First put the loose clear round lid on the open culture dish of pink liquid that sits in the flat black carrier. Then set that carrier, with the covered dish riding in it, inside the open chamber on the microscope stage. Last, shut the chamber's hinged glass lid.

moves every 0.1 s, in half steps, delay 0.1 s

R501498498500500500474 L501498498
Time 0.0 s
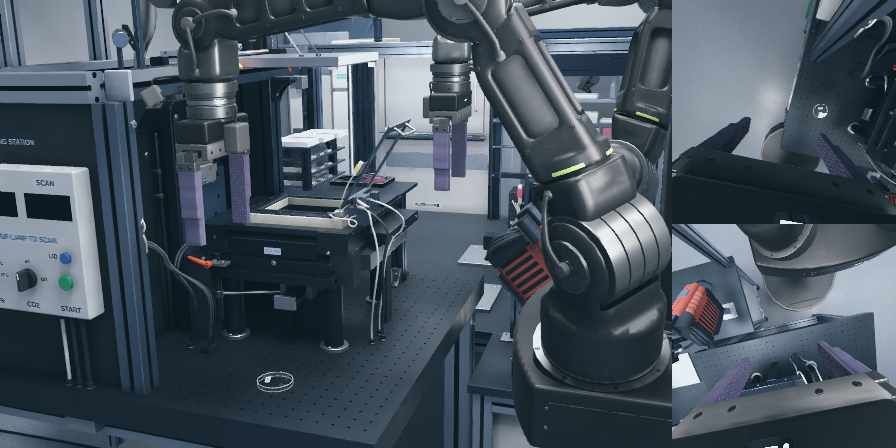C514 R546562570500600500463500407110e629483557 L458562498500600500537500593110e536489466

R499504489497500503500
R492514475494498508500
R483526458488496511500
R473540436483494514500
R463548425479494519500
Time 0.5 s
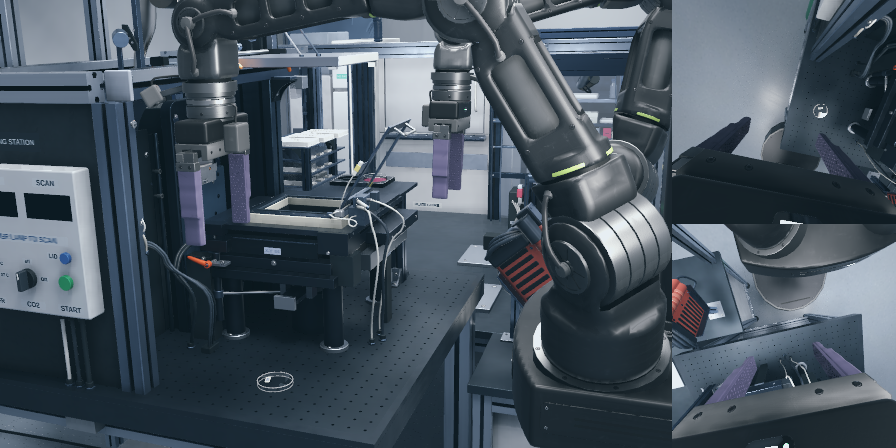C514 R543566563494600493465492407091e630484557 L458562498500600500537500593110e536489466

R455550423479494522500
R446552424481496520500
R439552429483498517500
R433550437486500517500
R428550446490502515500
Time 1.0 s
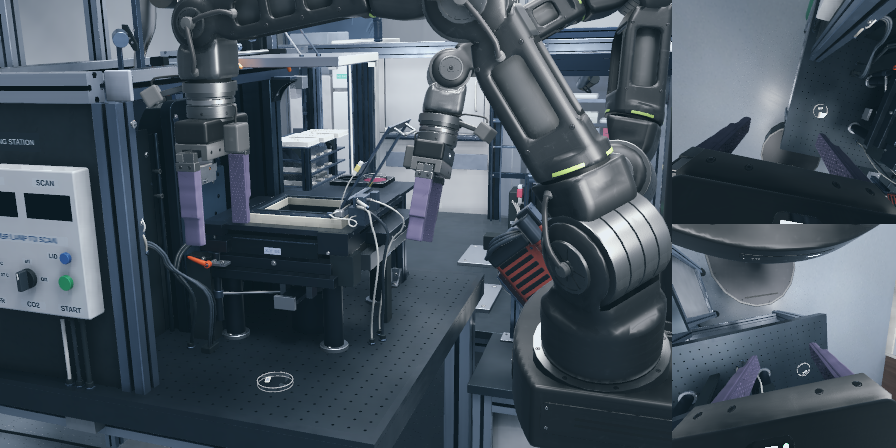C514 R528581543479595476472471409084e622483563 L458562498500600500537500593110e536489466

R423550455496504515500
R417550462498506514500
R415548471503508513500
R411548478509510510500 L503498500
R409550487515514510500
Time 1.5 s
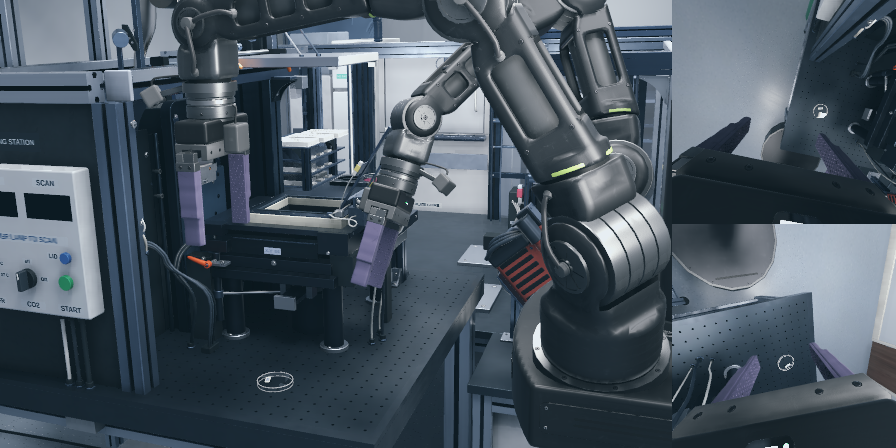C514 R506595533468592477471467410084e597486574 L458562498500600500537500593110e536489466

R410550496519516511500
R415550505524516512500
R420548509528518513500
R427546512530520514500
R436544514530518514500
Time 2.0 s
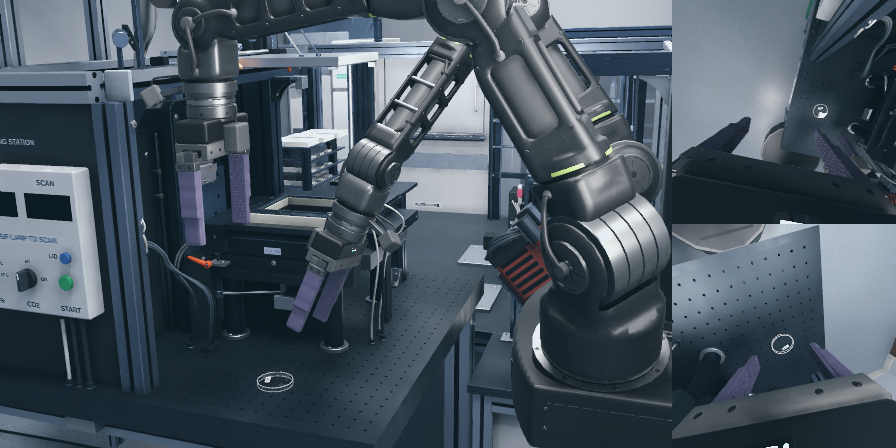C514 R480612533457590504458485411084e566493558 L458562498500600500537500593110e537489466

R447540513530516514500
R456534513528514513500
R465526510523512514500
R477516509517508511500
R488506505511504506500
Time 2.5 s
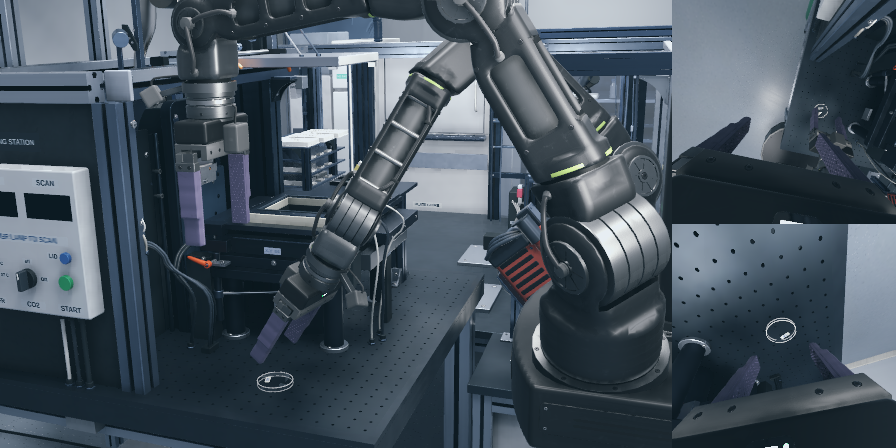C514 R470621536451583528449498414084e556500540 L458562498500600500537500593110e536489466

R496502502
hold
hold
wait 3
R504496501
hold
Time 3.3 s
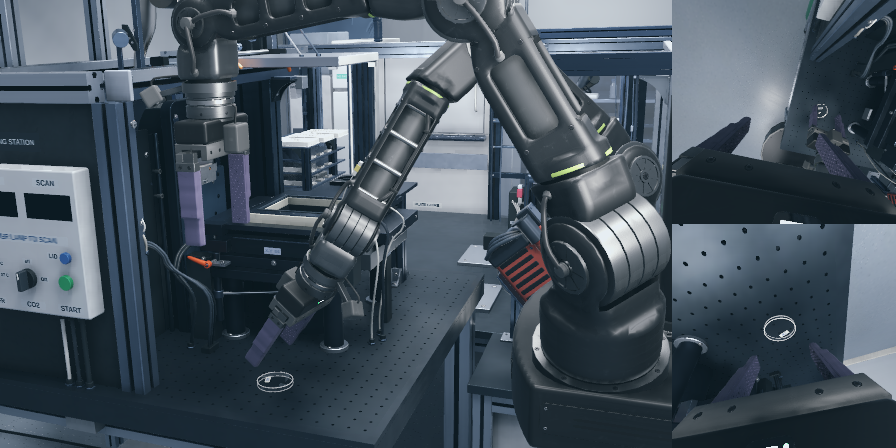C514 R468621536450581531448500415084e554502536 L458562498500600500537500593110e536489466

hold
R502502501
R502516501
R500532500
R498540499
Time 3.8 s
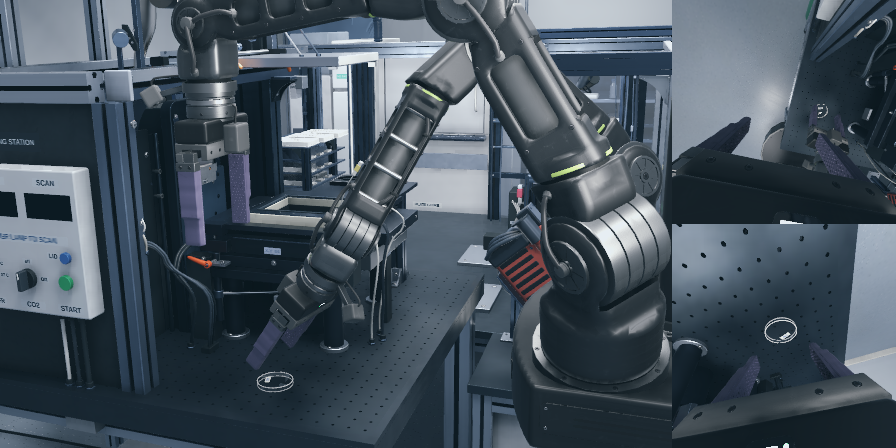C514 R469624536450581531448500415084e554503536 L458562498500600500537500593110e536489466

R500542500
R502536501
R502524501
R501510498
R501502498499500502500
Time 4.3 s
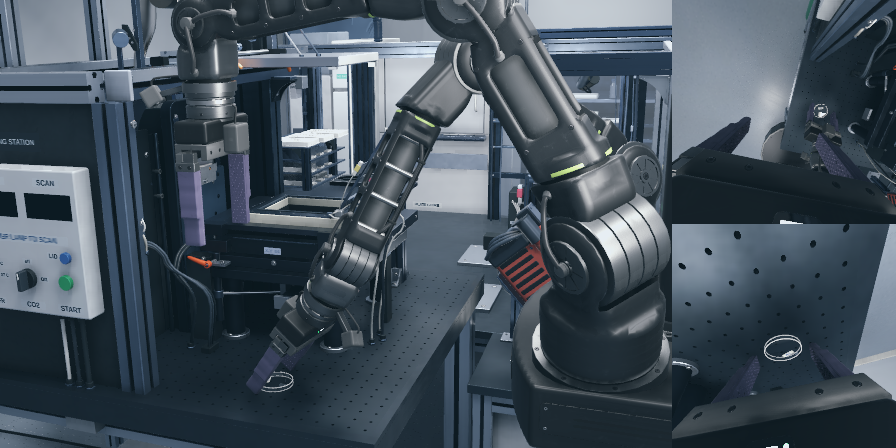C514 R468633536450581531448500415084e549509531 L458562498500600500537500593110e536489466

hold
R503498500500500500470
hold
hold
hold
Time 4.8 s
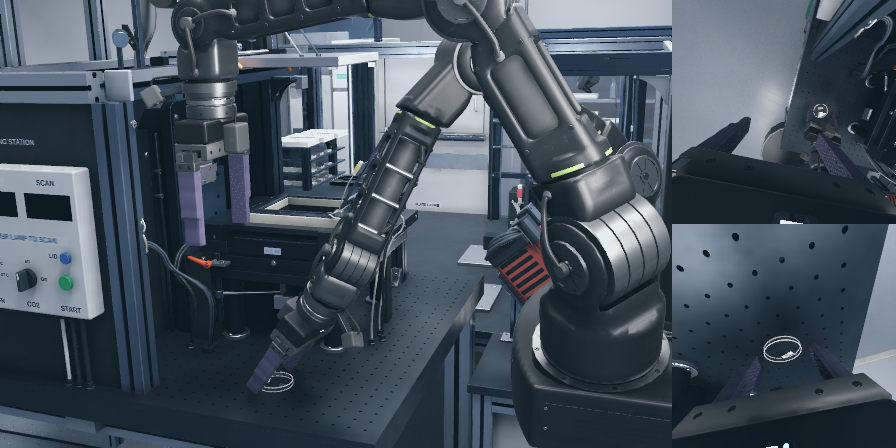C514 R468633536450581531448500415078e549509531 L458562498500600500537500593110e536489466

hold
hold
hold
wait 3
R502494501 L503494500
R502482501e499484504 L503482500e499484502
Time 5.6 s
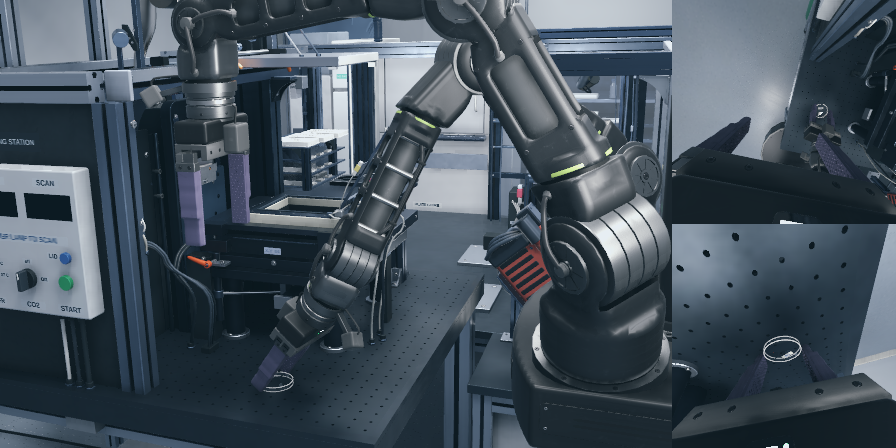C514 R468633536450581531448500415059e549509531 L458562498500600500537500593110e536489466

R503464500e497468503 L503464500e499466502
R503452500e500456503 L504452501e499458502
R502450501e502456504 L504450501e499460502
R502454501e500458503 L502454501e499462502
R502460501e497462500 L502460501e497462500
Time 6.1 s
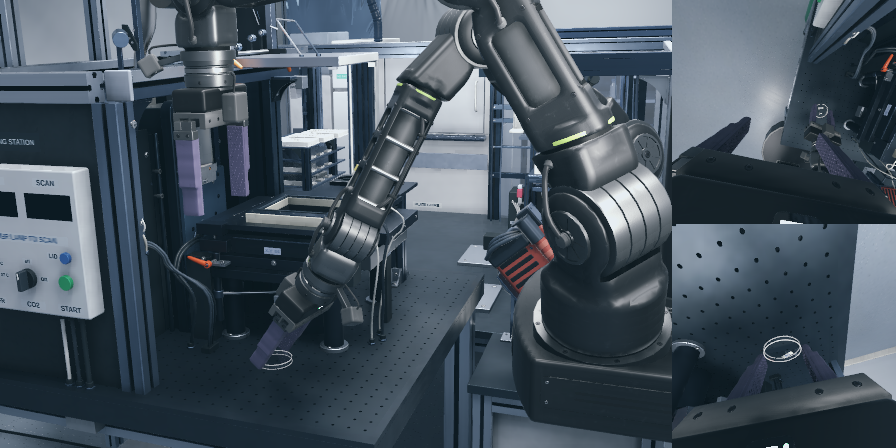C514 R468622536450581531448500415059e549500532 L458551498500600500537500593110e537481466

R502472501e493470496 L503474500e499462502
L503488500
hold
hold
hold
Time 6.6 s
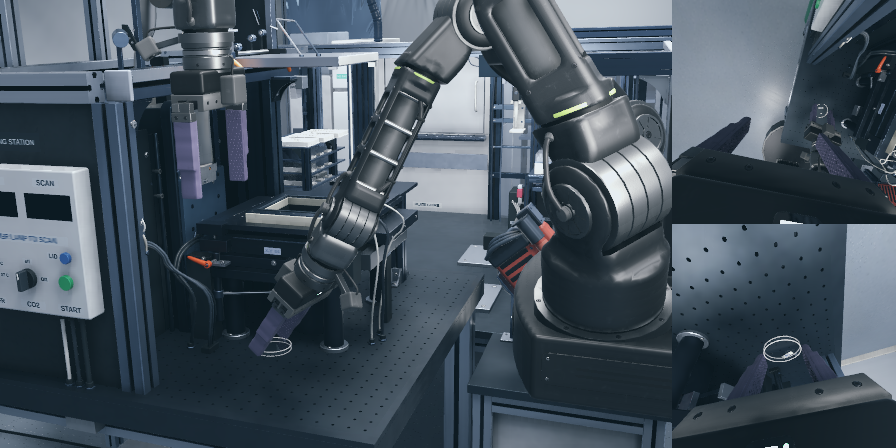C514 R468618536450581531448500415059e549494531 L458547498500600500537500593110e536473466

hold
R516486503502498504500
R530470504503494505500
R547450506505492507500
R562436510506490505500
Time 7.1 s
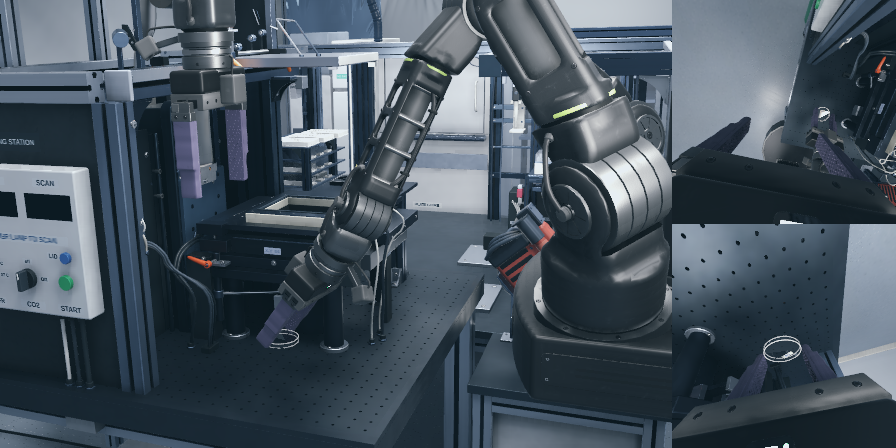C514 R472613537447579530450500413059e552490531 L458546498500600500537500593110e537474466

R570428509504488501500
R573424509504490495500
R575422510505492491500
R575424510503492487500
R575424513501492483500
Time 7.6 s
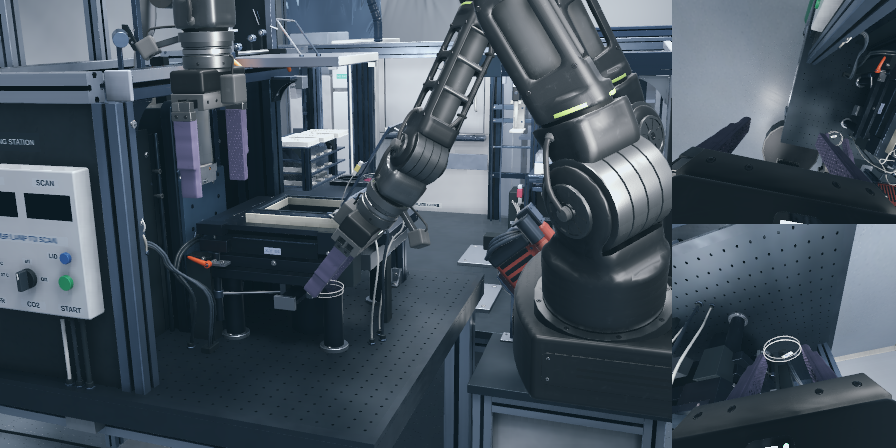C514 R492593539445579527460504409059e573473540 L458546498500600500537500593110e536474466

R577424517501494480500
R577426523501494477500
R578430528499494476500
R580434535498496475500
R581440544498496475500
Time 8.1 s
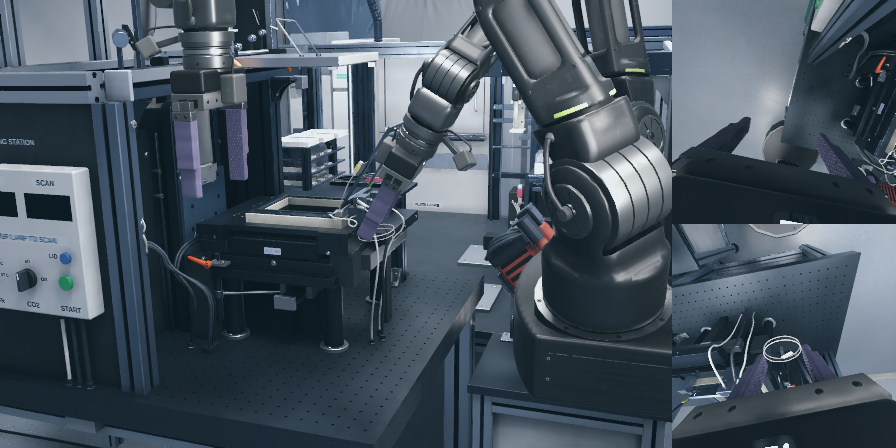C514 R512573545459588524467510406059e600466561 L458546498500600500537500593110e536474466

R577448554496496476500
R573458566495498478500
R568468575495500481500
R563474584494502482500
R558482590494502485500e558530527
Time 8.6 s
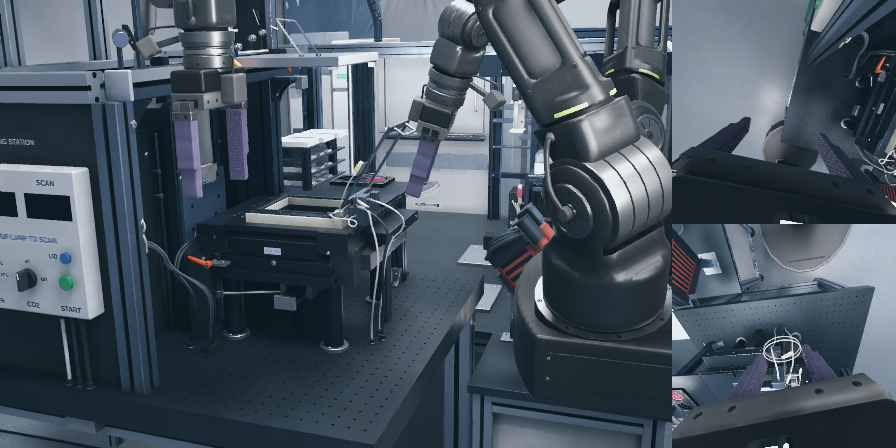C514 R532561563475595519472511405059e624472574 L458546498500600500537500593110e536474466

R550490593493502489500e552528522
R542496597492504491500e541522513
R538498599492506494500
R526500600493506496500
R514500602491508498500
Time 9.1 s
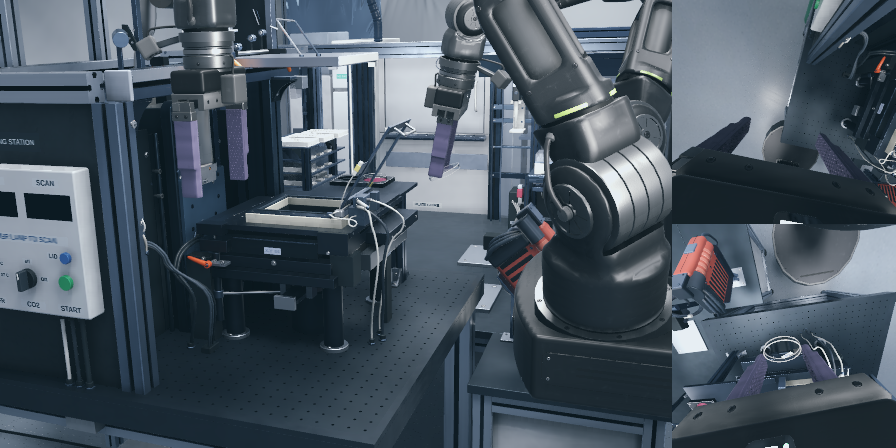C514 R544560589484598511470506405059e638479580 L458546498500600500537500593110e536474466

R492496600489510501500
R471490595488512505500
R445482582488514511500
R427472569490516518500
R421464567492516525500
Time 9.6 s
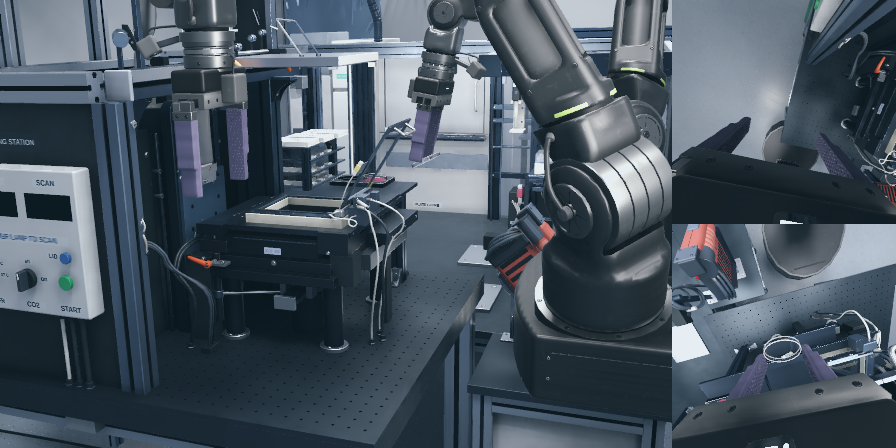C514 R536558614480598500460492409059e627474579 L458546498500600500537500593110e536474466

R424458570494516532500
R442458576498514537500
R460462586501512537500
R475466596503512537500
R486472605508514535500e450498495
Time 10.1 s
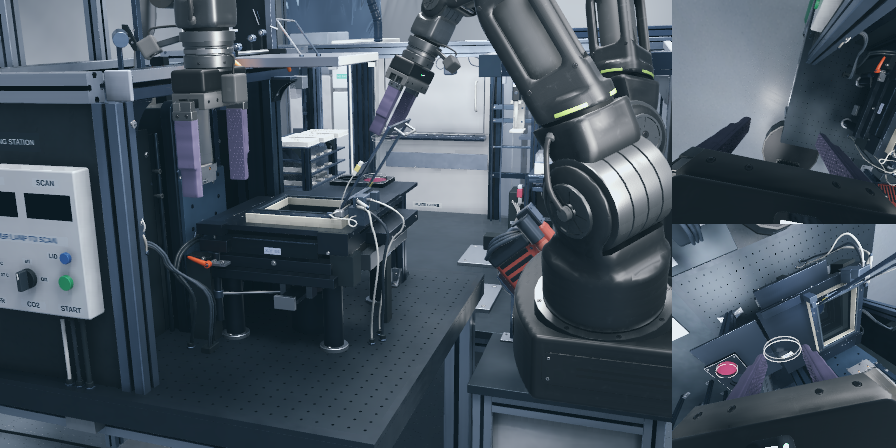C514 R520548635452588501453475415059e612470576 L458546498500600500537500593110e537474466

R495484613511518530500
R498496612514522524500
R503514603514528514500
R504530589515532504500
R502538569515534494500
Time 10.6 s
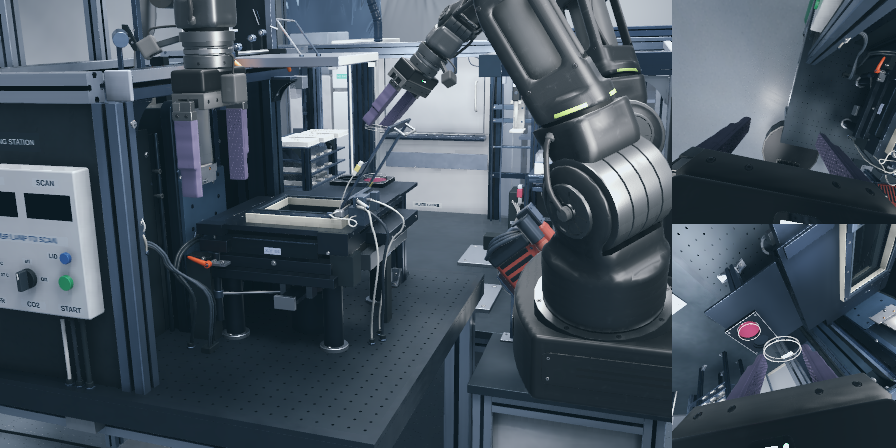C514 R519548664438576520442473423059e597472577 L458546498500600500537500593110e537474466

R500544550515532489500
R500548534513532485500
R500550526511532481500e415518474
R497546516510528482500e407526467
R497540510508524484500e412530466
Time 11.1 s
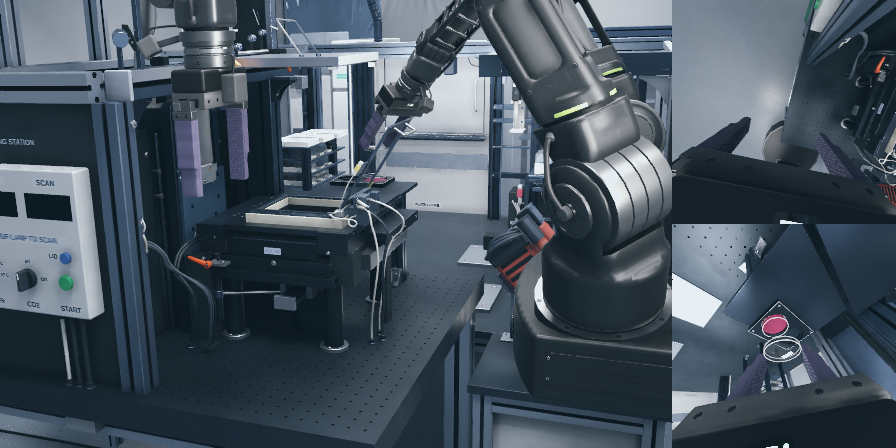C514 R519562676458579544419490442059e581475574 L458546498500600500537500593110e537474466

R501530506507520485500e431530474
R502518501503514490500e453524482
hold
R501500498501502498500
R501500498
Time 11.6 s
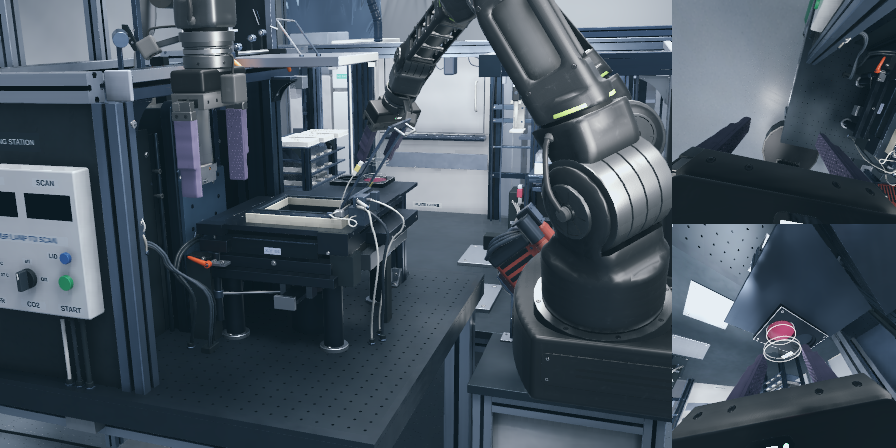C514 R519568678472581552412499453059e566481568 L458546498500600500537500593110e537474466

L501500498
hold
hold
hold
R503498497
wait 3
R500500500496500499500
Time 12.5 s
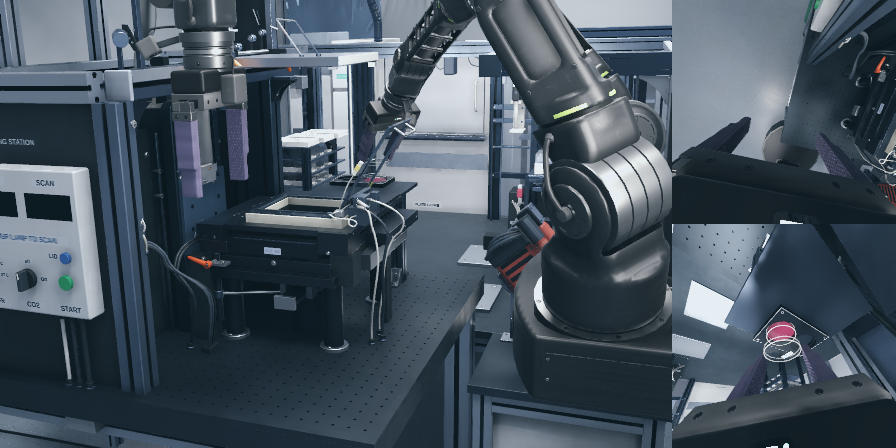C514 R519568677472581552412500453059e565482568 L458546498500600500537500593110e537474466

R500506500493500496500
R499512502488500493500
R497514503484500492500
R496512502485500493500
R500512500489500494500
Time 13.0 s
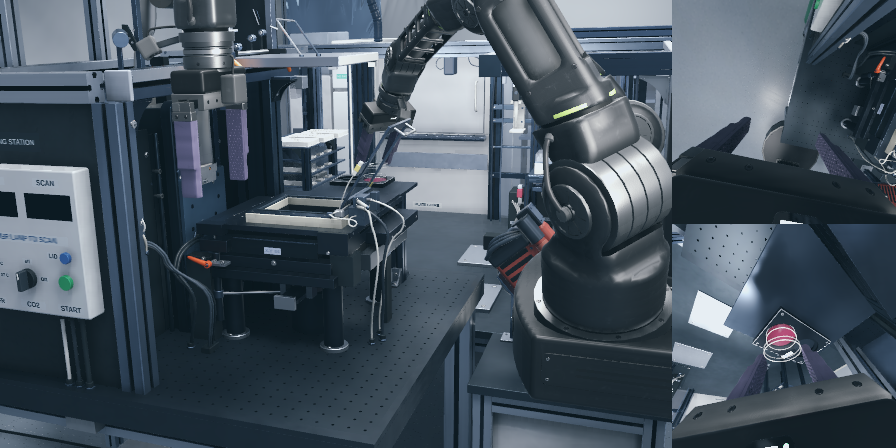C514 R518571678477587543412500453059e561486572 L458546498500600500537500593110e537474466

R501512498493500496500
R501514498496500499500
R503510497
hold
R502498494
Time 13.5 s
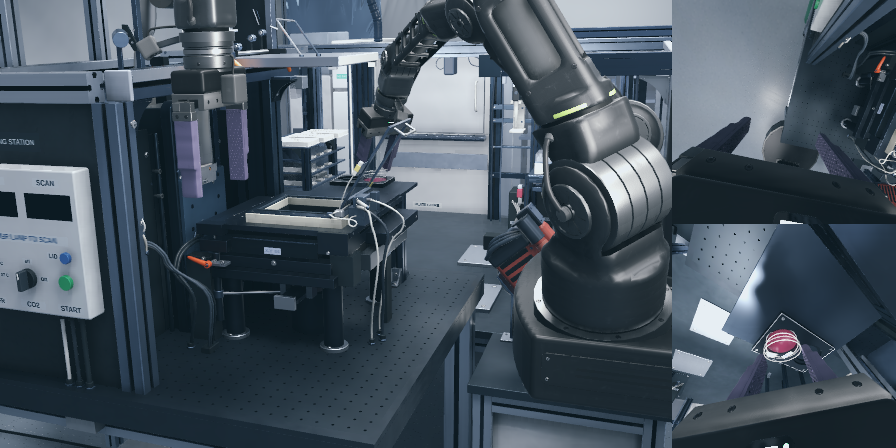C514 R518575678479590539412500453059e559490575 L458546498500600500537500593110e537474466

R504500493502500501500
R504502495509500505500
R503502497516500508500
R503502497519500511500
R501502496518500510515
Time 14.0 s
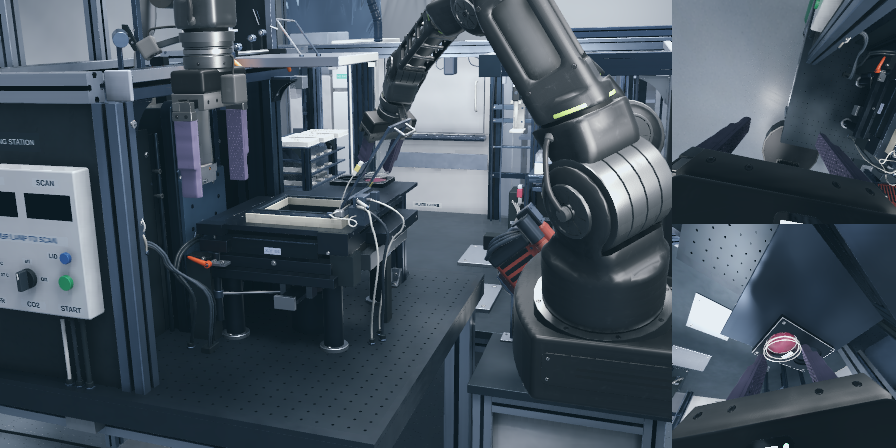C514 R519576678474584548412499453059e563485572 L458546498500600500537500593110e537474466

R501502496512500505511
hold
hold
hold
hold
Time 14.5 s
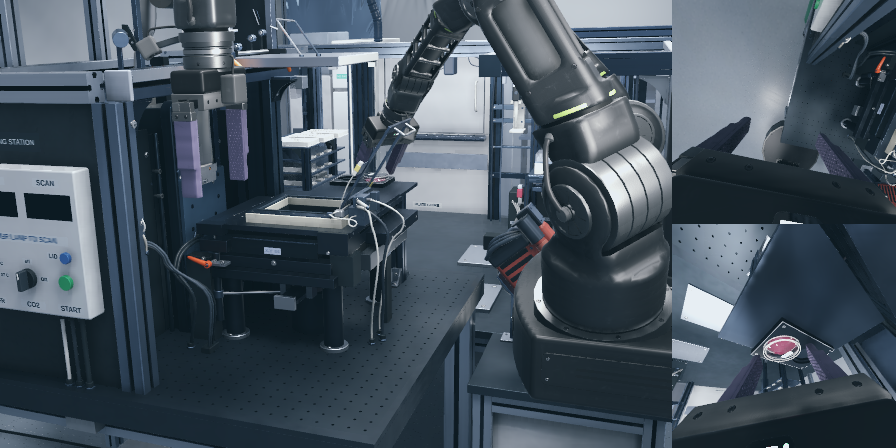C514 R518576677473581552412500453071e564484571 L458546498500600500537500593110e537474466

hold
hold
hold
hold
hold
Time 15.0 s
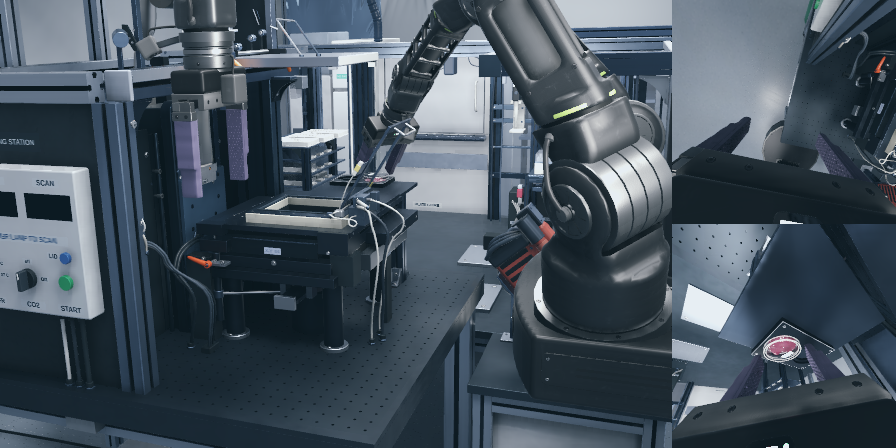C514 R518576677473581552412500453070e564484571 L458546498500600500537500593110e537474466

hold
hold
hold
hold
hold
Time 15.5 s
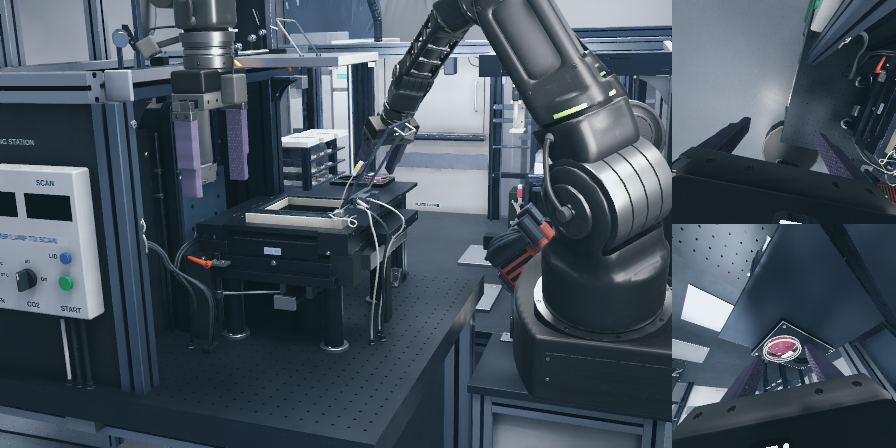C514 R518576677473581552412500453070e564484571 L458546498500600500537500593110e537474466

hold
hold
hold
hold
R501478498499500502500
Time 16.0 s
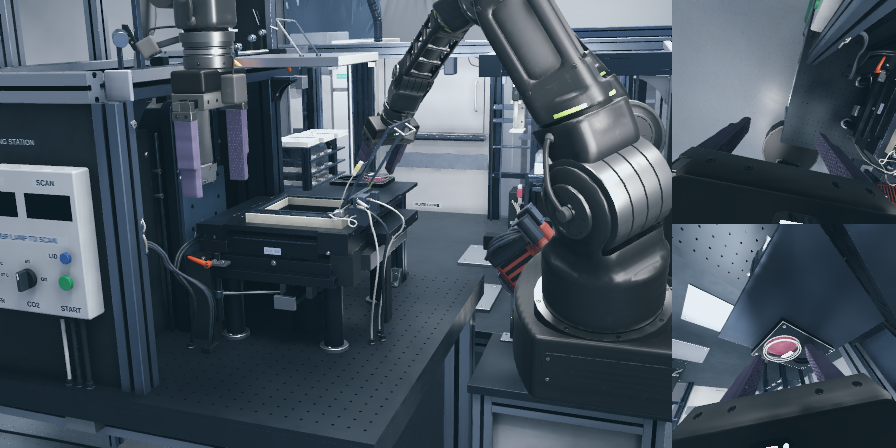C514 R518576677473581552412500453070e564484571 L458546498500600500537500593110e537474466

R498458499496498505500
R494456501492498509500
R492464501489504514500
R494480501479536529500e493504502
R498494499469570544500e472514490
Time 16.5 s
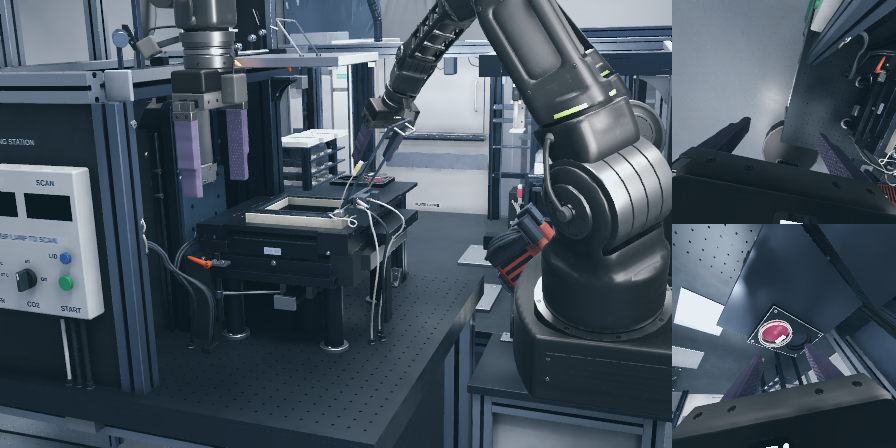C514 R517568678467582547410488458070e568481572 L458546498500600500537500593110e537474466

R498498499465584549500
R501498498465588549500
R501496498465588549500
R503498497463588550500
R501498498463588550500
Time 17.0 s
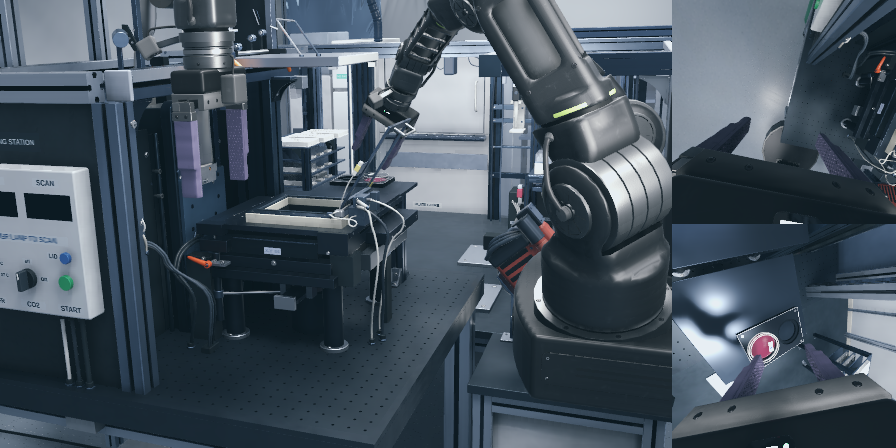C514 R517567678466582546434445551070e559486568 L458546498500600500537500593110e537474466

R501498498463590550500
R501498498465588549500e472522487
R501498498465588549530
R501498498465588552500
R501500498466582547500
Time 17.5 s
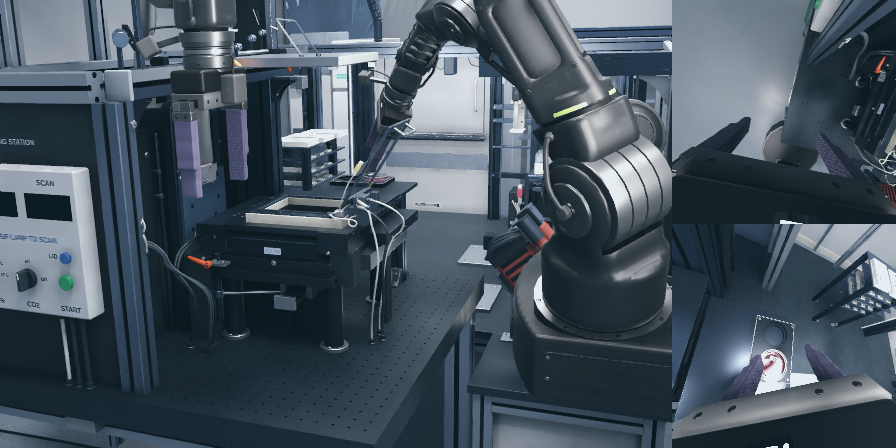C514 R517568678467582546515457589070e554491565 L458546498500600500537500593110e537473466

R494504501472546534500e496514517
R485508503479506522500
R481512505480488517500
R479512503479484519500
R482510503482486519500
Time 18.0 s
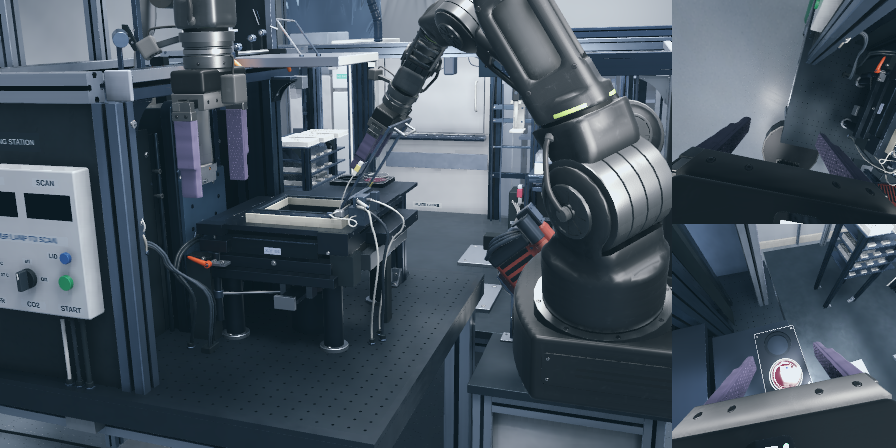C514 R513570679455583534544488589100e555493573 L458546498500600500537500593110e537474466

R485506503484488516500
R490500500491492508500
R498498499497496503500
hold
R503498497
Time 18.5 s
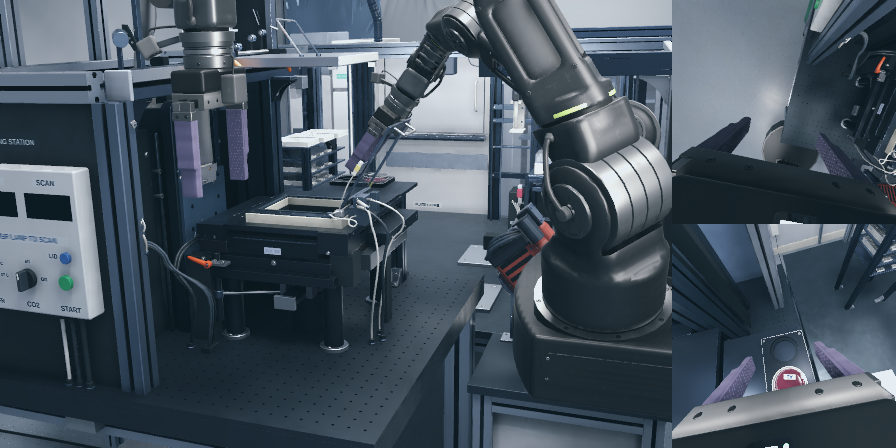C514 R510572680446581522537500593100e559496583 L458546498500600500537500593110e537474466

R503500497
R501510498
R500522497
R500524497
R503522497
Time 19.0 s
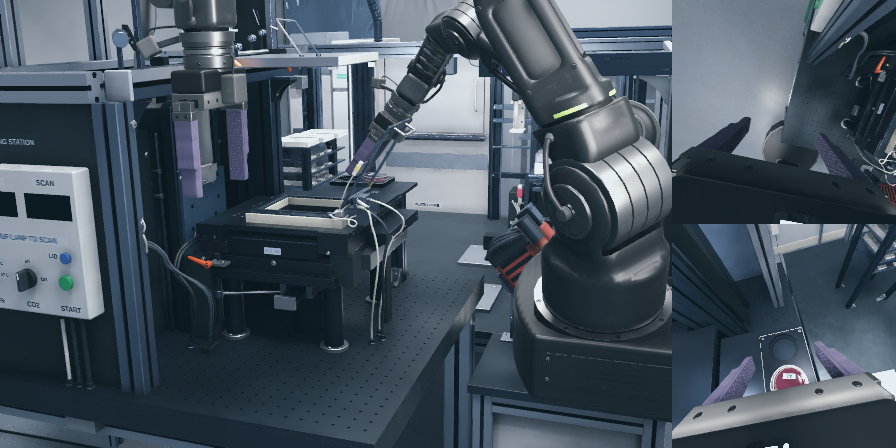C514 R510575679445581522537500593100e559496584 L458546498500600500537500593110e537474466

R503520497
R501516498
R501508498
hold
hold
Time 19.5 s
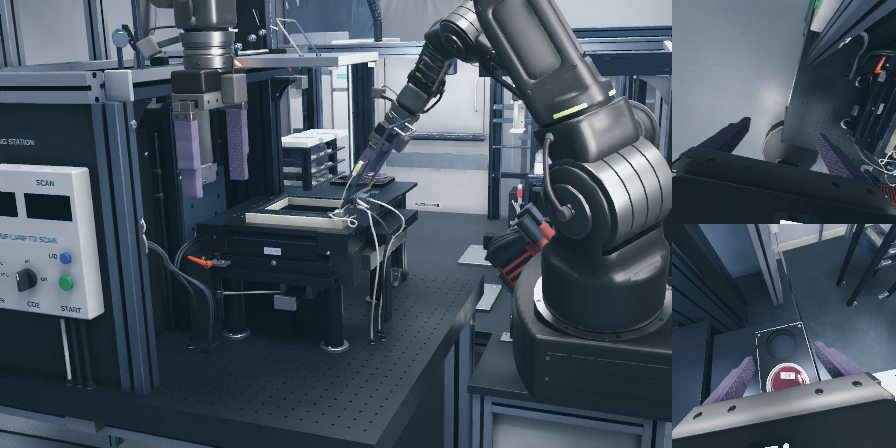C514 R510580679445581522537500593100e558498585 L458546498500600500537500593110e537474466

R501496498502500501476
hold
R501498496500500500500
hold
R501498498
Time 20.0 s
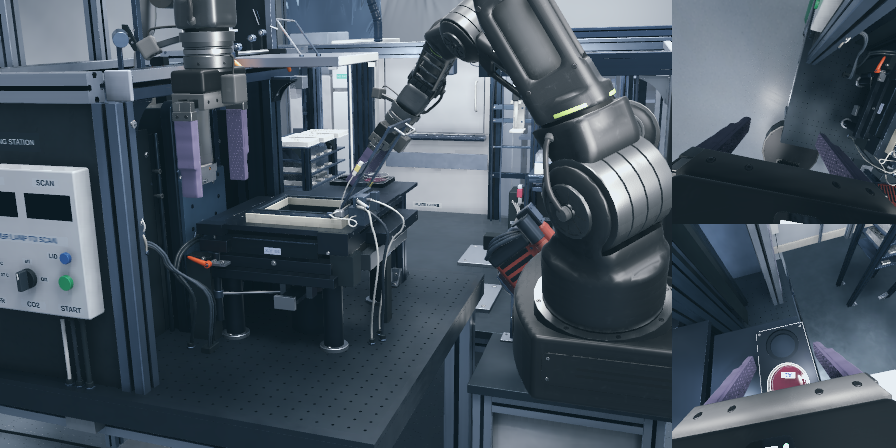C514 R510580679445581522537500593092e558498585 L458546498500600500537500593110e537474466

hold
hold
hold
hold
hold
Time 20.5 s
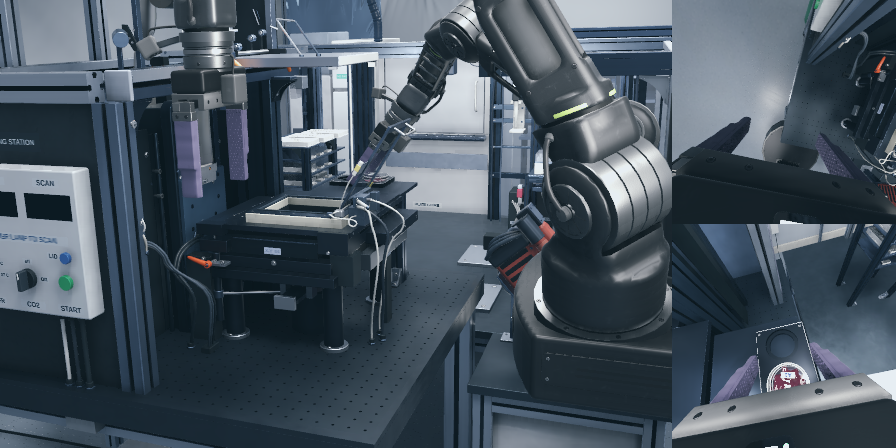C514 R510580679445581522537500593086e558498585 L458546498500600500537500593110e537474466

hold
hold
hold
hold
hold
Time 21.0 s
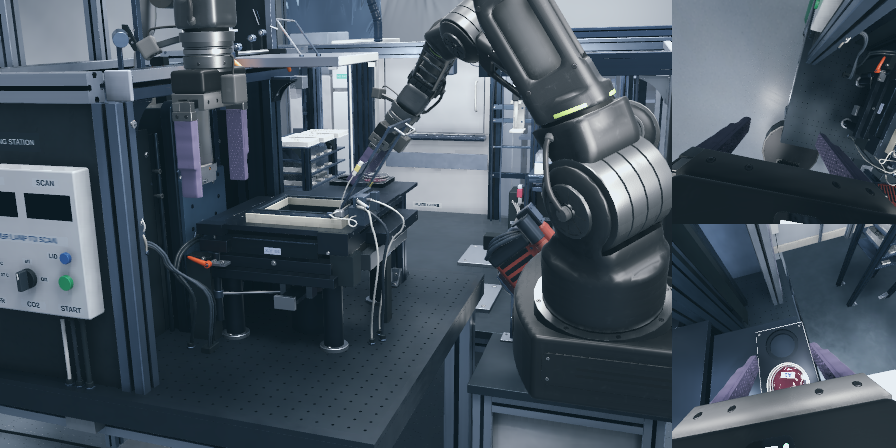C514 R510580679445581522537500593086e558498585 L458546498500600500537500593110e537474466

hold
hold
hold
hold
hold
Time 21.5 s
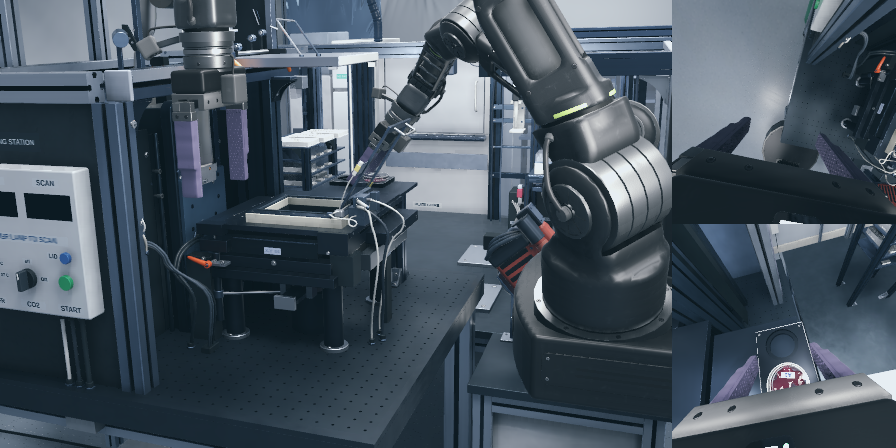C514 R510580679445581522537500593086e558498585 L458546498500600500537500593110e537474466

hold
hold
hold
hold
hold
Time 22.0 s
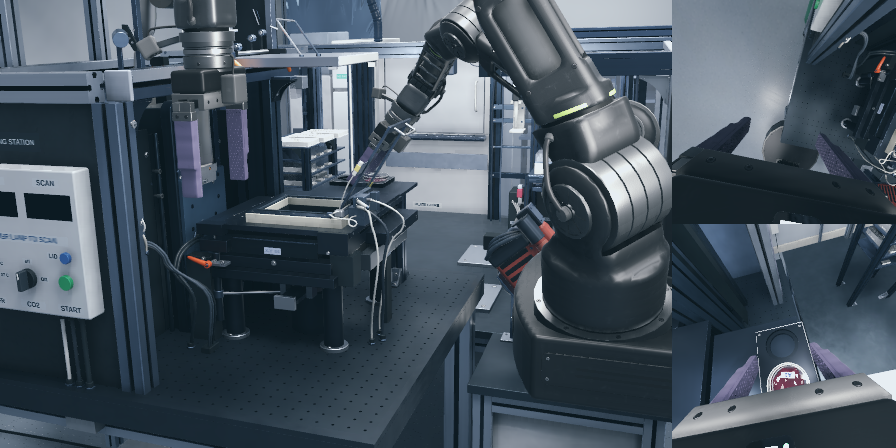C514 R510580679445581522537500593086e558498585 L458546498500600500537500593110e537474466

hold
hold
hold
hold
hold
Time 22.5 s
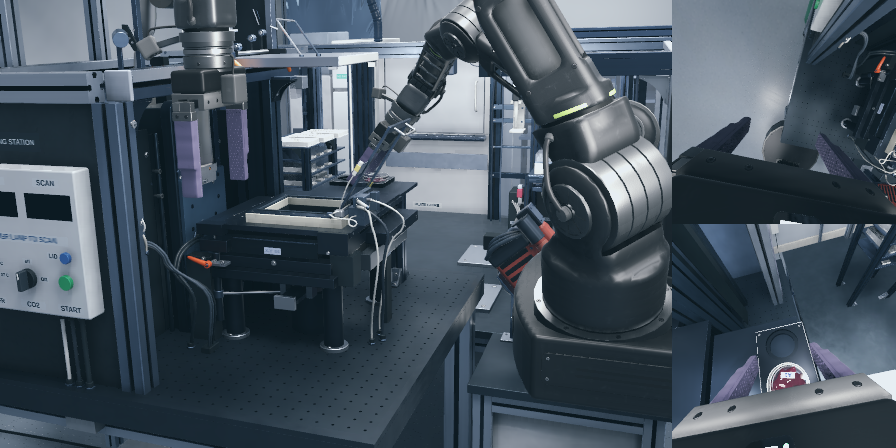C514 R510580679445581522537500593086e558498585 L458546498500600500537500593110e537474466

hold
hold
R501492498
R501486496e494500495
R499474492
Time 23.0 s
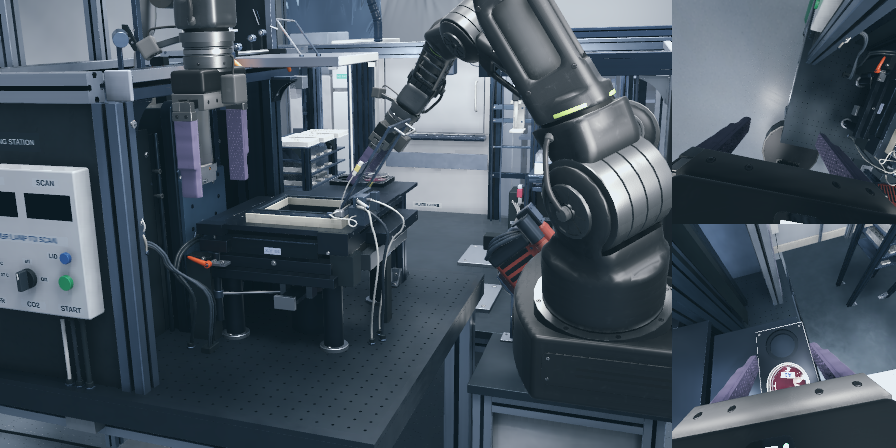C514 R510579679445581522537500593086e558498585 L458546498500600500537500593110e537474466

R498468483
R496466468
R491470454
R487478437
R485488428502500501500e500468443
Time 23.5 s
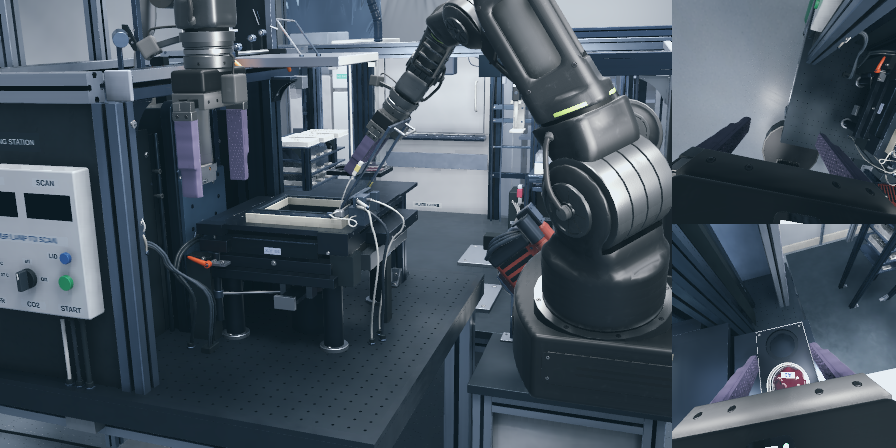C514 R508572671445581522538500593086e559492578 L458546498500600500537500593110e537473466

R483494421e501470439
R482496418e504472441
R482496418499498502500e507474441
R482498418
R481498419
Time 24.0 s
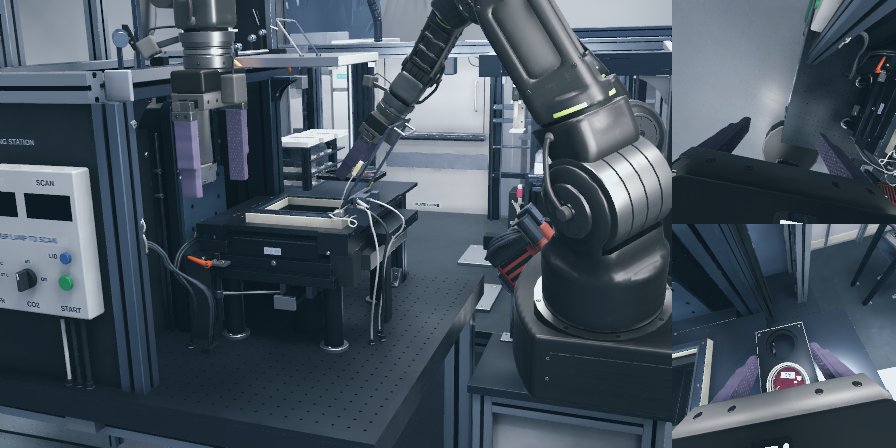C514 R502571647444580522537500593086e561481558 L458546498500600500537500593110e537474466

R478496420500500500500
R475498420e506490440
R474498421e503496440
R471498422e504498441
R471498422e506500443
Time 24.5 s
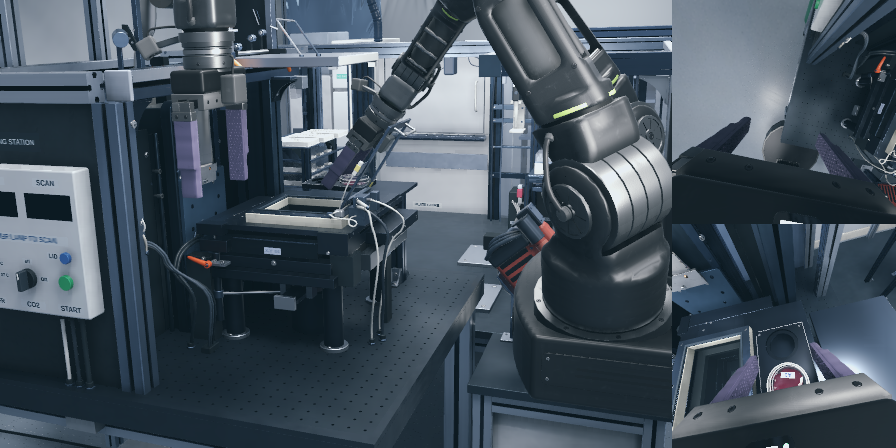C514 R496571628444579523537500593086e563478544 L458546498500600500537500593110e537474466

R471498422e508500444
R471498422e508504444
R473498426e508506447
R475498430e508508450
R479498441e506508458
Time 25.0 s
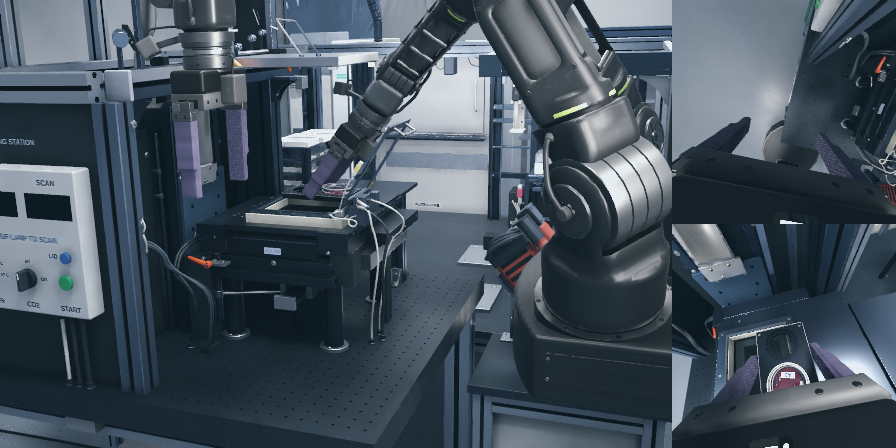C514 R487571606444579523537500593086e566479528 L458546498500600500537500593110e537474466

R483498455e504508467
R489498470
R496498483
R501498493
hold
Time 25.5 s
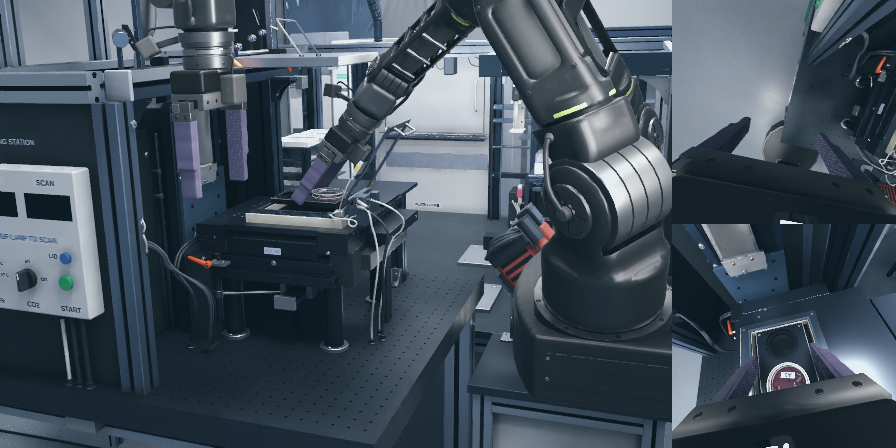C514 R484571597444580522537500593086e567481520 L458546498500600500537500593110e536474466

hold
hold
hold
hold
hold
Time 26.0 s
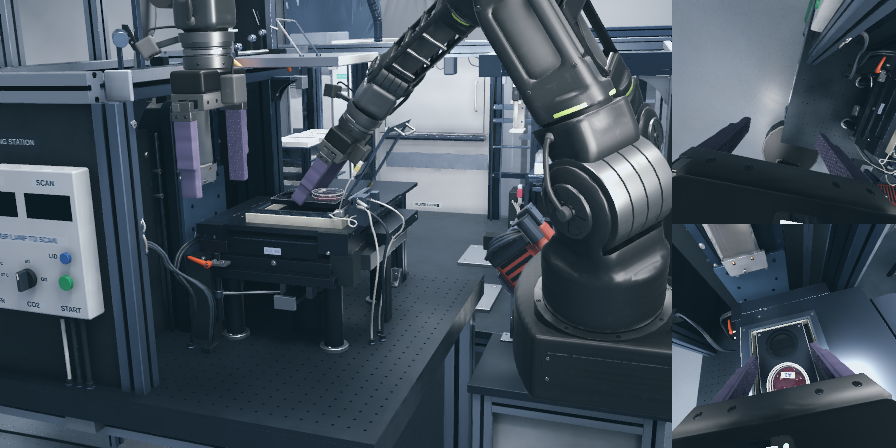C514 R484571597444580522537500593086e567481520 L458546498500600500537500593110e537474466

hold
hold
hold
hold
hold
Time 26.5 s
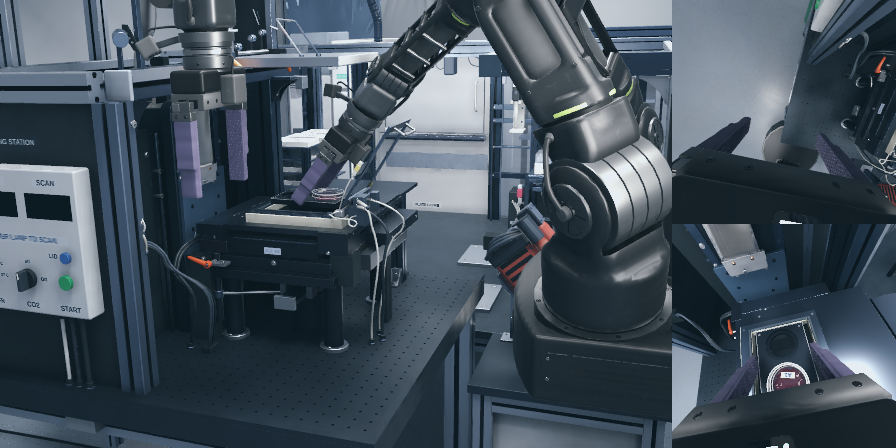C514 R484571597444580522537500593086e567481520 L458546498500600500537500593110e537474466

hold
hold
hold
hold
hold
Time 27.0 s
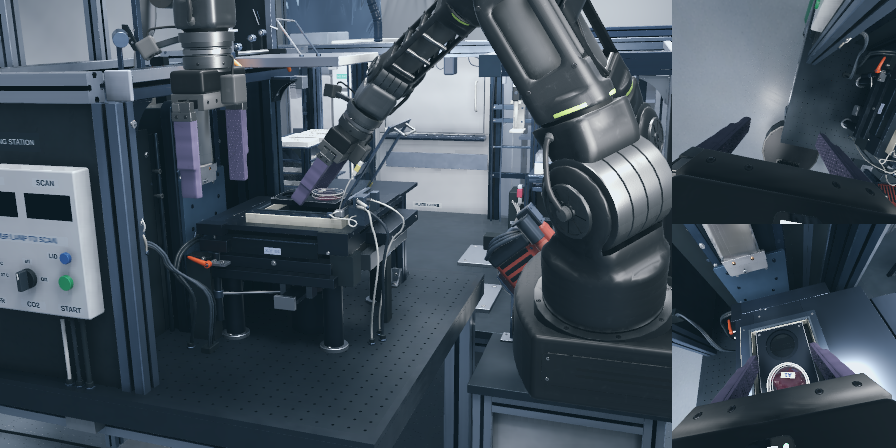C514 R484571597444580522537500593086e567481520 L458546498500600500537500593110e537474466

hold
R500508500
R497520500
R496524502
R496522502498500499500
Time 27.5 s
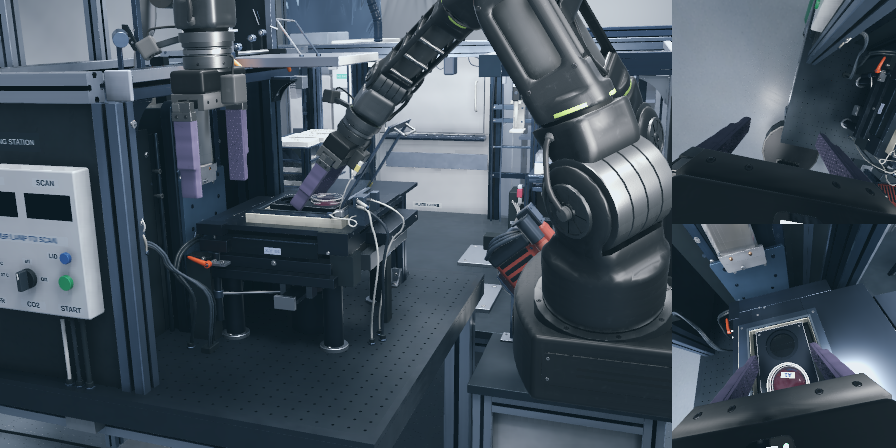C514 R483575597444580522537500593086e566481521 L458546498500600500537500593110e537474466

R499518502
R500512500
R502510501501500498500
R502510501500500497514
R501506498498500499505
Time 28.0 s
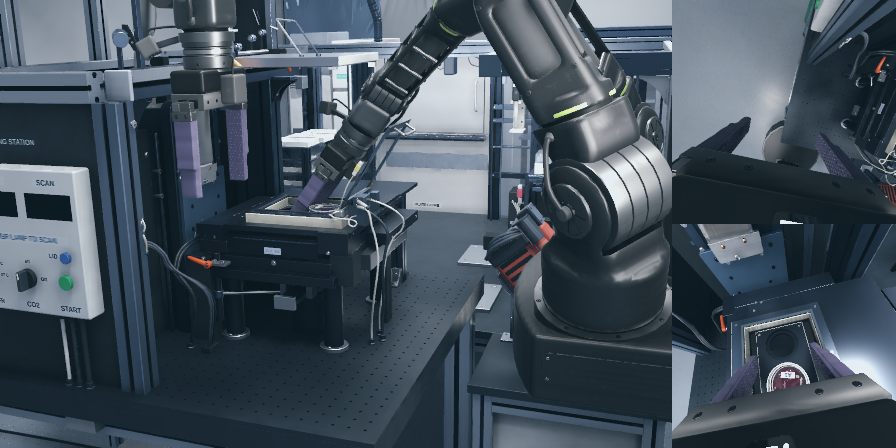C514 R482579598445581522537500593086e563482523 L458546498500600500537500593110e537474466

hold
hold
hold
R502498501
hold
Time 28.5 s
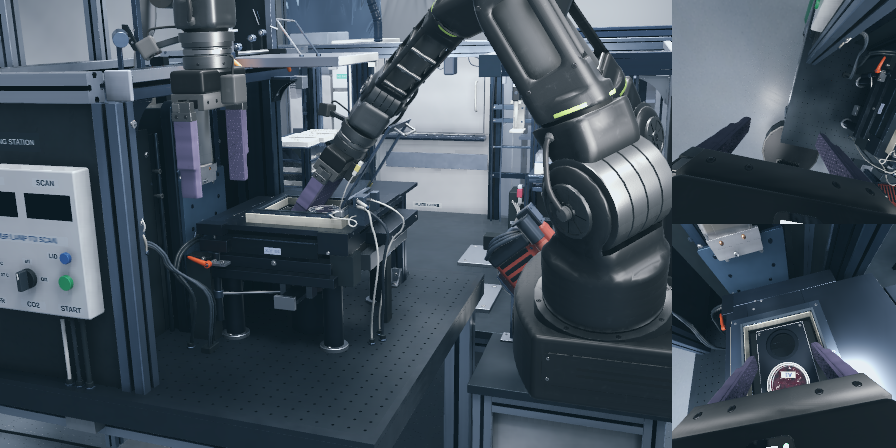C514 R482580598445581522537500593091e562483524 L458546498500600500537500593110e537474466

hold
R503498500
hold
hold
hold
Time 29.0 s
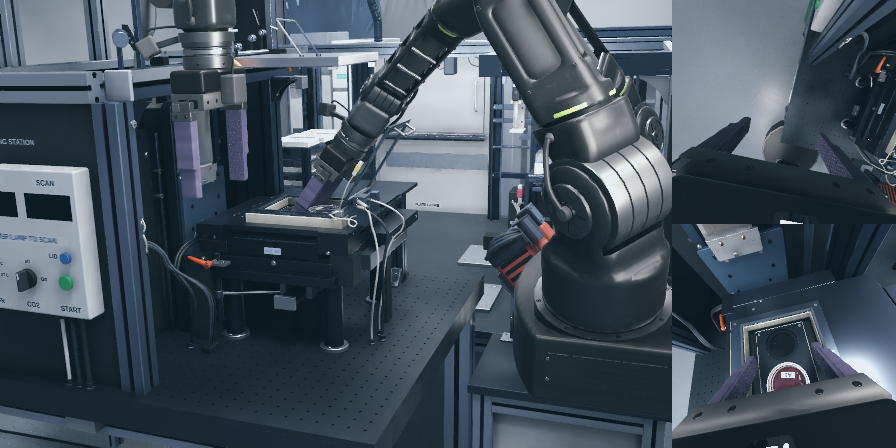C514 R482580598445581522537500593091e562483524 L458546498500600500537500593110e537474466

hold
hold
hold
hold
hold
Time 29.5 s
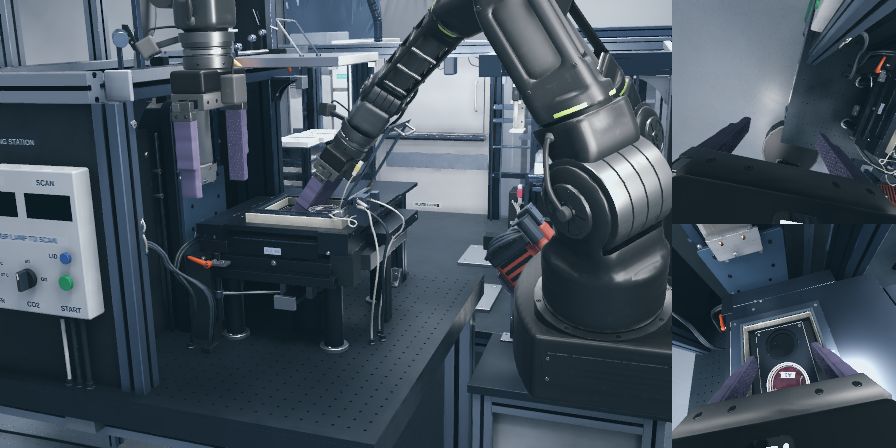C514 R482580598445581522537500593091e562483524 L458546498500600500537500593110e537474466

hold
hold
hold
R507480498502500501500
R510462498502500504500e520492485
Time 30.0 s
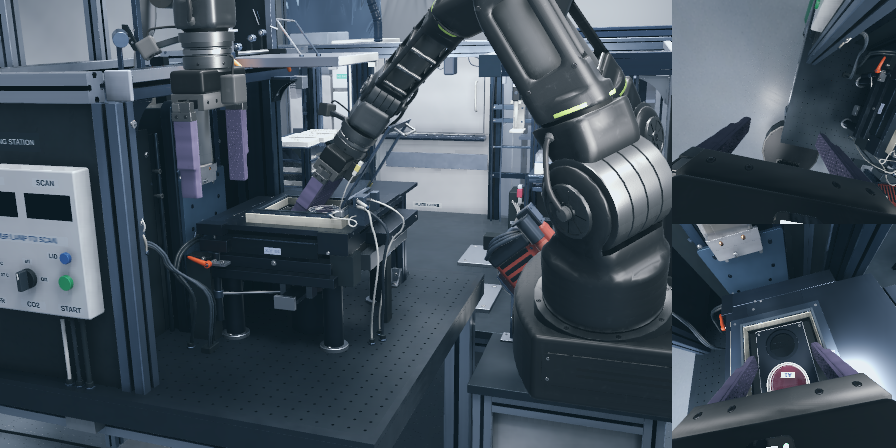C514 R482580598445581522537500593091e562483524 L458546498500600500537500593110e537474466

R511456496502500504500
R513462500
R517476520
R523492545
R528498570
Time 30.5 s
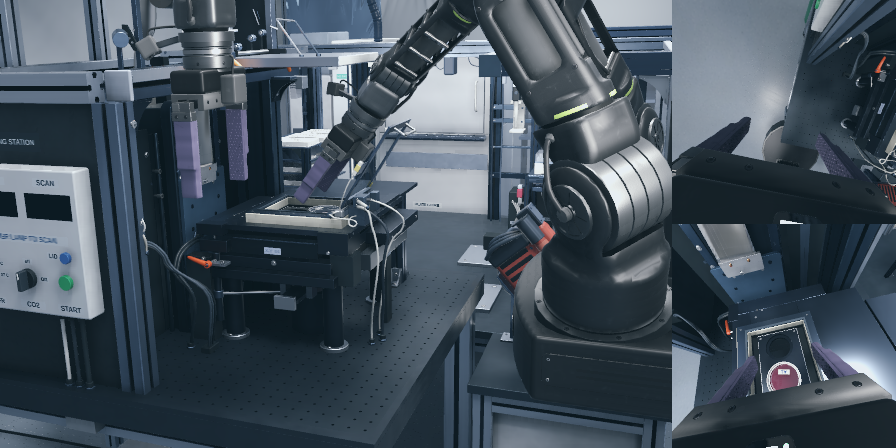C514 R486571600444580523537500593091e568480521 L458546498500600500537500593110e536474466

R534498588e486492564
R540498596500504503500e485496563
R543496595500510503500
R544494588502522501500
R551492576503530503500
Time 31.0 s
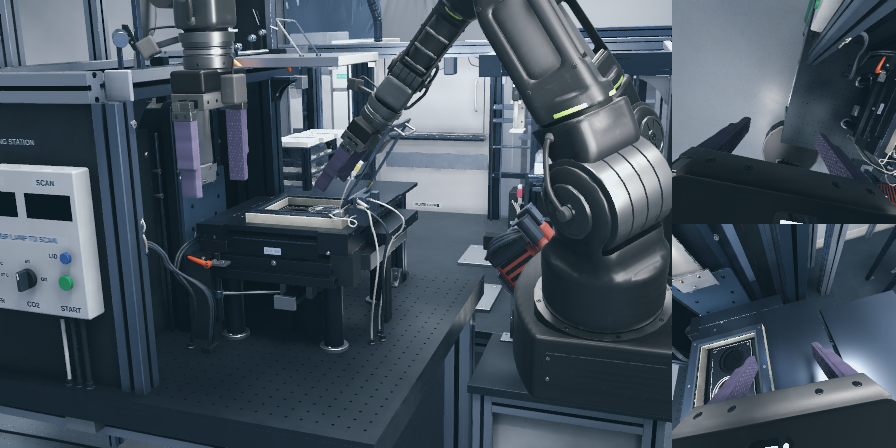C514 R495570625444579526542500591091e565478538 L458546498500600500537500593110e537474466

R569486539502526501500
R588480500498520499500e525486464
R594478474500516497500e533488442
R594478461500512497500e536492431
R593478457498512496500
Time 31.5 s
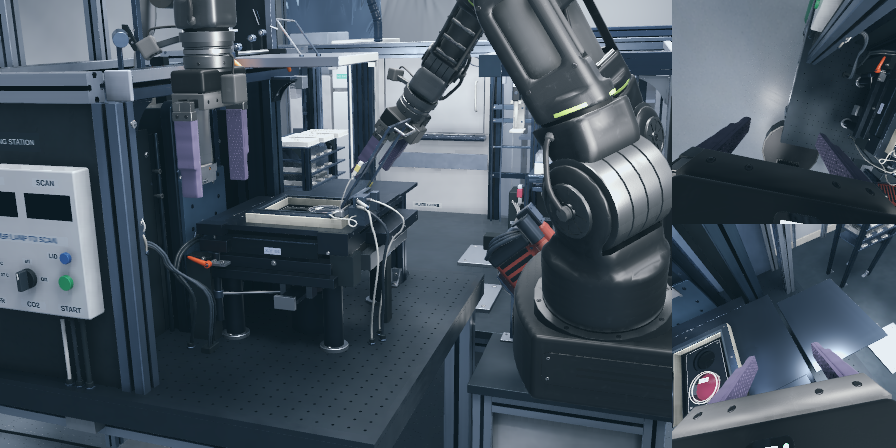C514 R517566629451579537560500580091e570475533 L458546498500600500537500593110e537474466

R587480455497510497500
R562484453498500499500
R533486454502488501500
R509488458502478504500
R494492464503470505500
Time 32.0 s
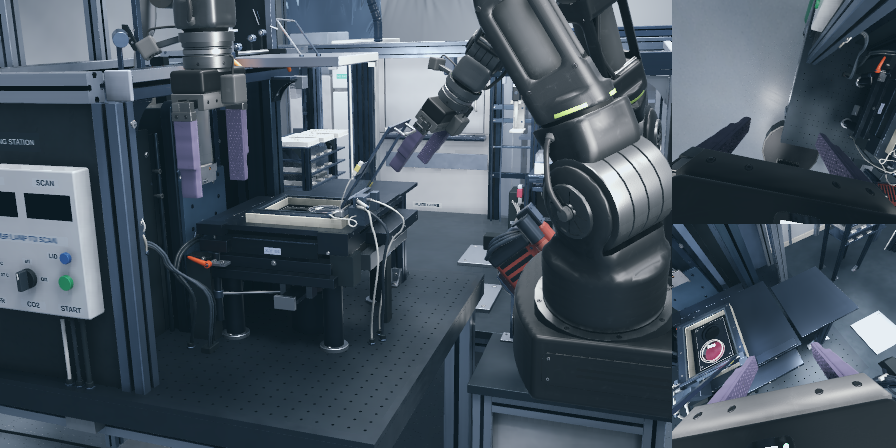C514 R533561617450579536559500581091e580475516 L458546498500600500537500593110e536474466

R487494466505466507500
R483492465505468507500
R484494469503474505500
R489494478502482504500
R496496489500490503500
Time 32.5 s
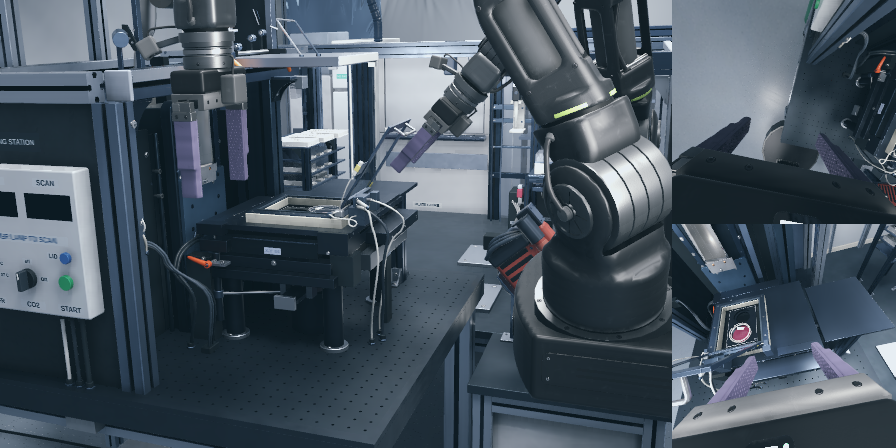C514 R529559608437574523534499594091e590471519 L458546498500600500537500593110e536474466

R501498496
hold
hold
R491492505
R477482509500500503500
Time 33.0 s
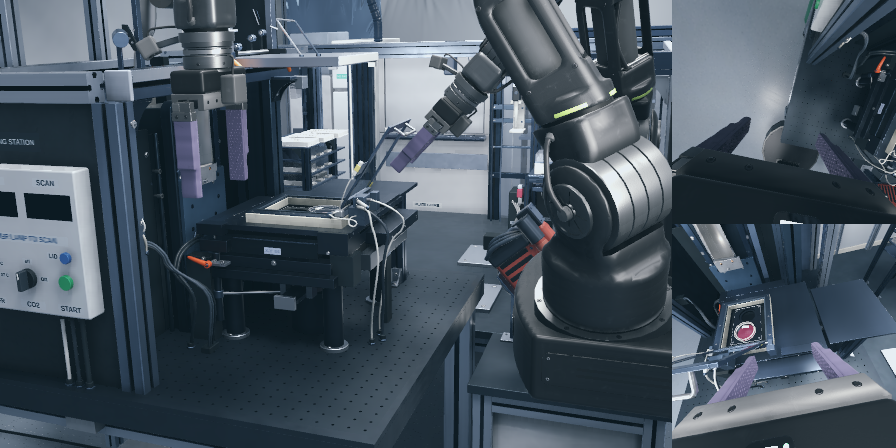C514 R528559608436574522532500595091e590471520 L458546498500600500537500593110e536474466

R467476512501502508500
R459474515504506514500
R453478519506506518500e512490523
R449484520507504519500e513486537
R449494520506506518500e505488541
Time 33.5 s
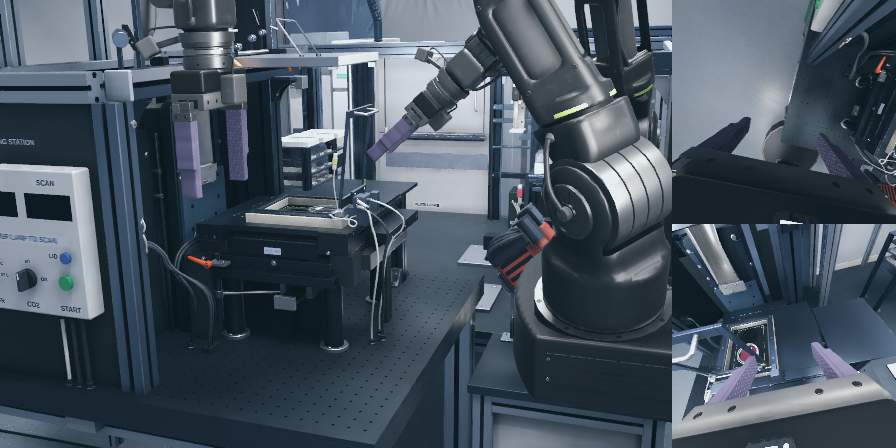C514 R517554612430566526535500594091e590469523 L458546498500600500537500593110e536474466

R452504520506506515500e495490543
R456514518504504511500
R459522518504504508500
R462528515502500501500
R464534512498498496500
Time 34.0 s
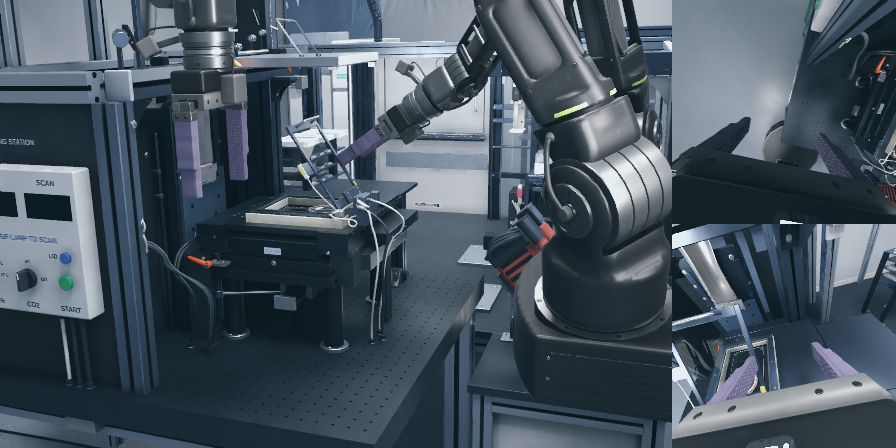C514 R503558618424557532539500592091e588467536 L458546498500600500537500593110e536474466

R471538510498498493500
R478540508496496492500
R485536506496496489500
R491532505496498489500
R496524502496498492500
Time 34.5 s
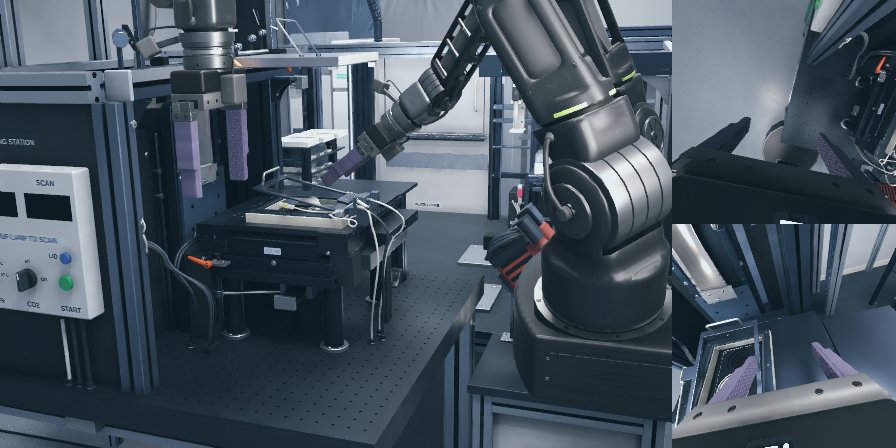C514 R496568621428564528536500593091e579470546 L458546498500600500537500593110e537474466

R500518500
R501508498500500497500
hold
hold
hold
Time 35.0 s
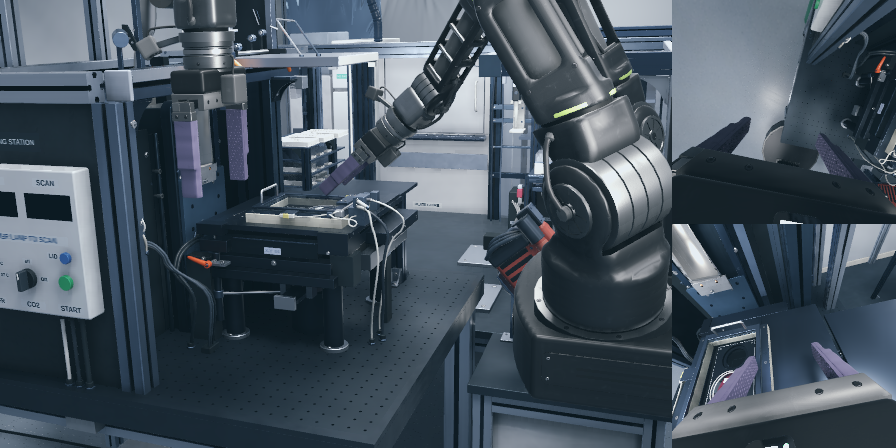C514 R495572621431567527536500593091e577471548 L458546498500600500537500593110e537474466

R510486498500500500519
R519470493
R536458485498502499500
R552450481500504497500e560482459
R559450476500504497500e540492429
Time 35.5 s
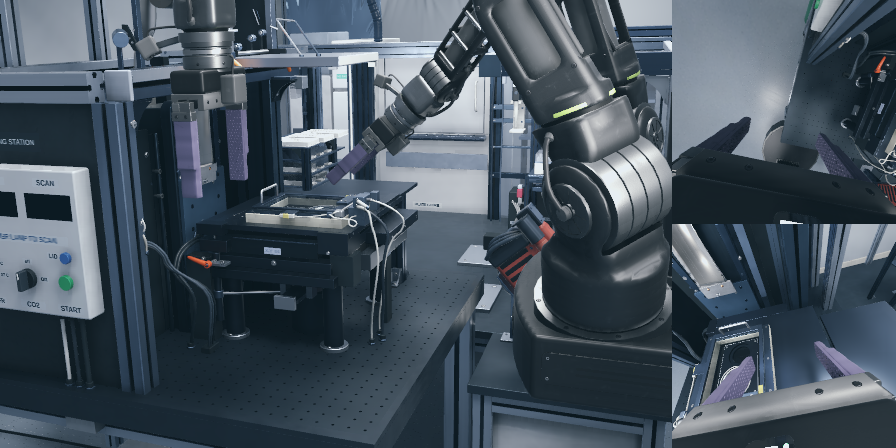C514 R501565619431568527537500593105e585468547 L458546498500600500537500593110e536474466

R558456478498506496500e522502420
R545468483
R531478487498504499500
R517488496498502499500
R507496498
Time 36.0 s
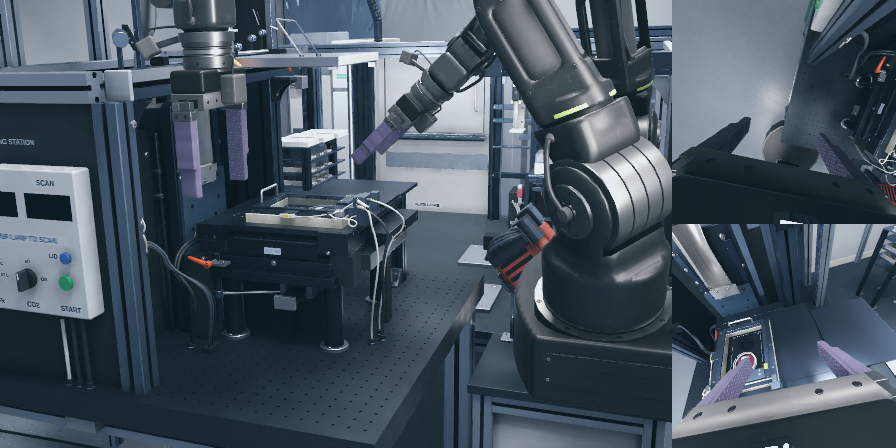C514 R513555614434569529540500592110e592467529 L458546498500600500537500593110e536474466

hold
hold
hold
hold
hold
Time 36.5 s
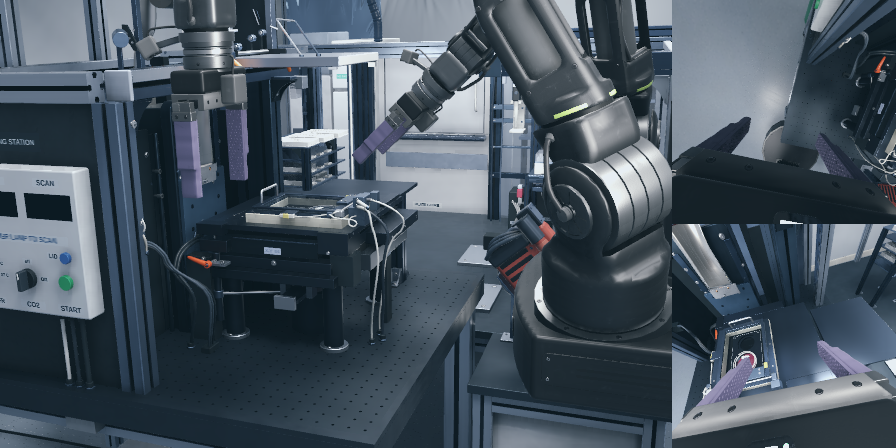C514 R513555614434570529540500592110e592468528 L458546498500600500537500593110e536474466

hold
hold
hold
hold
hold
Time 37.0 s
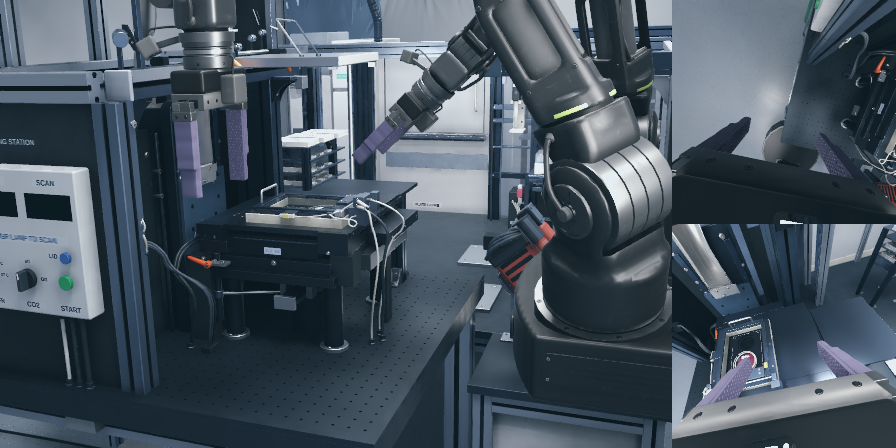C514 R513555614434570529540500592110e592468528 L458546498500600500537500593110e536474466

hold
hold
hold
hold
hold
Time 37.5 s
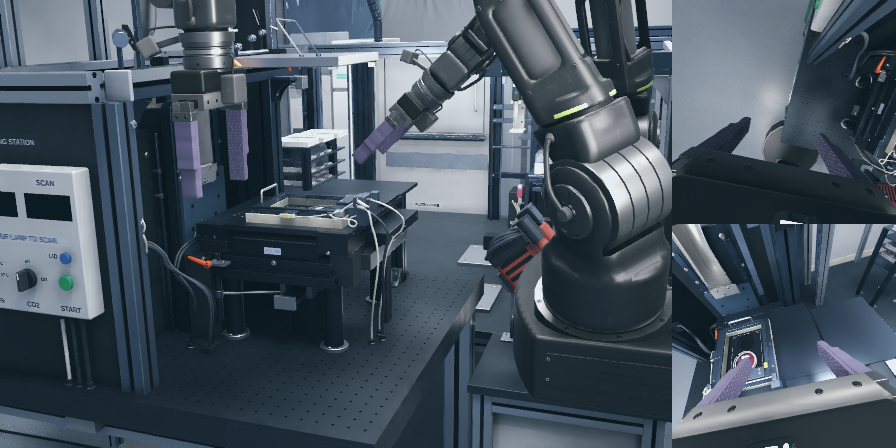C514 R513555614434570529540500592110e592468528 L458546498500600500537500593110e536474466

done
